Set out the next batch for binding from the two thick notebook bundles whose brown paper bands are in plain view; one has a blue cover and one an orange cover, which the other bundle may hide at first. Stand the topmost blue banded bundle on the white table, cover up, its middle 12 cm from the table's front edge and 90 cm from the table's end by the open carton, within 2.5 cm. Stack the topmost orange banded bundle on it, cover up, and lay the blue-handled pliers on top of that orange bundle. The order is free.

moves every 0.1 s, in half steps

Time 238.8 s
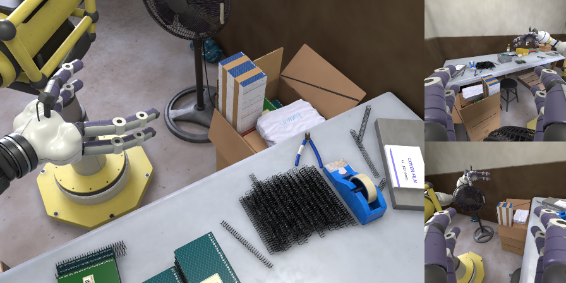C554 R438671409553527580581511443202t529383735i529616735m471616735r471384735e285686313 L507674579506514401400502494202t529617735i529383734m471383734r471617734e429742709

hold
R500496500 L500496500e504504495
R500488500e498486501 L500488500e511508483
R500476500e497470502 L500476500e516504475
R498464501e497458502 L498464501e518490474
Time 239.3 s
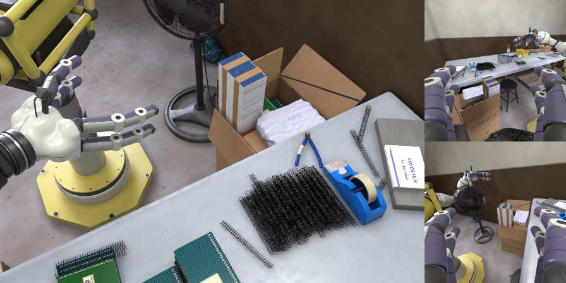C554 R438667409553527580581511443202t529383735i529616735m471616735r471384735e285683314 L507670579506513401400502494202t529617735i529383734m471383734r471617734e431743706

R500456500e498454501 L500456500e519480476
R499446498e502454499 L502446499e521470479
R499450498e502456499 L500450500e518466483
R500456500e500458500 L499456498e511468487
R501460502e498458501 L500460500e507470487
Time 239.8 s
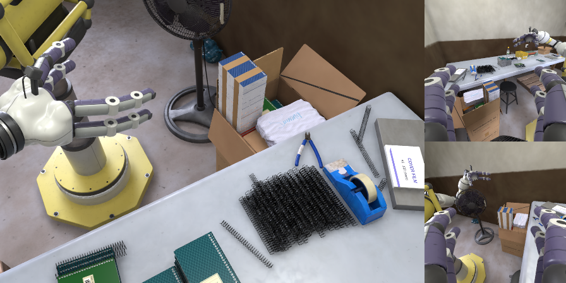C554 R438653409553527580581511443202t529383735i529616735m471616735r471384735e286671313 L507657579506514401400502494202t529617735i529383734m471383734r471617734e436736701

R500456500e498456501 L500456500e509468488
R500458500e498458501 L500458500e508470489
R500464500e498458501 L500462500e506470490
R500464500e498460501 L500464500e506472490
R500462500e498462501 L500462500e506472490
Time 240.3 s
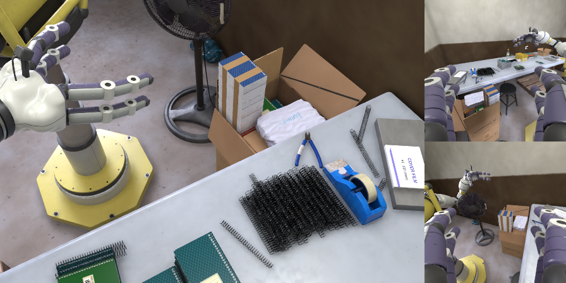C554 R438643409553527580581511443202t529383735i529616735m471616735r471384735e286660313 L507646579506514401400502494202t529617735i529383734m471383734r471617734e438728698

R500462500e498462501 L500462500e506470490
R500462500e498460501 L500462500e504470491
R500464500e498458501 L500462500e504468491
R500462500e498458501 L499462498e506468490
R500460500e498458501 L499460498e507468487
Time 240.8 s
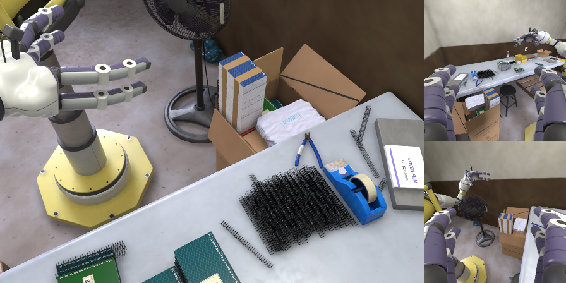C554 R438632409553527580581511443202t529383735i529616735m471616735r471384735e286649314 L507635579506514401400502494202t529617735i529383734m471383734r471617734e439719695

R500460500e497454502 L500462500e507470487
R500466500e495454503 L500468500e504474486
R500478500e492458502 L502476499e503482485
R500488500e494474501 L502488499e504494486
L500498500e504502491
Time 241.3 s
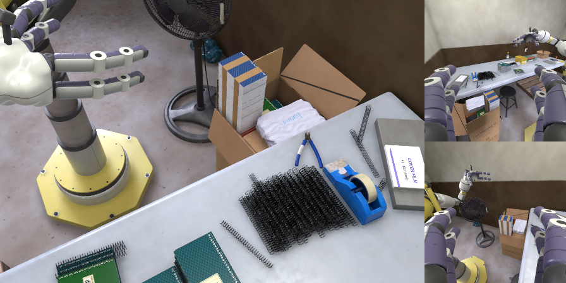C554 R438626409553527580581511443202t529383735i529616735m471616735r471384735e284638314 L507629579506514401400502494202t529617735i529383734m471383734r471617734e440714691

hold
hold
hold
R511510512498502501500
R526526527495502503500
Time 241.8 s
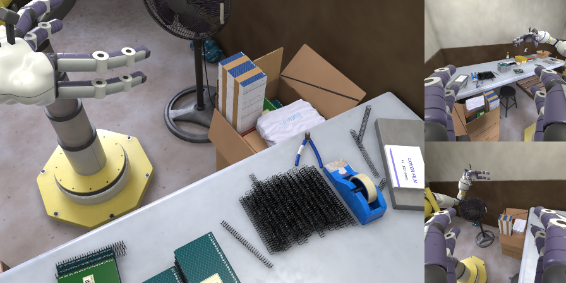C554 R440628411553528580581511442202t529383735i529616735m471616735r471384735e286639314 L507629579506514401400502494202t529617735i529383734m471383734r471617734e441714691

R540546544494504506500
R551558554490506508500
R555564561490508506500
R558564564488510507500
R557566565488508507500
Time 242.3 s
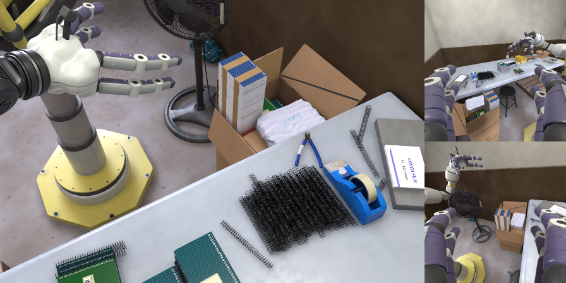C554 R453643425555538575577511437202t529383735i529617735m471617735r471383735e310654309 L507629579506514401400502494202t529617735i529383734m471383734r471617734e441714691

R557566565488508507500e605536499
R557566565488510507500
R557566565488510507500
R558568564488510507500
R557568562488508507500
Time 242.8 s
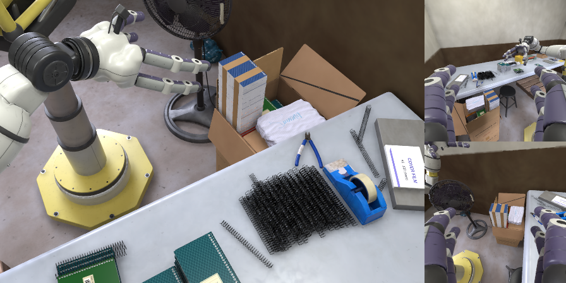C554 R470664444556551565572509431202t529383735i529617735m471617735r471383735e341664311 L507629579506514401400502494202t529617735i529383734m471383734r471617734e441714691

R557568566488508507500
R558568564488510507500
R558568564488510507500e609518540
R557568565488510507500
R556566563488508507500
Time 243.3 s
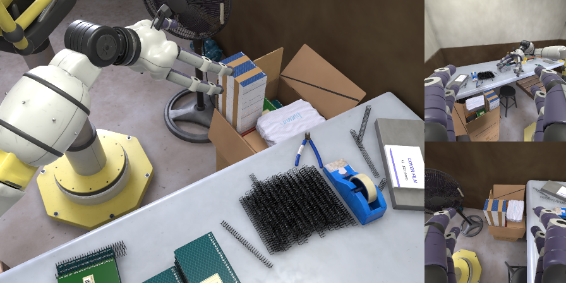C554 R486683461556561556566507425202t529383735i529617735m471617735r471383735e372671322 L507629579506514401400502494202t529617735i529383734m471383734r471617734e441714691

R557568565488508507500
R558568564488510507500
R558568564488510507500
R558566564490508506500
R556566563490508506500
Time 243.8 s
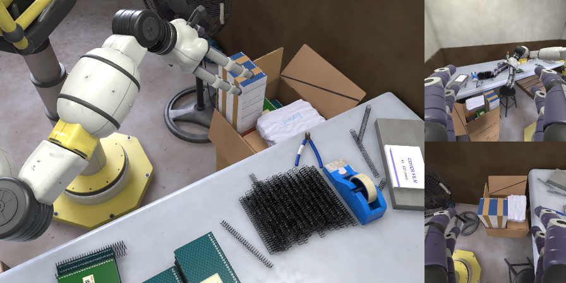C554 R501700477555570546561505421202t529383735i529617735m471617735r471383735e399677340 L507629579506514401400502494202t529617735i529383734m471383734r471617734e441714691

R555566561487508505500
R554564559489508504500
R543554549491506505500
R530538534495506503500
R516518516497504499500
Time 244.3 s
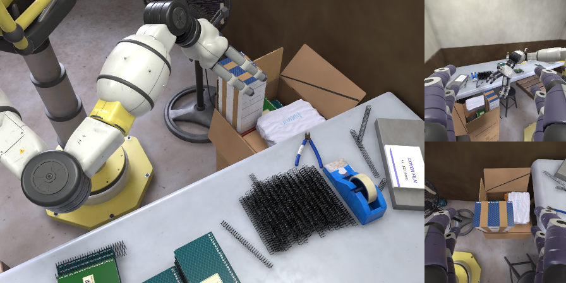C554 R514715490553577537556501417202t529383735i529617735m471617735r471383735e416680358 L507629579506514401400502494202t529617735i529383734m471383734r471617734e441714691

hold
R501502497499500498500
hold
R500504500
R505520504
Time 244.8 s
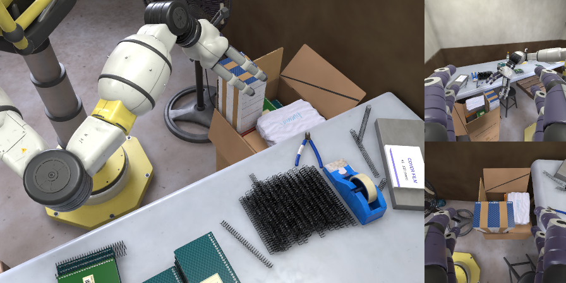C554 R514716491553577536556500417202t529383735i529617735m471617735r471383735e417680359 L507629579506514401400502494202t529617735i529383734m471383734r471617734e440714691

R511542508
R521566513
R523578517
R524578519
R523566517
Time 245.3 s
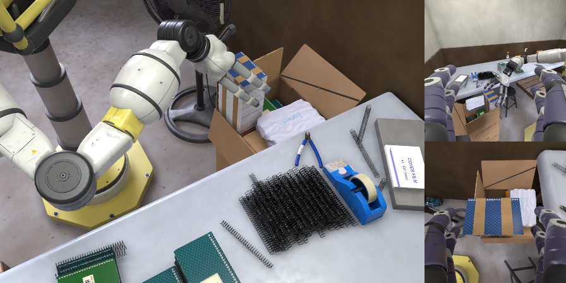C554 R520735495553577536556500417202t529383735i529617735m471617735r471383735e417688364 L507629579506514401400502494202t529617735i529383734m471383734r471617734e441714691

R519550514
R515534510
R508516507
hold
hold
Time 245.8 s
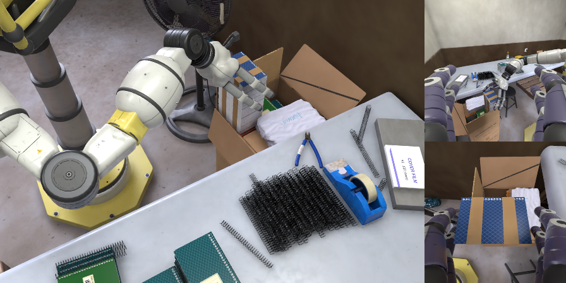C554 R523741497553577536556500417202t529383735i529617735m471617735r471383735e417693367 L507629579506514401400502494202t529617735i529383734m471383734r471617734e441714691

hold
Rt500505500i500495500m500495500r500505500
hold
Rt500504500i500496500m500496500r500504500
Rt500503500i500496500m500496500r500504500
Rt500503500i500496500m500496500r500504500
Rt500503500i500496500m500496500r500504500
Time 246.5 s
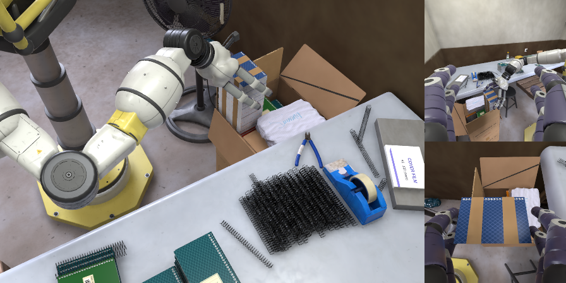C554 R523741497553576536556500417190t529392735i529607735m471607735r471393735e417693367 L507629579506514401400502494202t529617735i529383734m471383734r471617734e441714691

Rt500503500i500496500m500496500r500504500
Rt500503500i500496500m500496500r500504500
Rt500503500i500496500m500496500r500504500
Rt500503499i500497499m500497499r500503499
Rt500503499i500497499m500497499r500503499
Rt500503500i500496500m500496500r500504500
Rt500504500i500495500m500495500r500505500
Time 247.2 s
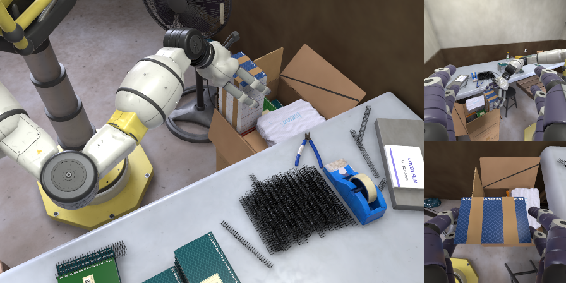C554 R523741497553576536556500417177t529398734i529600734m471600734r471400734e417693367 L507629579506514401400502494202t529617735i529383734m471383734r471617734e441714691

Rt500504500i500495500m500495500r500505500
Rt500504500i500495500m500495500r500505500
Rt500503500i500495500m500495500r500505500
Rt500503500i500495500m500495500r500505500
Rt500504500i500495500m500495500r500505500
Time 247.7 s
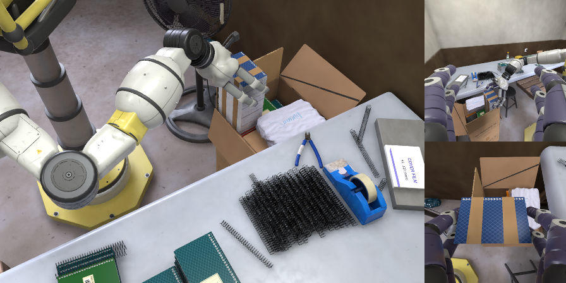C554 R523741497553576536556500417164t529404734i529593734m471593734r471407734e417693367 L507629579506514401400502494202t529617735i529383734m471383734r471617734e441714691

Rt500504500i500495500m500495500r500505500
Rt500504500i500495500m500495500r500505500
Rt500504500i500495500m500495500r500501500
Rt500504500i500494500m500494500
Rt500505500i500494500m500494500
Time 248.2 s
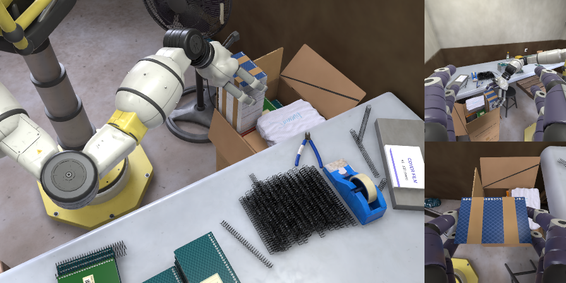C554 R523741497553576536556500417148t529411734i529584734m471584734r471411734e417693367 L507629579506514401400502494202t529617735i529383734m471383734r471617734e441714691

Rt500505500i500494500m500494500
Rt500499500i500494500m500494500
Ri500499500m500499500
R500492500t500513501i500483500m500484500r500518501
R500478500t500527500i500467498m500467498r500537500
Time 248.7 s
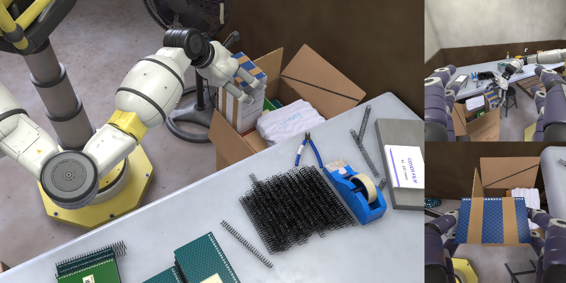C554 R523741497553577536556500417140t529413734i529579734m471578734r471413735e417693367 L507629579506514401400502494202t529617735i529383734m471383734r471617734e441714691

R500456500t500536499i500452495m500452495r500551497
R500428500
R497414499
R497422499i500452494m500452494
R498448501
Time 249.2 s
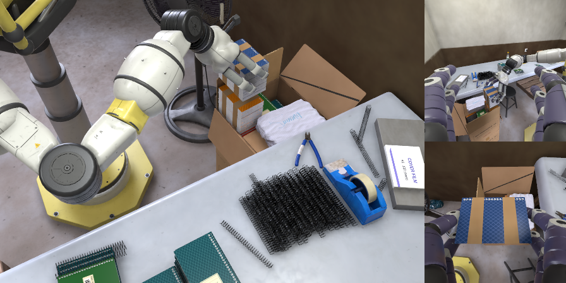C554 R523725497553577536556500417138t529415734i529578734m471578734r471415735e420685366 L507629579506514401400502494202t529617735i529383734m471383734r471617734e441714691

R500472500
hold
hold
R498492501
hold
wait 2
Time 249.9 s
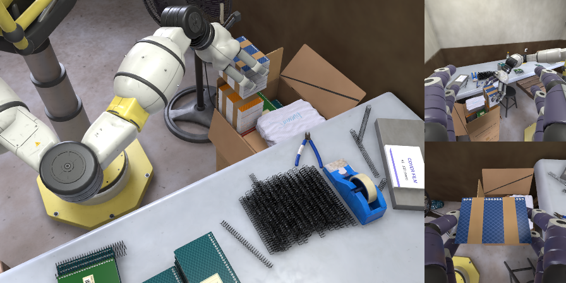C554 R523724497553577536556500417138t529415734i529578734m471578734r471415735e421683367 L507629579506514401400502494202t529617735i529383734m471383734r471617734e441714691

R498492501
hold
R497492499
hold
R495492496
R490488483500506500500
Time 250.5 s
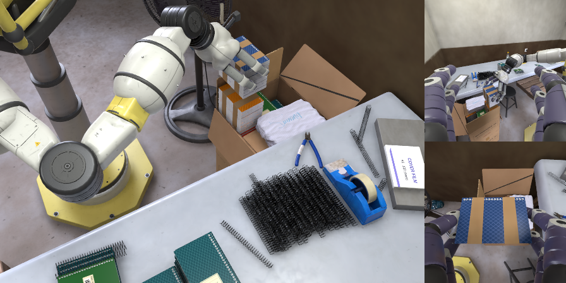C554 R523723497553577536556500417138t529415734i529578734m471578734r471415735e421683367 L507629579506514401400502494202t529617735i529383734m471383734r471617734e441714691

R481484462500514500500
R472478438502524499500
R465478421500530500500
R461480409500532500500
R460480408499532503500
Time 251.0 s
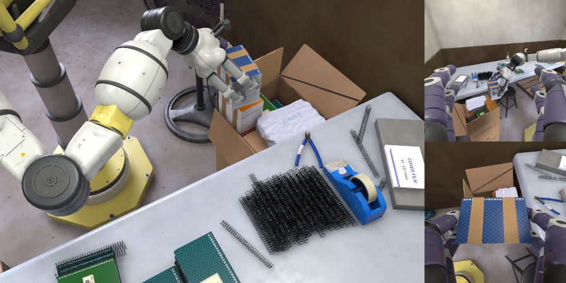C554 R517720482560576525538500408138t529415734i529578734m471578734r471415735e413683357 L507629579506513401400502494202t529617735i529383734m471383734r471617734e440714691

R457482402499536503500
R459484406498536501500
R459490406497536502500
R461490405497536504500
R461492405497536504500
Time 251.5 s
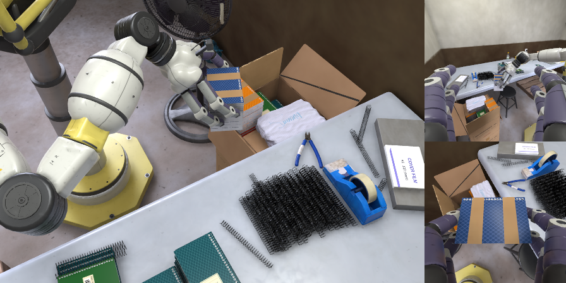C554 R506717455565576505507502400138t529415734i529578734m471578734r471415735e403683346 L507629579506513401400502494202t529617735i529383734m471383734r471617734e440714691

R462492402497538502500
R461494405497538502500
R460496403497538504500
R461496405496536505500e477486476
R462494402495538503500e481456469
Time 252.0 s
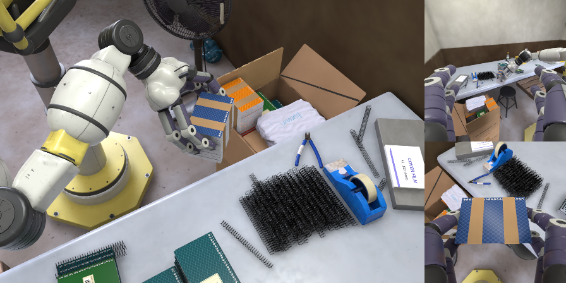C554 R495717425562577482470502405138t529415734i529578734m471578734r471415735e393682337 L507629579506513401400502494202t529617735i529383734m471383734r471617734e440714691

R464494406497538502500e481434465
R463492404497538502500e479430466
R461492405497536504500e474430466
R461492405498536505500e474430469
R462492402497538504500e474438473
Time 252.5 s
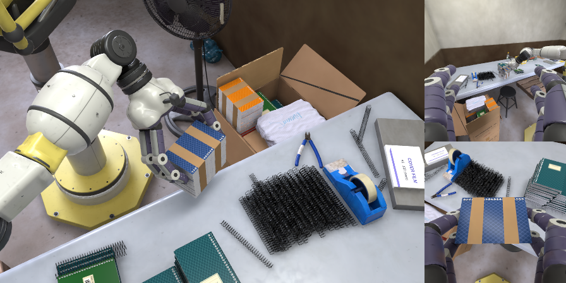C554 R484717398552576462439502421138t529415734i529578734m471578734r471415735e384665327 L507629579506513401400502494202t529617735i529383734m471383734r471617734e440714691

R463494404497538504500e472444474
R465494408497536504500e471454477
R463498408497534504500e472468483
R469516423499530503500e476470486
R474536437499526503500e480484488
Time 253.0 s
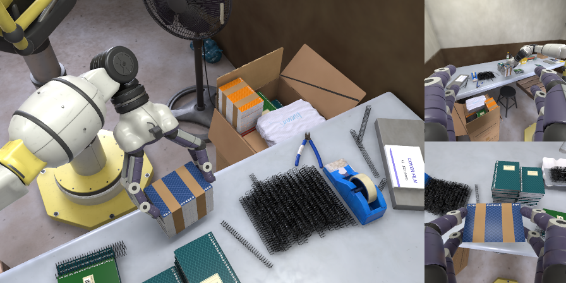C554 R475717374539576448419502442137t529415735i529578734m471578734r471415735e375655321 L507629579506514401400502494202t529617735i529383734m471383734r471617734e441714691

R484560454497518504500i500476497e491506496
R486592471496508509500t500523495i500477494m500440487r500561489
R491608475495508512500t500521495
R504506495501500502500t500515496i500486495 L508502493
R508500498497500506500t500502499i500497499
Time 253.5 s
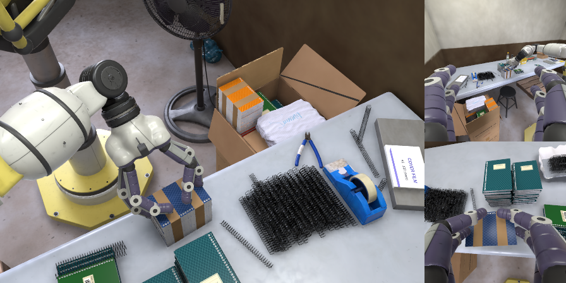C554 R472719368542577453416514448022t529468729i529515724m471566733r471416733e363654316 L507629579506513401400502494202t529617735i529383734m471383734r471617734e440715691

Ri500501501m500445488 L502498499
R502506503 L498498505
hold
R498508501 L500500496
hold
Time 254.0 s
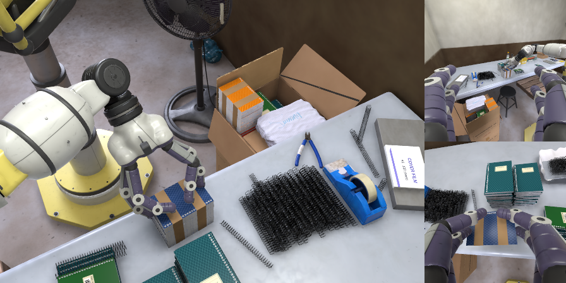C554 R474719368541576450415513449023t529467729i529516725m471567734r471418734e366654317 L507629579506514401400502494202t529617735i529383734m471383734r471617735e440714691

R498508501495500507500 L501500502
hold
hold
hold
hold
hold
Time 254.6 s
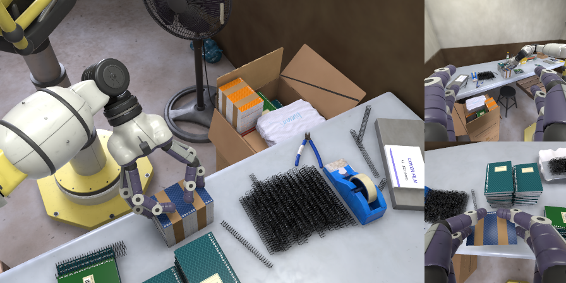C554 R474719368542576450415513449023t529467729i529516725m471567734r471419734e366654317 L507629579506514401400502494202t529617735i529383734m471383734r471617735e440714691

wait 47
Rm500446488r500558492
Rt500491504i500510505m500454493r500553495
Rt500459511i500541513m500493506r500518506
Rt500428508i500587512m500536504r500477504
Rt500436501i500587503m500548499r500465500
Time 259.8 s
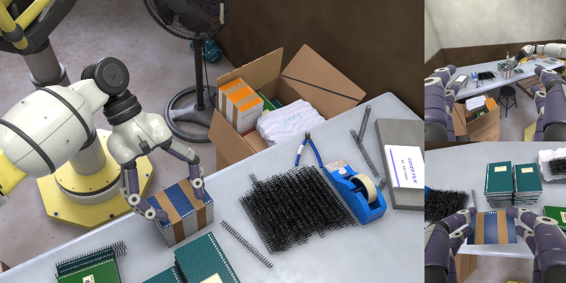C554 R473718368541576450415513449109t529424740i529559740m471574740r471419739e366654317 L507629579506514401400502494202t529617735i529383734m471383734r471617735e440714691

Rt500460495m500546494r500458495
Rt500488497m500521495r500474493
Rt500493498i500506498m500505498r500495498
Rr500503500
Rt500497499m500499500r500505501
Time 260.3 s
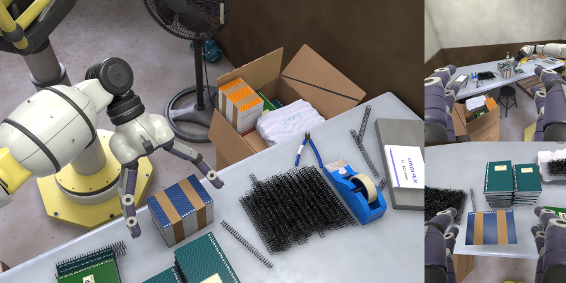C554 R473719368539576449415509449202t529383735i529616735m471617735r471381734e368654318 L507629579506514401400502494202t529617735i529383734m471383734r471617735e440714691

hold
R502506503497500504500t500501500
R505514509495500507500
R509532516492500511500
R511552519490500515500
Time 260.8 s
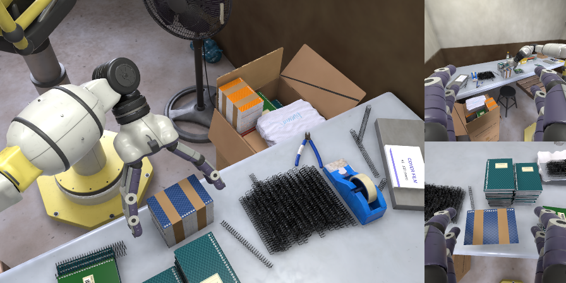C554 R474723370535577446414503448202t529383735i529616735m471617735r471383734e374655320 L507629579506514401400502494202t529617735i529383734m471383734r471617735e441714691

R509562516491500512500e549520526
R505562509e525520516
R499548503
R497536499
R500522500
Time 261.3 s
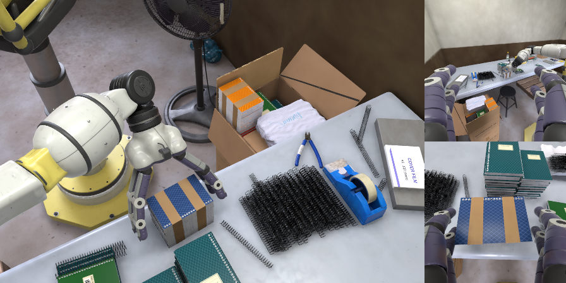C554 R475737371531576443414496449202t529383735i529616735m471617735r471383734e381661325 L507629579506514401400502494202t529617735i529383734m471383734r471617735e440714691

R500510500
hold
hold
hold
hold
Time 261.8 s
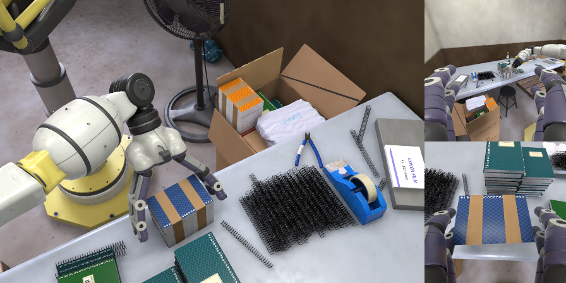C554 R475738372531576443415497448202t529383735i529616735m471617735r471383734e380661324 L507629579506514401400502494202t529617735i529383734m471383734r471617735e440714691

hold
R499500498
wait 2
Rt500501500i500499500m500499500r500501500
Rt500505500i500496500m500495500r500505500
Rr500505500
Rt500504500i500496500m500496500r500505500
Rt500503500i500496500m500496500r500505500
Rt500503500m500496500r500505500
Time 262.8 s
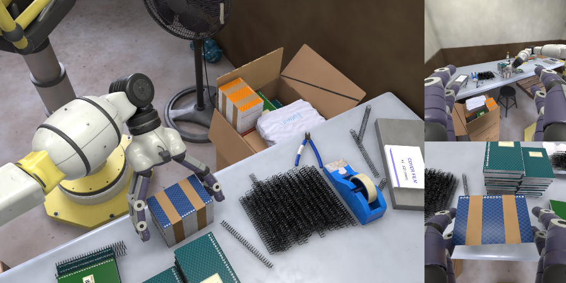C554 R475738371531576443415497448193t529390735i529609735m471609735r471392735e380661324 L507629579506514401400502494202t529617735i529383734m471383734r471617735e440714691

Rt500503500i500497500m500496500r500504500
Rt500503500i500497500m500496500r500504500
Rt500503500i500497500m500496500r500504500
Rt500503500i500497500m500496500r500504500
Rt500503499i500497499m500497499r500504499
Rt500503499i500497499m500497499r500504499
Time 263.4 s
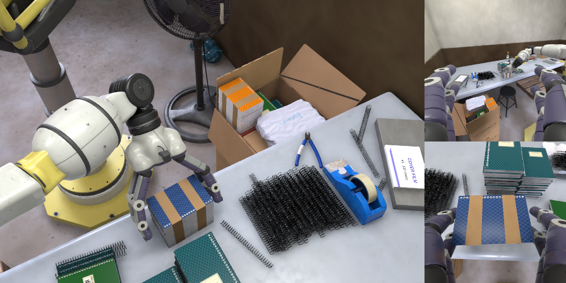C554 R475738371531576443415497448181t529397734i529603735m471601735r471401735e380661324 L507629579506514401400502494202t529617735i529383734m471383734r471617735e440714691

Rt500503500i500497500m500496500r500504500
Rt500504500i500496500m500495500r500506500
Rt500504500i500495500m500495500r500506500
Rt500504500m500495500r500505500
Rt500503500i500496500m500495500r500506500
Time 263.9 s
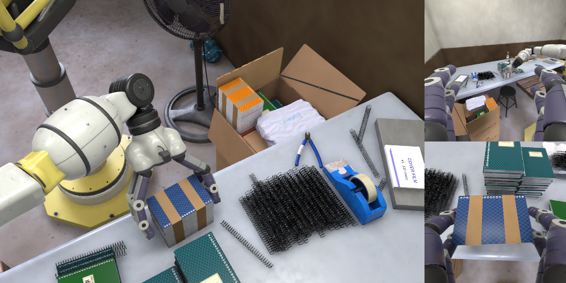C554 R475738371531576443415497448169t529403734i529597735m471594734r471408734e380661324 L507629579506514401400502494202t529617735i529383734m471383734r471617735e440714691

Rt500503500i500496500m500495500r500506500
Rt500504500i500496500m500495500r500501500
Rt500504500i500495500m500495500
Rt500504500i500495500m500495500
Rt500504500i500495500m500495500
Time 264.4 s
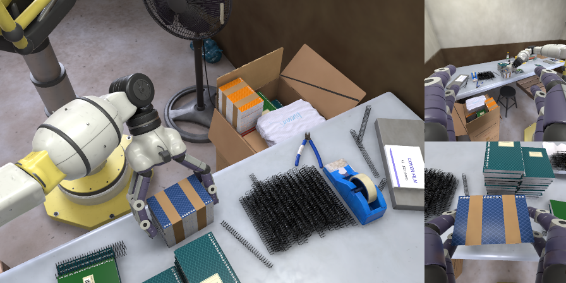C554 R475738371531576443414497448157t529408734i529591735m471587734r471409734e380661324 L507629579506514401400502494202t529617735i529383734m471383734r471617735e440714691

Rt500504500i500495500m500494500
Rt500504500i500495500m500494500
Rt500499500i500495500m500494500
R499490498i500495500m500494500
R498476497i500495500m500494500
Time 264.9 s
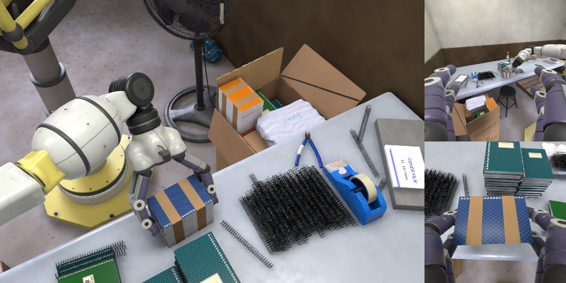C554 R475737371531576443415497448148t529409734i529583735m471578734r471409734e380661324 L507629579506514401400502494202t529617735i529383734m471383734r471617735e440714691

R492474490500502500500i500495500m500494500
R482482480500506500500i500495500m500499500
R478498473500508500500i500495500
R480514477500506500500i500495500
R488524486i500495500
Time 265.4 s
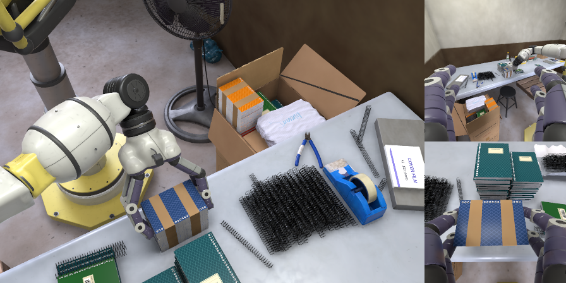C554 R471736366529576442413497452143t529407734i529576734m471576734r471407734e375660322 L507629579506514401400502494202t529617735i529383734m471383734r471617735e440714691

R493526492498502501500i500495500
R498518497t500514501i500490500m500489500r500513502
R497510499t500527501i500474498m500471498r500532502
R497506499t500539499i500457494m500456494r500550499
Rt500540499i500452493m500453493r500552498
Rt500537500i500454494m500455494r500548499
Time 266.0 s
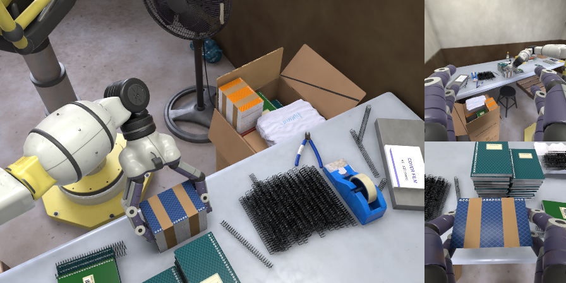C554 R471738366529576442412497452138t530411734i529574734m471574734r471410734e375661322 L507629579506514401400502494202t529617735i529383734m471383734r471617735e440714691

Rt500517501i500478499m500478499r500523502
Rt500499500i500500501m500500501r500499500
Rt500497500i500502500m500502500r500497500
Rt500496500i500504500m500504500r500496500
Rt500492500i500519499m500519499r500490500
Rt500486500i500525500m500526500r500482500
R500500500t500490500i500520500m500520500r500487500
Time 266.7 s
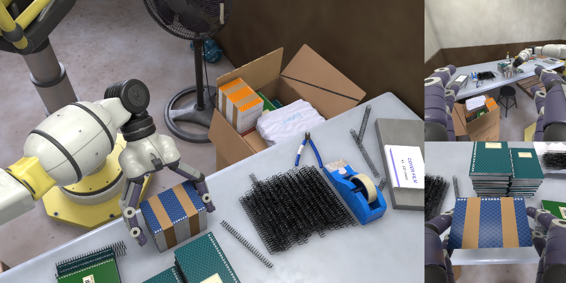C554 R470739366529576442412496452175t530395734i529596735m471596735r471392734e375662322 L507629579506514401400502494202t529617735i529383734m471383734r471617735e440714691

Rt500499501i500508500r500499501 L500500500
Rt500505501r500509501
Rt500505501
R498488505r500505500
R493470513e510472501
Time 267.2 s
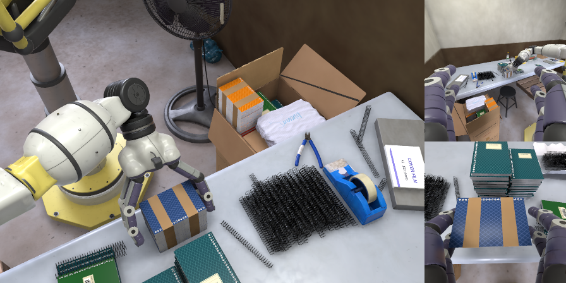C554 R470738366529576442412496452175t530399735i529600735m471600735r471399735e375661322 L507629579506514401400502494202t529617735i529383734m471383734r471617735e440714691

R489448522e518446504
R487430526e519444505
R486418533e524452510
R489418545502502503500
R497422561503502505500e551456526
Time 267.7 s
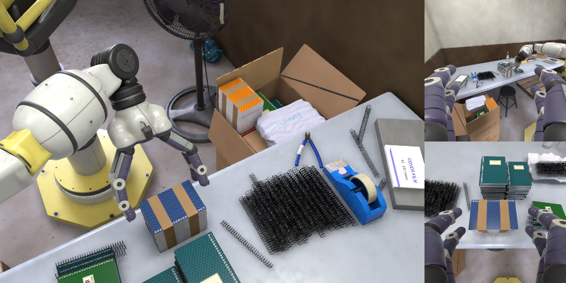C554 R467717376530576443413497451175t530400735i529600735m471600735r471400735e380649323 L507629579506514401400502494202t529617735i529383734m471383734r471617735e441714691

R516442578503500505500e575426545 Le493496499
R533468592505500504500e589404561
R543496598507500508500e590402571
R548502599507498508500e586398580
R547506597508498507500e577402585
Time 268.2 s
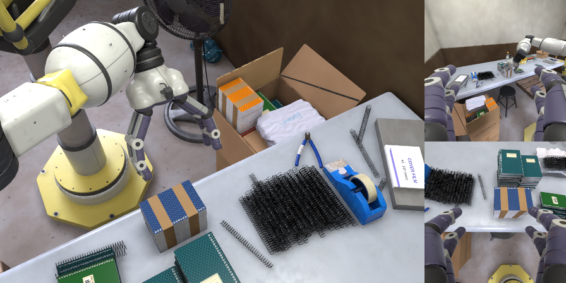C554 R476713401526579445413495451175t530400735i529600735m471600735r471400735e402625340 L507629579506514401400502494202t529617735i529383734m471383734r471617735e441714691

R546508596512498505500e563424580 L499500503
R549508596512496505500e555458570
R547510597512496505500e554492564
R547512597513496502500
R548510595512494500500 L500500500
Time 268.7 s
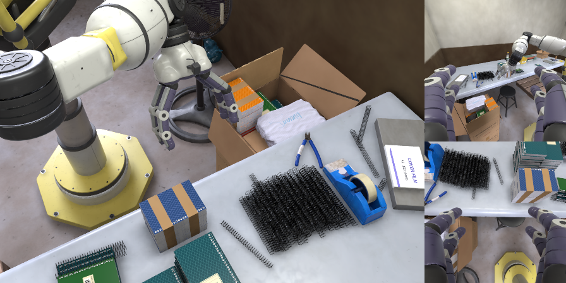C554 R489716427523584451414494450175t530400735i529600735m471600735r471400735e420616362 L507629579506514401400502494202t529617735i529383734m471383734r471617735e440713691

R548512595511494503500
R548510595510496501500
R549512596510496501500
R548512595510494501500
R547512593509494500500
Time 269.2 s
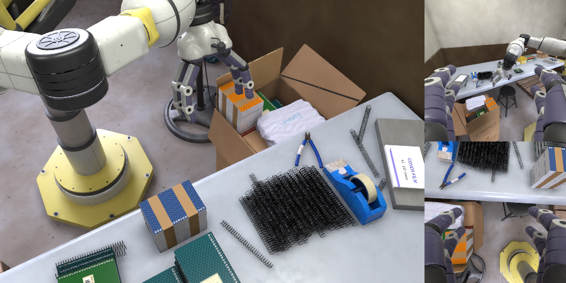C554 R502719454519589458415493448175t530400735i529600735m471600735r471400735e434621383 L507629579506514401400502494202t529617735i529383734m471383734r471617735e440714691

R548512595511496499500
R548512595511496499500e530516570
R546520596509496500500
R545530589508496498500
R544542588508496498500
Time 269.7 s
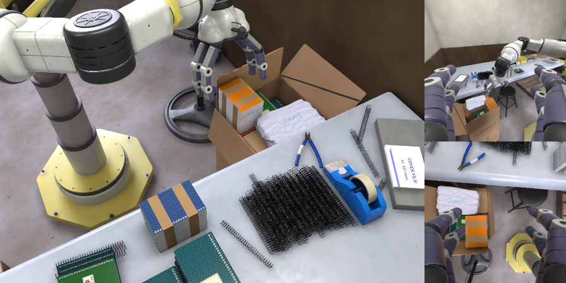C554 R514725479516592464416494446175t530400735i529600735m471600735r471400735e443628406 L507629579506514401400502494202t529617735i529383734m471383734r471617735e440713691

R537556580
R531566572504496495500
R527572561
R521568546503496494500
R513554532
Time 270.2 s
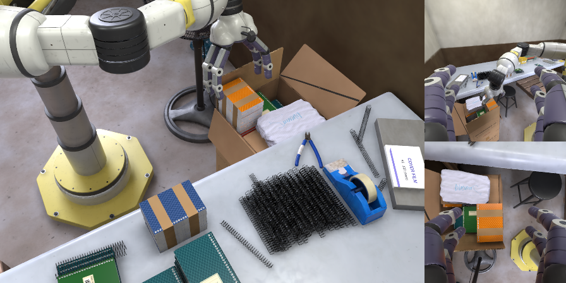C554 R521742496516592465416494445175t530400735i529600735m471600735r471400735e448640426 L507629579506514401400502494202t529617735i529383734m471383734r471617735e440714691

R509536520
R505516509
R501504502
hold
hold
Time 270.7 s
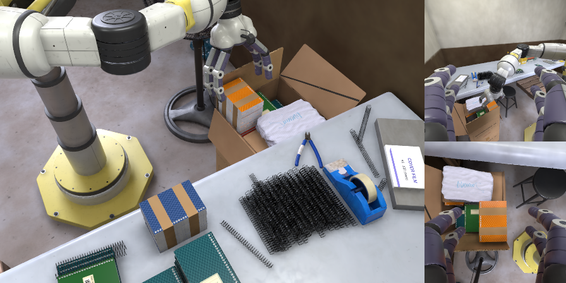C554 R522745498518592466417496445175t530400735i529600735m471600735r471400735e448642427 L507629579506514401400502494202t529617735i529383734m471383734r471617735e440714691

R503522498504500500500
R505546497506500499500
R507574496506500499500
R507588496508500498500
R506586494
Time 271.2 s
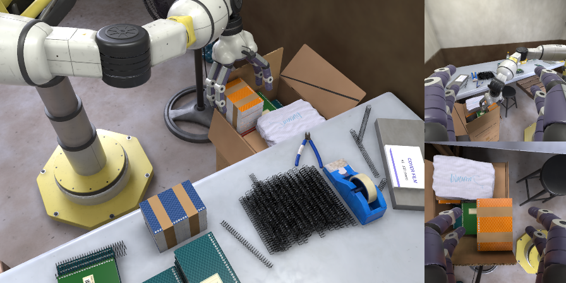C554 R524762497518594471417499445175t530400735i529600735m471600735r471400735e448651426 L507629579506514401400502494202t529617735i529383734m471383734r471617735e440714691

R505576493505498497500
R504556495
R502540495
R501522497
hold
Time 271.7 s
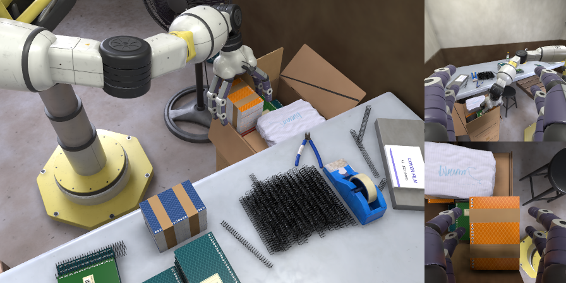C554 R525773496519594472417501444175t530400735i529600735m471600735r471400735e447659425 L507629579506514401400502494202t529617735i529383734m471383734r471617735e440714691

hold
R500500500t500504500i500495500m500495500r500504500
hold
Ri500495500m500495500r500504500
Rt500502500i500495500m500495500r500504500
Ri500495500m500495500r500504500
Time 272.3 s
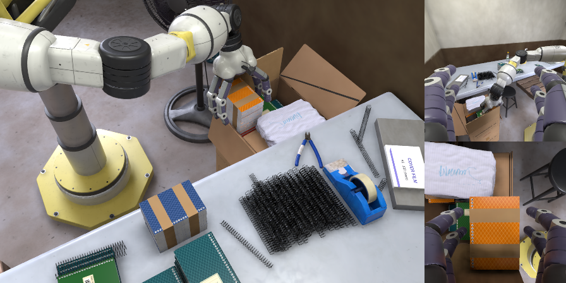C554 R525773496520594472417501444166t530404735i529595735m471595735r471404735e447659425 L507629579506514401400502494202t529617735i529383734m471383734r471617735e440714691

Rt500502500i500495500m500495500r500505500
Rt500503500i500495500m500495500r500505500
Rt500504500i500495500m500495500r500505500
Rt500504500i500495500m500495500r500505500
Rt500504500i500495500m500495500r500505500
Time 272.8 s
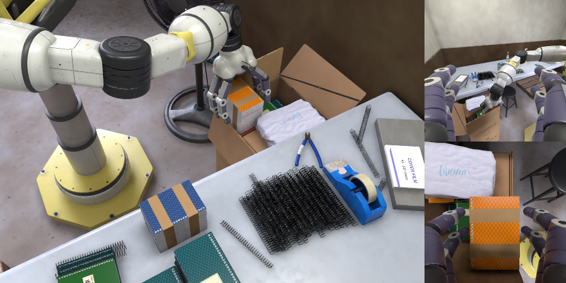C554 R525773496520594472417501444152t530409735i529586734m471587734r471412735e447659425 L507629579506514401400502494202t529617735i529383734m471383734r471617735e440714691

Rt500504500i500495500m500495500r500505500
Rt500504500i500495500m500495500r500505500
Rt500504500i500495500m500495500r500505500
Rt500504500i500495500m500495500r500505500
Rt500504500i500495500m500495500r500505500
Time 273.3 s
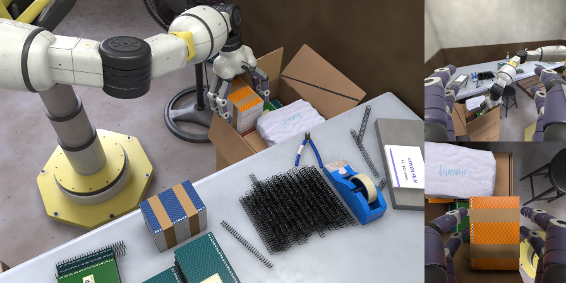C554 R525773496520594472417501444140t530415735i529580734m471580734r471418735e447659425 L507629579506514401400502494202t529617735i529383734m471383734r471617735e440714691

Rt500504500i500495500m500495500r500505500
Rt500504500i500494500m500495500r500505500
Rt500505500i500495500m500495500r500505500
Rt500505500i500495500m500495500r500505500
Rt500505500i500495500m500495500r500505500
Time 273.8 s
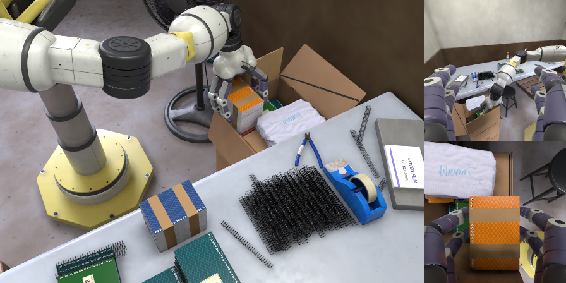C554 R525773496520594472417501444124t530422735i529571734m471572734r471426734e447659425 L507629579506514401400502494202t529617735i529383734m471383734r471617735e440714691

Rt500504500i500495500m500495500r500505500
Rt500504500i500495500m500495500r500505500
Rt500504500i500495500m500495500r500505500
Rt500504500i500495500m500495500r500505500
Rt500504500i500495500m500495500r500505500
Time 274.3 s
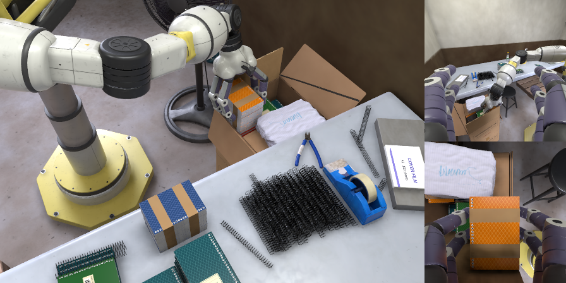C554 R525773496520594472417501444110t530429735i529564734m471565734r471434734e447659425 L507629579506514401400502494202t529617735i529383734m471383734r471617735e440714691

Rt500505500i500495500m500495500r500505500
Rt500505500i500495500m500495500r500505500
Rt500505500i500495500m500495500r500505500
Rt500505500i500500501m500495500r500505500
Rt500505500i500501500m500501500r500499500
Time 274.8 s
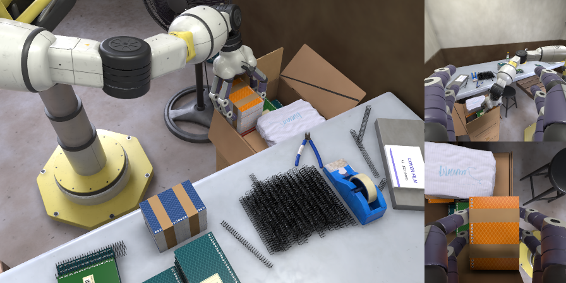C554 R525773496520594472417501444098t530437735i529560735m471559734r471439735e447659425 L507629579506514401400502494202t529617735i529383734m471383734r471617735e440714691

Rt500505500m500501500r500499500
Rt500505500
Rt500510498i500483498m500483498r500516498
Rt500521496i500466493m500466493r500533494
R500498500t500531493i500453488m500453488r500546489
R500486500t500531493i500455488
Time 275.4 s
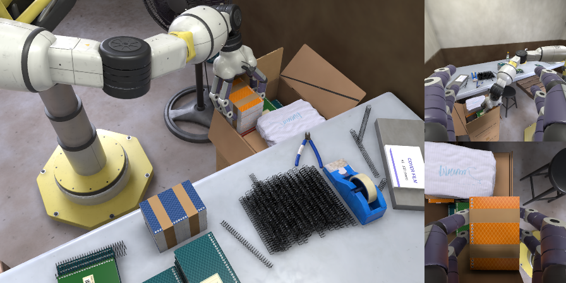C554 R525773496520594473417501444091t530441734i529558734m471557734r471441734e447659425 L507629579506514401400502494202t529617735i529383734m471383734r471617735e440714691

R500470500
R502446499
R502426499
R500410500
R501408502
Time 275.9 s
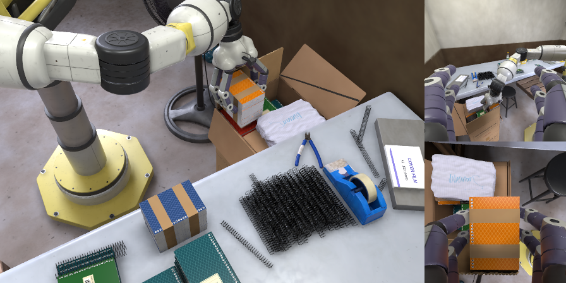C554 R525763496520594472417501444091t530441734i529558734m471557734r471441734e447651422 L507629579506514401400502494202t529617735i529383734m471383734r471617735e440714691

R504408500
R503412496
R503414496
R503414496
R503424496
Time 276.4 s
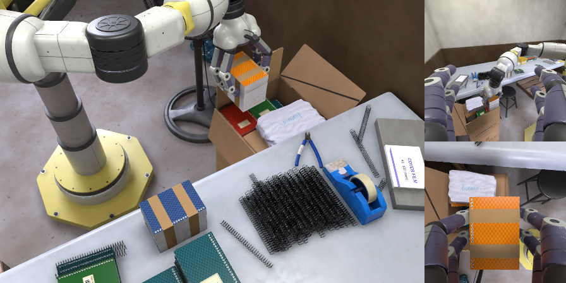C554 R526739495520594473417502444091t530441734i529558734m471557734r471441734e447639419 L507629579506514401400502494202t529617735i529383734m471383734r471617735e440714691

R503436498
R500460500
hold
hold
hold
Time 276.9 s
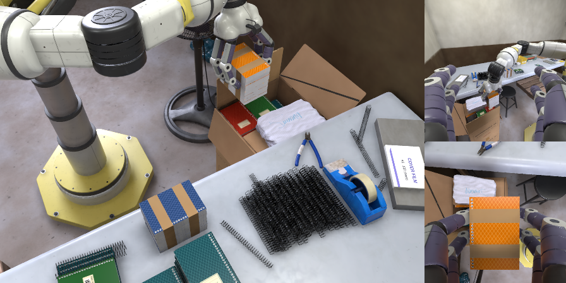C554 R526731494520594472417501444091t530441734i529558734m471557734r471441734e447635419 L507629579506514401400502494202t529617735i529383734m471383734r471617735e440714691

R493478488500496500500
R485460469500490500500
R478440448501484502500
R472428433501478502500
R470424425501476502500
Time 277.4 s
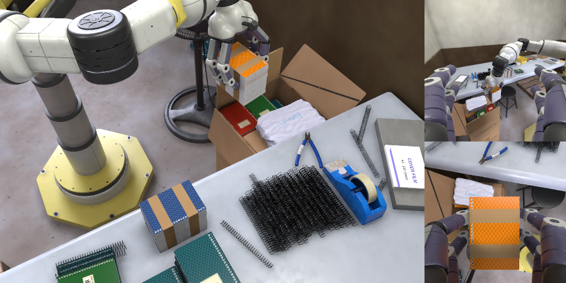C554 R523723487523594474423501436091t530441734i529558734m471557734r471441734e443628405 L507629579506513401400502494202t529617735i529383734m471383734r471617735e440714691

R468422422502476503500
R466424418501476506500
R466428414500474504500
R464434410500474504500
R463442408498474505500e439476403
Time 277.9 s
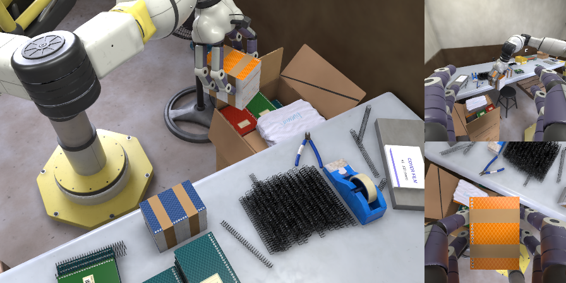C554 R513703463531594482445502417091t530441734i529558734m471557734r471441734e429619375 L507629579506513401400502494202t529617735i529383734m471383734r471617735e440714691

R461452405498472505500e432480403
R461458401500470504500e424490400
R460464399500470504500e418498401
R459474397499470503500e413506404
R458482400499470503500e408512409
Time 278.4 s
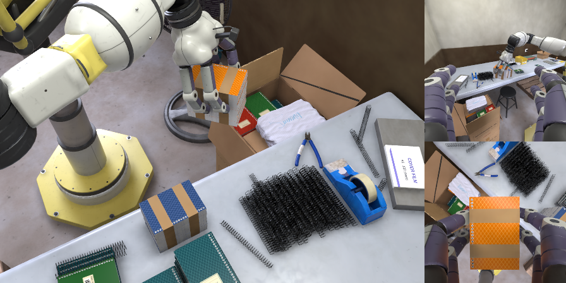C554 R504695439534594491470501405091t530441734i529558734m471557734r471441734e407618346 L507629579507513401400502494202t529617735i529383734m471383734r471617735e440714691

R456488396500470504500e406518417
R458490395500468504500e398520419
R460492394499468503500e399520430
R459490397499470503500e399520437
R458490395499470503500e398520444
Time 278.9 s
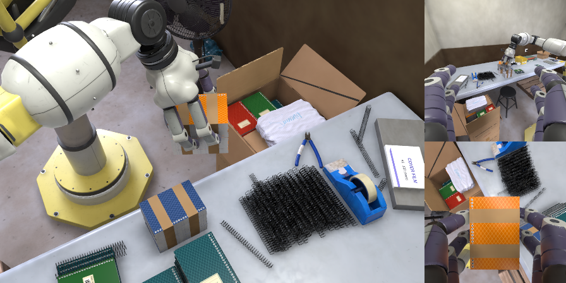C554 R492694411535594502502501400091t530441734i529558734m471557734r471441734e378625324 L507629579507513401400502494202t529617735i529383734m471383734r471617735e440714691

R458490395499468503500e399524451
R459490397499468503500e407524460
R460492399499470503500e415516470
R461492401499472503500e420514476
R464500406499474503500e432520481
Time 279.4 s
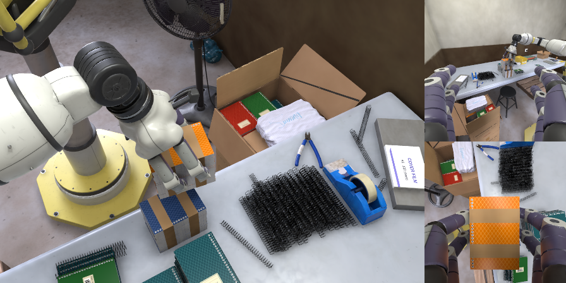C554 R480693381532594514538501407091t530441734i529558734m471557734r471441734e351632313 L507629579506513401400502494202t529617735i529383734m471383734r471617735e440714691

R469510423498478501500e450514489
R481522449497486502500
R488528475497494502500
R496518493
hold
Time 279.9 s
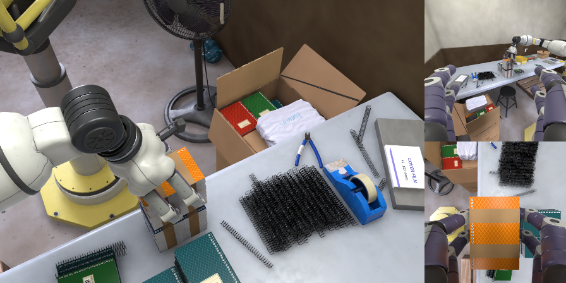C554 R475700369530594518550501413091t530441734i529558734m471557734r471441734e341636311 L507629579506514401400502494202t529617735i529383734m471383734r471617735e440714691

hold
hold
R497502499
R497512499
R498516501
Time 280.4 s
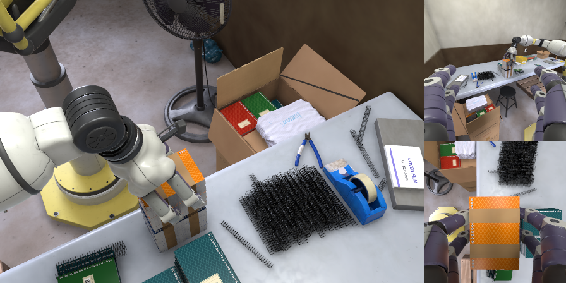C554 R475702369530594517549500413091t530441734i529558734m471557734r471441734e341637311 L507629579506514401400502494202t529617735i529383734m471383734r471617735e440714691

R500512500
R499508498
R497504499
hold
hold
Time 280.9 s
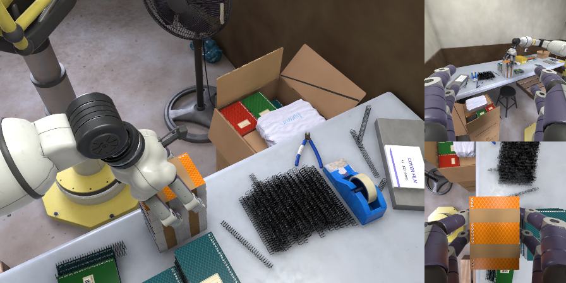C554 R475706369529594517549501413091t530441734i529558734m471557734r471441734e341638311 L507629579506514401400502494202t529617735i529383734m471383734r471617735e440714691

R500502500t500525496i500463494m500463494r500537494
Rt500506503i500486502m500486502r500514502
Rt500474506i500515506m500520507r500485506
Rt500454502i500548502m500551502r500454502
Rt500451497i500552499m500547499r500448498
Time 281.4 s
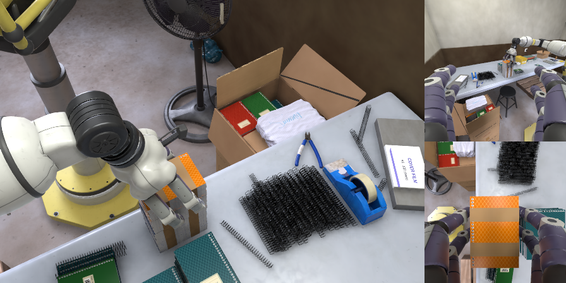C554 R475706369529594517549500413134t530416740i529575741m471578741r471423740e342638311 L507629579506514401400502494202t529617735i529383734m471383734r471617735e440714691

Rt500471495i500541494m500533494r500460494
Rt500487497i500518495m500517495
Rt500494498
Rt500497499
Rt500499500
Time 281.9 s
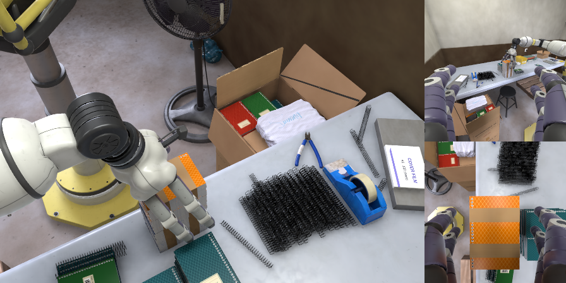C554 R475706369529594517549500413202t530384735i529616735m471616735r471384735e341638311 L507629579506514401400502494202t529617735i529383734m471383734r471617735e440714691

Rt500499500m500501500
hold
R501490502t500512500i500488500m500488500r500512500
R504470503m500488500
R507442505t500510499i500489499m500489499r500511499
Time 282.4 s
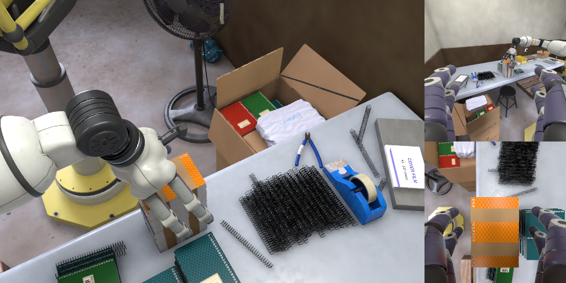C554 R475703369530594517549500413187t530394735i529606735m471606735r471394735e342637311 L507629579506514401400502494202t529617735i529383734m471383734r471617735e440714691

R511418508t500506499i500490499m500490499r500511499e522470506
R517402511t500505500i500489500m500489500r500512500e530462509
R521394513500498500500t500506500i500488500m500488500r500513500e539458513
R537412525500494500500t500508500i500488500m500488500r500513500e553464517
R559442545503488498500t500508500i500488500m500488500r500512500e569474521
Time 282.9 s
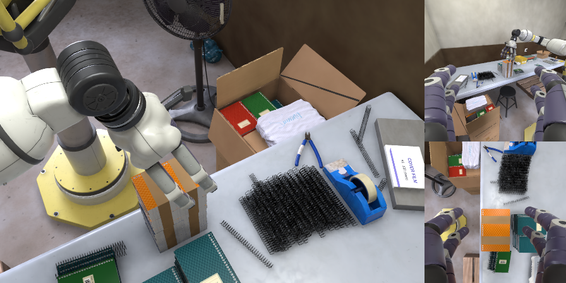C554 R479680372530594518550500413163t530402735i529591735m471591735r471410734e350628313 L507629579506514401400502494202t529617735i529383734m471383734r471617735e440714691

R576476558505482497500t500508500i500489500m500489500r500506500e581482526
R583500564504480495500t500509500i500495500m500495500r500506500
R584512565505482493500t500509500i500496500m500496500
R584520565506482490500t500510500
R584524565506482490500t500504500i500487500m500487500r500512500
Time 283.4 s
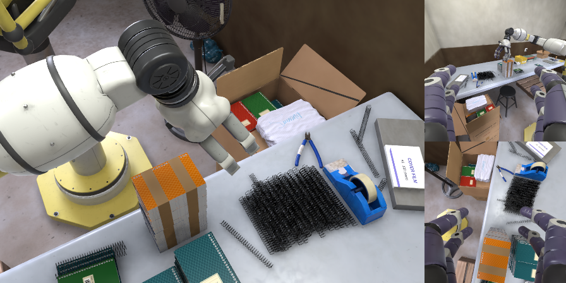C554 R503677390528592528566503425135t530418735i529579734m471579734r471421734e373627321 L507629579506514401400502494202t529617735i529383734m471383734r471617735e440714691

R583530564506484490500t500502500i500499500m500499500r500501500
R581536563506484490500t500504500i500494500m500493500r500506500e564516533
R580542561505484488500t500502500i500506500m500505500r500495500
R579546559503486489500i500504500
R577552560504488491500
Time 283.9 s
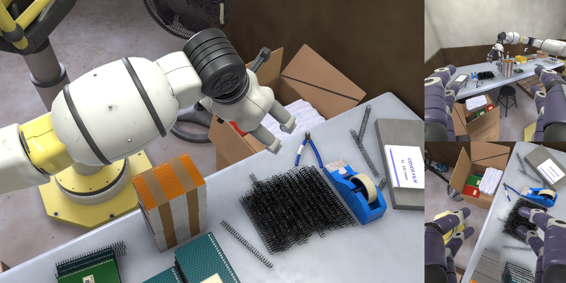C554 R525687407527589538578503437128t530422735i529576735m471576735r471424734e394633333 L507629579506514401400502494202t529617735i529383734m471383734r471617735e440714691

R575558557504488491500
R574562555504488491500
R570566552504490491500
R569570553504492491500
R569570553504492491500
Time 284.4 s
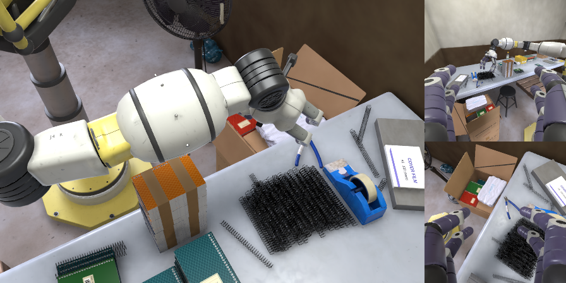C554 R544703423525586545585502448130t530422735i529577735m471577734r471423734e412644347 L507629579506514401400502494202t529617735i529383734m471383734r471617735e440714691

R568570552502490492500
R570574552502490492500e551536563
R570572552501492490500e548538565
R567570550501494490500e548540570
R563566547501494493500
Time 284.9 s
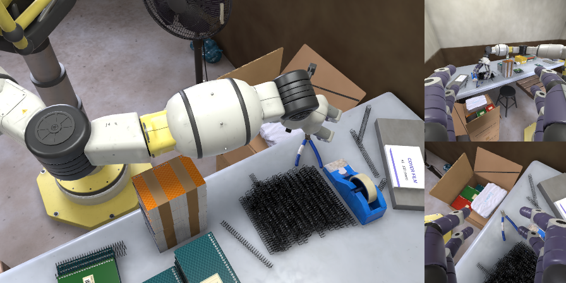C554 R562721437523583552591501458130t530422735i529577734m471577734r471423734e428655368 L507629579506514401400502494202t529617735i529383734m471383734r471617735e440713691

R557560541501494493500
R550552536498496492500
R541540528498498492500
R530530522
R521522513498502497500
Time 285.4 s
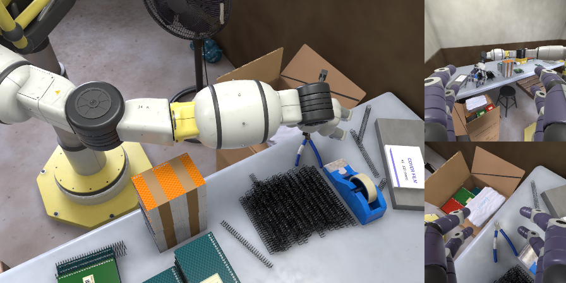C554 R573732445522581555593499464130t530422735i529577734m471577734r471423734e438661389 L507629579506514401400502494202t529617735i529383734m471383734r471617735e440713691

hold
hold
hold
hold
hold
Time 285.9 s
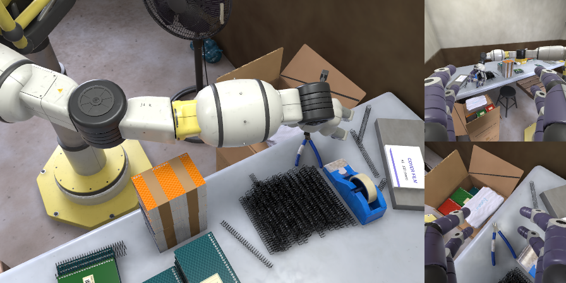C554 R575734447523581554593497463130t530422735i529577734m471577734r471423734e438661390 L507629579506514401400502494202t529617735i529383734m471383734r471617735e440714691

Rt500507500i500494500m500494500r500507500
Rt500513500i500488500m500488500r500513500
Ri500488500m500488500r500513500
Rt500511500i500488500m500488500r500512500
Rt500511500i500488500m500488500r500512500
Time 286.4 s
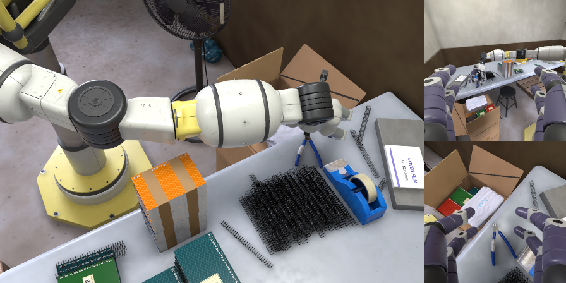C554 R575734447523581554593497463103t530436735i529565734m471564734r471437734e438661389 L507629579506514401400502494202t529617735i529383734m471383734r471617735e440714691

Rt500511500i500488500m500488500r500512500
Rt500512499i500488500m500488500r500512498
Rt500512490i500488492m500488492r500512490
Rt500512484i500488485m500488485r500511485
Rt500511481i500487478m500487478r500511480
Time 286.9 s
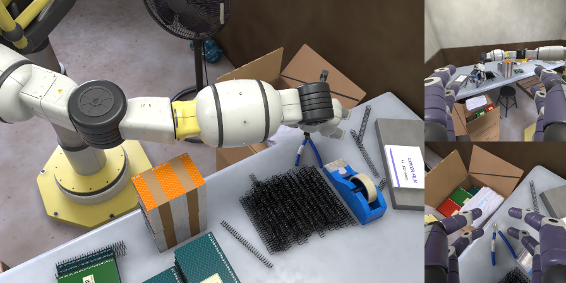C554 R575734447523581554593497463066t530455728i529546730m471546730r471455728e438661389 L507629579506514401400502494202t529617735i529383734m471383734r471617735e440714691

Rt500509491i500497499m500497499r500503499
Rt500507500i500489499m500489499r500511498
Rt500497502i500498494m500498494r500502495
Rt500496499i500500491m500500491r500500491
Rt500497495i500503493m500504493r500496494
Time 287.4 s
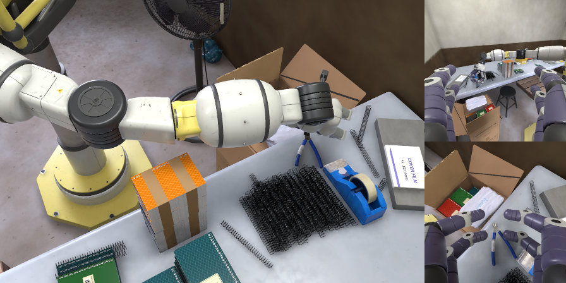C554 R575734447523581554593497463047t530462717i529534713m471534713r471466712e438661389 L507629579506514401400502494202t529617735i529383734m471383734r471617735e440714691

Rt500501494m500502498
Rt500504497i500498499m500498499r500503498
Rt500508500i500488495m500487495r500513495
R500504500t500500501i500501500m500500499r500500501
R503516498500498500500t500498499i500503501m500503501r500496502
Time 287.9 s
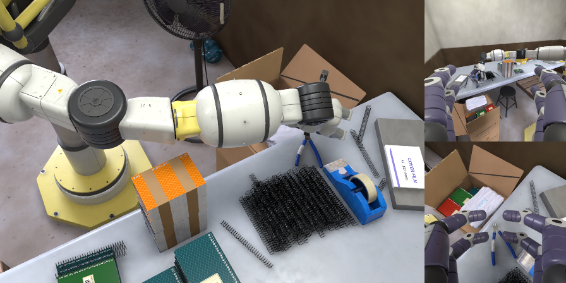C554 R575735447523581554593497463036t530468712i529529708m471529708r471471708e438661389 L507629579506514401400502494202t529617735i529383734m471383734r471617735e440714691

R508532498500496500500
R512544498m500503501
R512552498497498499500i500501500
R510550497497498499500
R506544499
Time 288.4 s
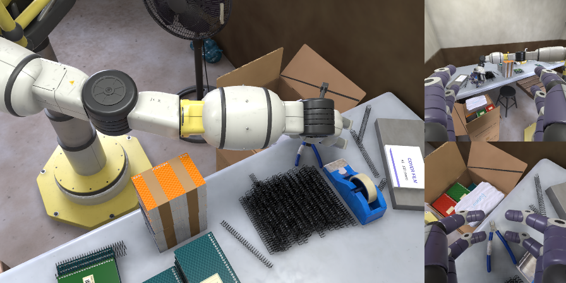C554 R577746446521581555594498467046t530464711i529535711m471536711r471465711e442665403 L507629579506514401400502494202t529617735i529383734m471383734r471617735e440714691

R507534501
R504528500496500500500
R503524501
R503518501e500506512
R503514498
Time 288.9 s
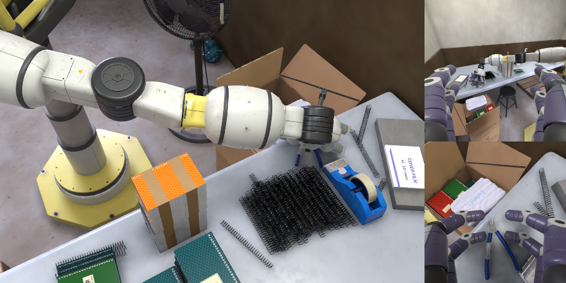C554 R578752446521581555595498467046t530464711i529536711m471536710r471465709e444666412 L507629579506514401400502494202t529617735i529383734m471383734r471617735e440714691

hold
hold
Rr500499503
Rt500506500i500495500m500496501r500503503
R502510499r500504502
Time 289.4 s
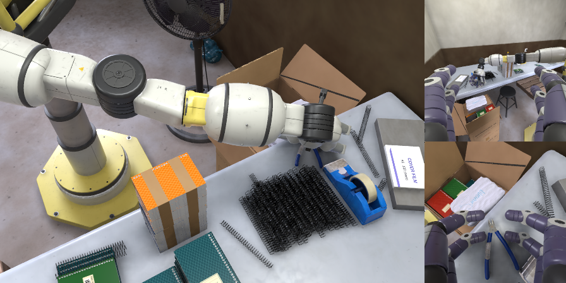C554 R578752446521582553594498467044t530465711i529535711m471535710r471465709e445666415 L507629579506514401400502494202t529617735i529383734m471383734r471617735e440714691

R501508497i500495500m500495501
Rt500503500i500495500m500495500r500504501
Ri500495500m500495500r500504501
R502508499t500502500i500495500m500495500r500504501
Rt500503500i500495500m500500501r500499501
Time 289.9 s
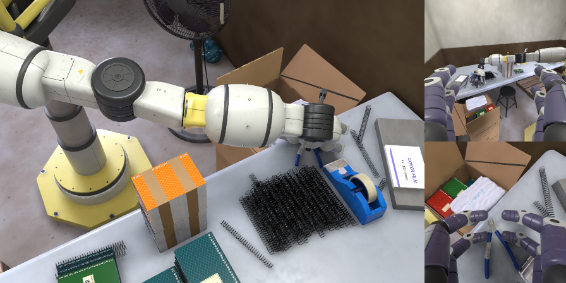C554 R578752446521582553594498467029t530472711i529526711m471528711r471470709e444666413 L507629579506514401400502494202t529617735i529383734m471383734r471617735e440714691

Rt500503500i500495500m500501500
R502508499t500504500i500495500
Rt500504499i500495500
Rt500504499i500495500
Rt500503500i500495500
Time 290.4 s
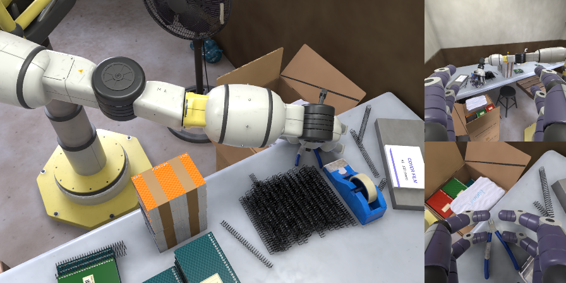C554 R578752446521582553594497467016t530477710i529519711m471528710r471470709e444666413 L507629579506514401400502494202t529617735i529383734m471383734r471617735e440714691

Rt500503500i500495500
Rt500503500i500495500
Rt500503500i500495500
Rt500503500i500495500
Ri500496500
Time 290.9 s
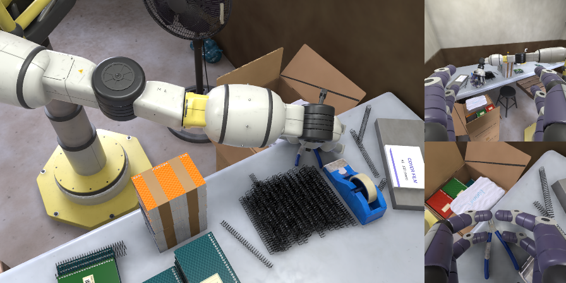C554 R578752446521582553594497467004t530482710i529511711m471528710r471470709e444666413 L507629579506514401400502494202t529617735i529383734m471383734r471617735e440714691

Rt500503500
hold
Rt500503500
Rt500503500
Rt500503500
Rt500503500
Rt500503500
Rt500503499
Rt500504499
Rt500503497i500492496m500493498r500505499
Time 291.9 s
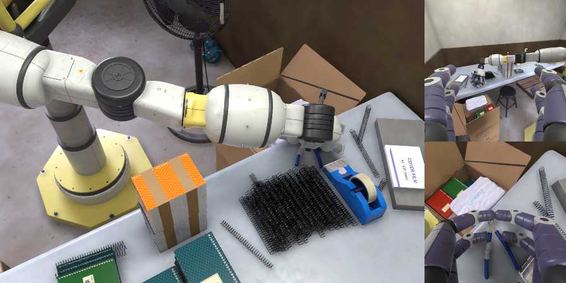C554 R578752446521582553594497467000t530489711i529511711m471528710r471470709e444666413 L507629579506514401400502494202t529617735i529383734m471383734r471617735e440714691

Rt500508493i500483489m500484492r500515494
Rt500514489i500474483m500475487r500524489
Rt500515489i500474482m500478488r500523489
Rt500516490i500474483m500482491
hold
hold
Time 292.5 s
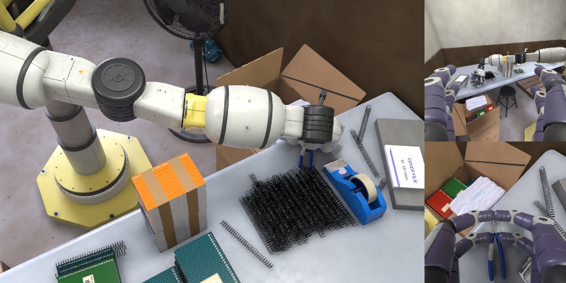C554 R578753445521582553594497467000t530489709i529508710m471519706r471477707e444667413 L507629579506514401400502494202t529617735i529383734m471383734r471617735e440714691

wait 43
R502492499
R502480499
R500466500r500519490
R497456502m500482490
R494450501502500499500
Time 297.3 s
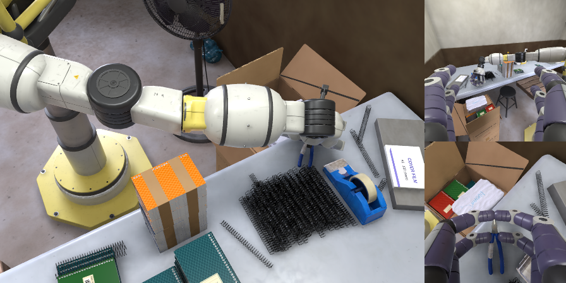C554 R578748445521582553594497467000t530489709i529508710m471519707r471478707e443665405 L507629579506514401400502494202t529617735i529383734m471383734r471617735e440714691

R490448503
R488448502
R486450503
R488454502
R489462501
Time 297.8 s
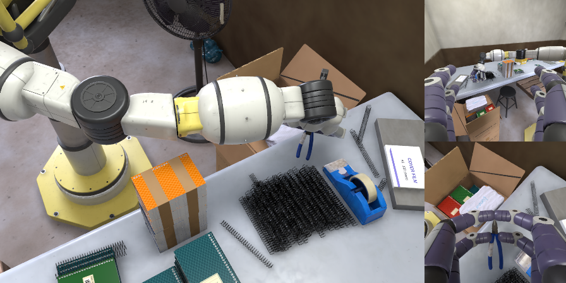C554 R575733446522582553594496466000t530489709i529508710m471519707r471478707e439660391 L507629579506513401400502494202t529617735i529383734m471383734r471617735e440714691

R494480501
R498494501
hold
hold
hold
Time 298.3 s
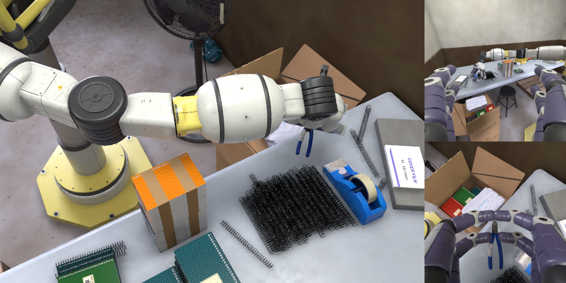C554 R574730447521581554594497467000t530489709i529508710m471519707r471478707e439659390 L507629579506514401400502494202t529617735i529383734m471383734r471617735e440714691

hold
hold
R500500500
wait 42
R493490495500502500500
R484478488500504500500
R477464479500506500500
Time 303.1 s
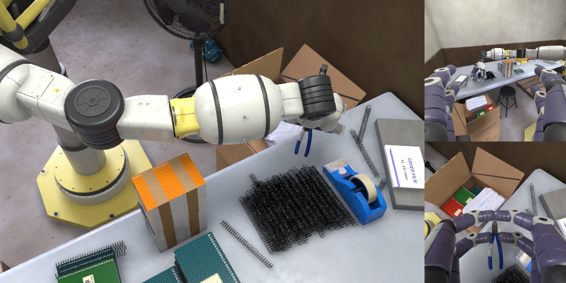C554 R573728446522582553594497465000t530489709i529508710m471519707r471478707e437658386 L507629579506514401400502494202t529617735i529383734m471383734r471617735e440714691

R470456475501506502500
R462446469501508502500
R456438465503510501500
R450430459503510501500
R447426458504510503500e452462426
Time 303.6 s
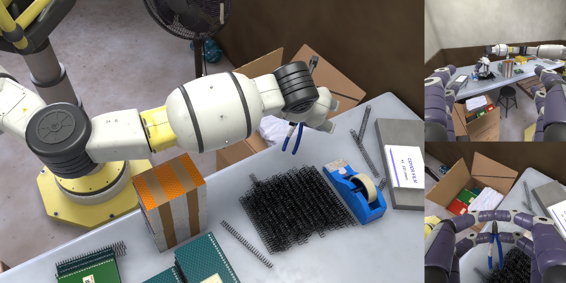C554 R563714437529582550590496456000t530489709i529508710m471519707r471479706e425652364 L507629579506513401400502494202t529617735i529383734m471383734r471617735e440714691

R451428461504510503500e455458436
R451428461502510503500
R448432460503510505500
R451426461505510504500
R447428458502508503500
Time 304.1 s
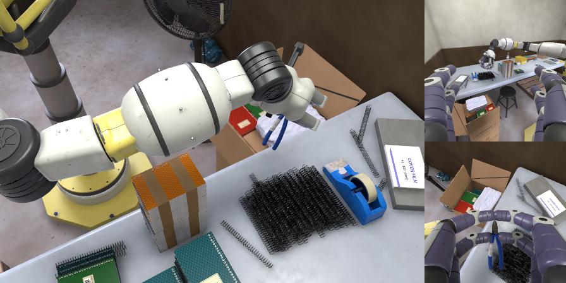C554 R550694426534581547583497445000t530489709i529508710m471519707r471479706e411642346 L507629579506513401400502494202t529617735i529383734m471383734r471617735e440714691

R446430457502510503500
R445438455502512503500
R442440452502512503500
R439446452502510503500
R438450450502512503500
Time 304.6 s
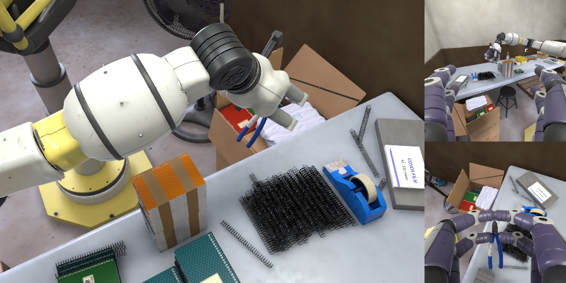C554 R534677414540581543575497434000t530489709i529508710m471519707r471479706e394634332 L507629579506513401400502494202t529617735i529383734m471383734r471617735e440714691

R434460447501512506500e437476462
R430466445500514504500e433476462
R429472443502514503500e429486462
R429480443502514503500e428494465
R429488441500512504500e424496467
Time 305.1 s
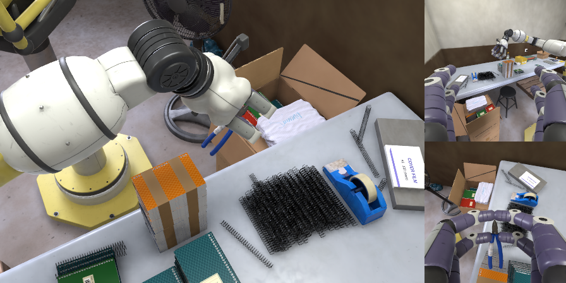C554 R516669399546581537565498424000t530489709i529508710m471519707r471479706e373630321 L507629579506513401400502494202t529617735i529383734m471383734r471617735e440714691

R424492442500514504500
R424496442502514503500
R429504441502514503500
R432508444500512504500
R437506448500512504500
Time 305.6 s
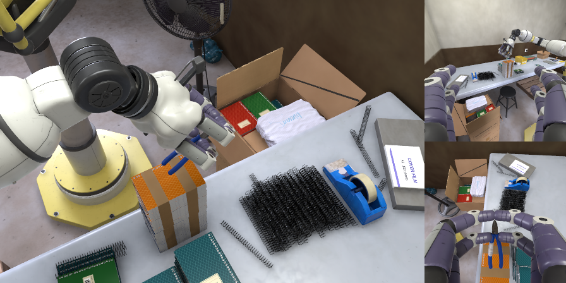C554 R496669383551581531553499415000t530489709i529508710m471519707r471479706e349633312 L507629579506513401400502494202t529617735i529383734m471383734r471617735e440714691

R449502457500510504500
R458504466500508504500e457500492
R469504474500506504500e468496495
R475502480
R487500489
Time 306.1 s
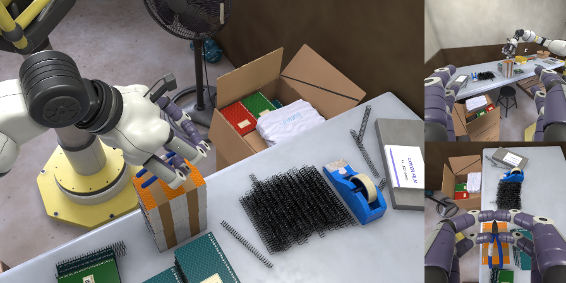C554 R485670374552581528547500412000t530489709i529508710m471519707r471479706e336634310 L507629579506513401400502494202t529617735i529383734m471383734r471617735e440714691

R498500497499500503500
hold
hold
hold
R499500498
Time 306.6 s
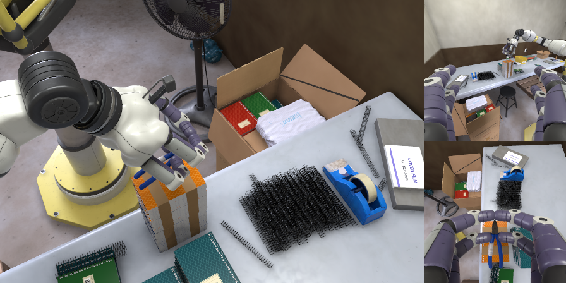C554 R485670373551582527547501412000t530489709i529508710m471519707r471479706e336634310 L507629579506514401400502494202t529617735i529383734m471383734r471617735e440714691

hold
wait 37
R501510502
R504522503
R504534503
R504538503
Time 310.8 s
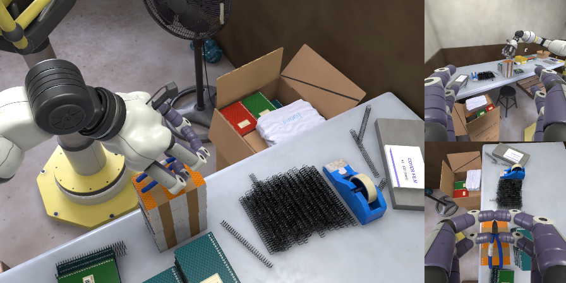C554 R485675374551582527547501412000t530489709i529508710m471519707r471479706e336635310 L507629579506514401400502494202t529617735i529383734m471383734r471617735e440714691

R503540501
R502538499
R500536500
R500530500
R498526501
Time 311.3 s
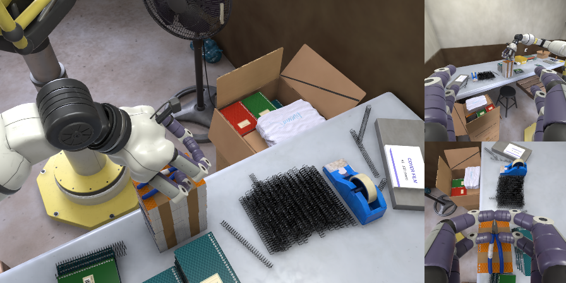C554 R486685374551582527547500412000t530489709i529508710m471519707r471479706e335638310 L507629579506514401400502494202t529617735i529383734m471383734r471617735e440714691

R500524500
R500518500
R500512500
R500508500
hold
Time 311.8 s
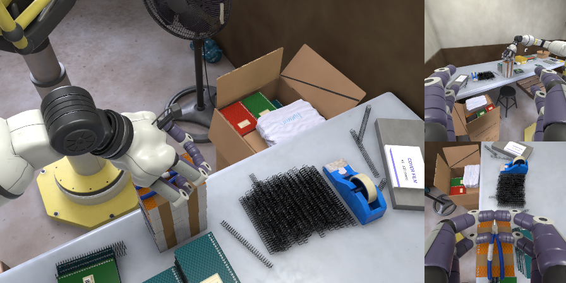C554 R486688374551582527547500412000t530489709i529508710m471519707r471479707e335640309 L507629579506514401400502494202t529617735i529383734m471383734r471617735e440714691

hold
hold
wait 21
R500502500r500517491
R500506500t500507493i500484488m500489493r500511494
Rt500490499i500507497m500503500r500498500
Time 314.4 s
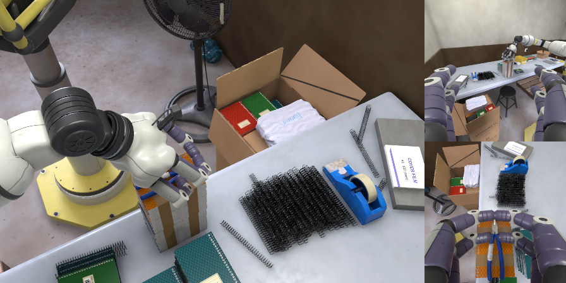C554 R486689374551582527547500412000t530489709i529508710m471519707r471479707e335640309 L507629579506514401400502494202t529617735i529383734m471383734r471617735e440714691

Rt500479503i500524500m500515503r500487503
Rt500478503i500526503m500518504r500484504
Rt500484502i500521504m500516504r500485504
Rm500507502r500494502
R500500500i500504500
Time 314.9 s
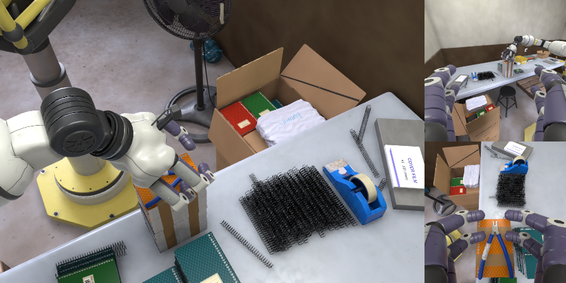C554 R486689374551582527547500412046t530464711i529535711m471537710r471463711e334640309 L507629579506514401400502494202t529617735i529383734m471383734r471617735e440714691

R500490500e498488501
R500474500e500488500
R500456500m500499500r500501500e503486501
R496442500
R481436503
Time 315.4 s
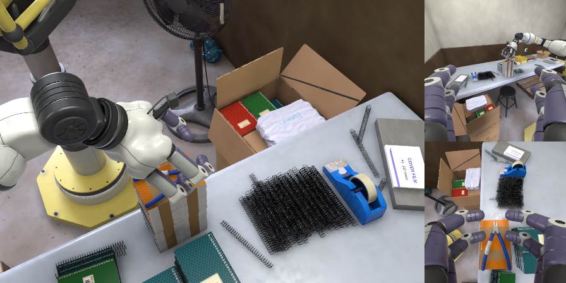C554 R485680374551582527547501412047t530463711i529536710m471537711r471463711e334637310 L507629579506514401400502494202t529617735i529383734m471383734r471617735e440714691

R466426505
R439434506
R417448507
R408458508
R408462508
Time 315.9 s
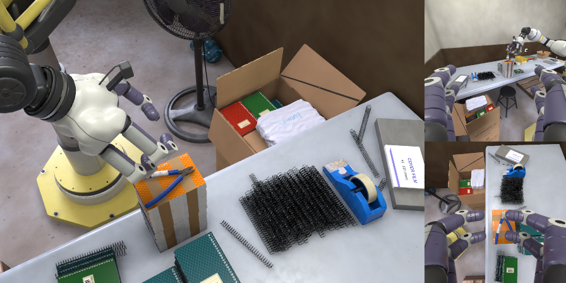C554 R468664375552581526546499411047t530463711i529536710m471537711r471463711e322635309 L507629579506513401400502494202t529617735i529383734m471383734r471617735e440714691

R420468508
R431474508
R450480505
R463486503
R479492500
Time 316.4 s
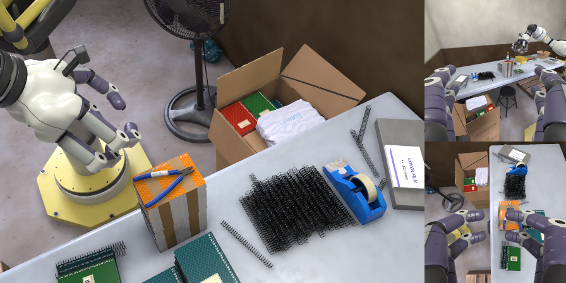C554 R450657377552581527546500411047t530463711i529536710m471537711r471463711e309636309 L507629579506513401400502494202t529617735i529383734m471383734r471617735e440714691

R494498501
hold
R501502502501500502500
R500500500
hold
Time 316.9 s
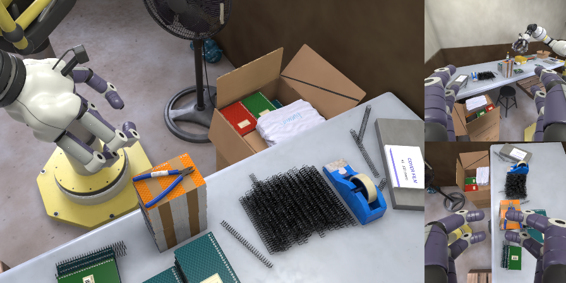C554 R450657377551581527546501411047t530463711i529536710m471537711r471463711e309636309 L507629579506514401400502494202t529617735i529383734m471383734r471617735e440714691

hold
hold
hold
hold
hold
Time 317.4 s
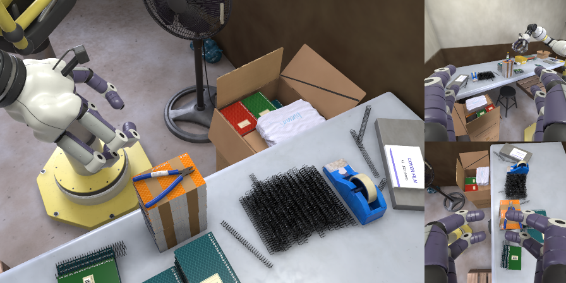C554 R450657377551582527546501411047t530463711i529536710m471537711r471463711e309636309 L507629579506514401400502494202t529617735i529383734m471383734r471617735e440714691

hold
hold
hold
hold
hold
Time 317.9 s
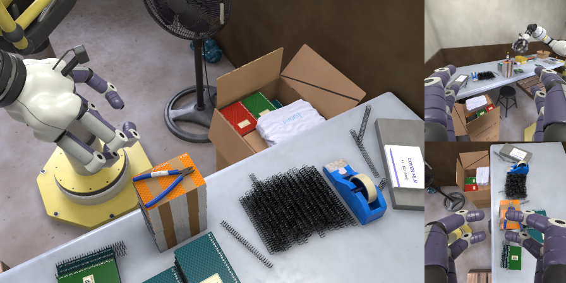C554 R450657377551582527546501411047t530463711i529536710m471537711r471463711e309636309 L507629579506514401400502494202t529617735i529383734m471383734r471617735e440714691

done
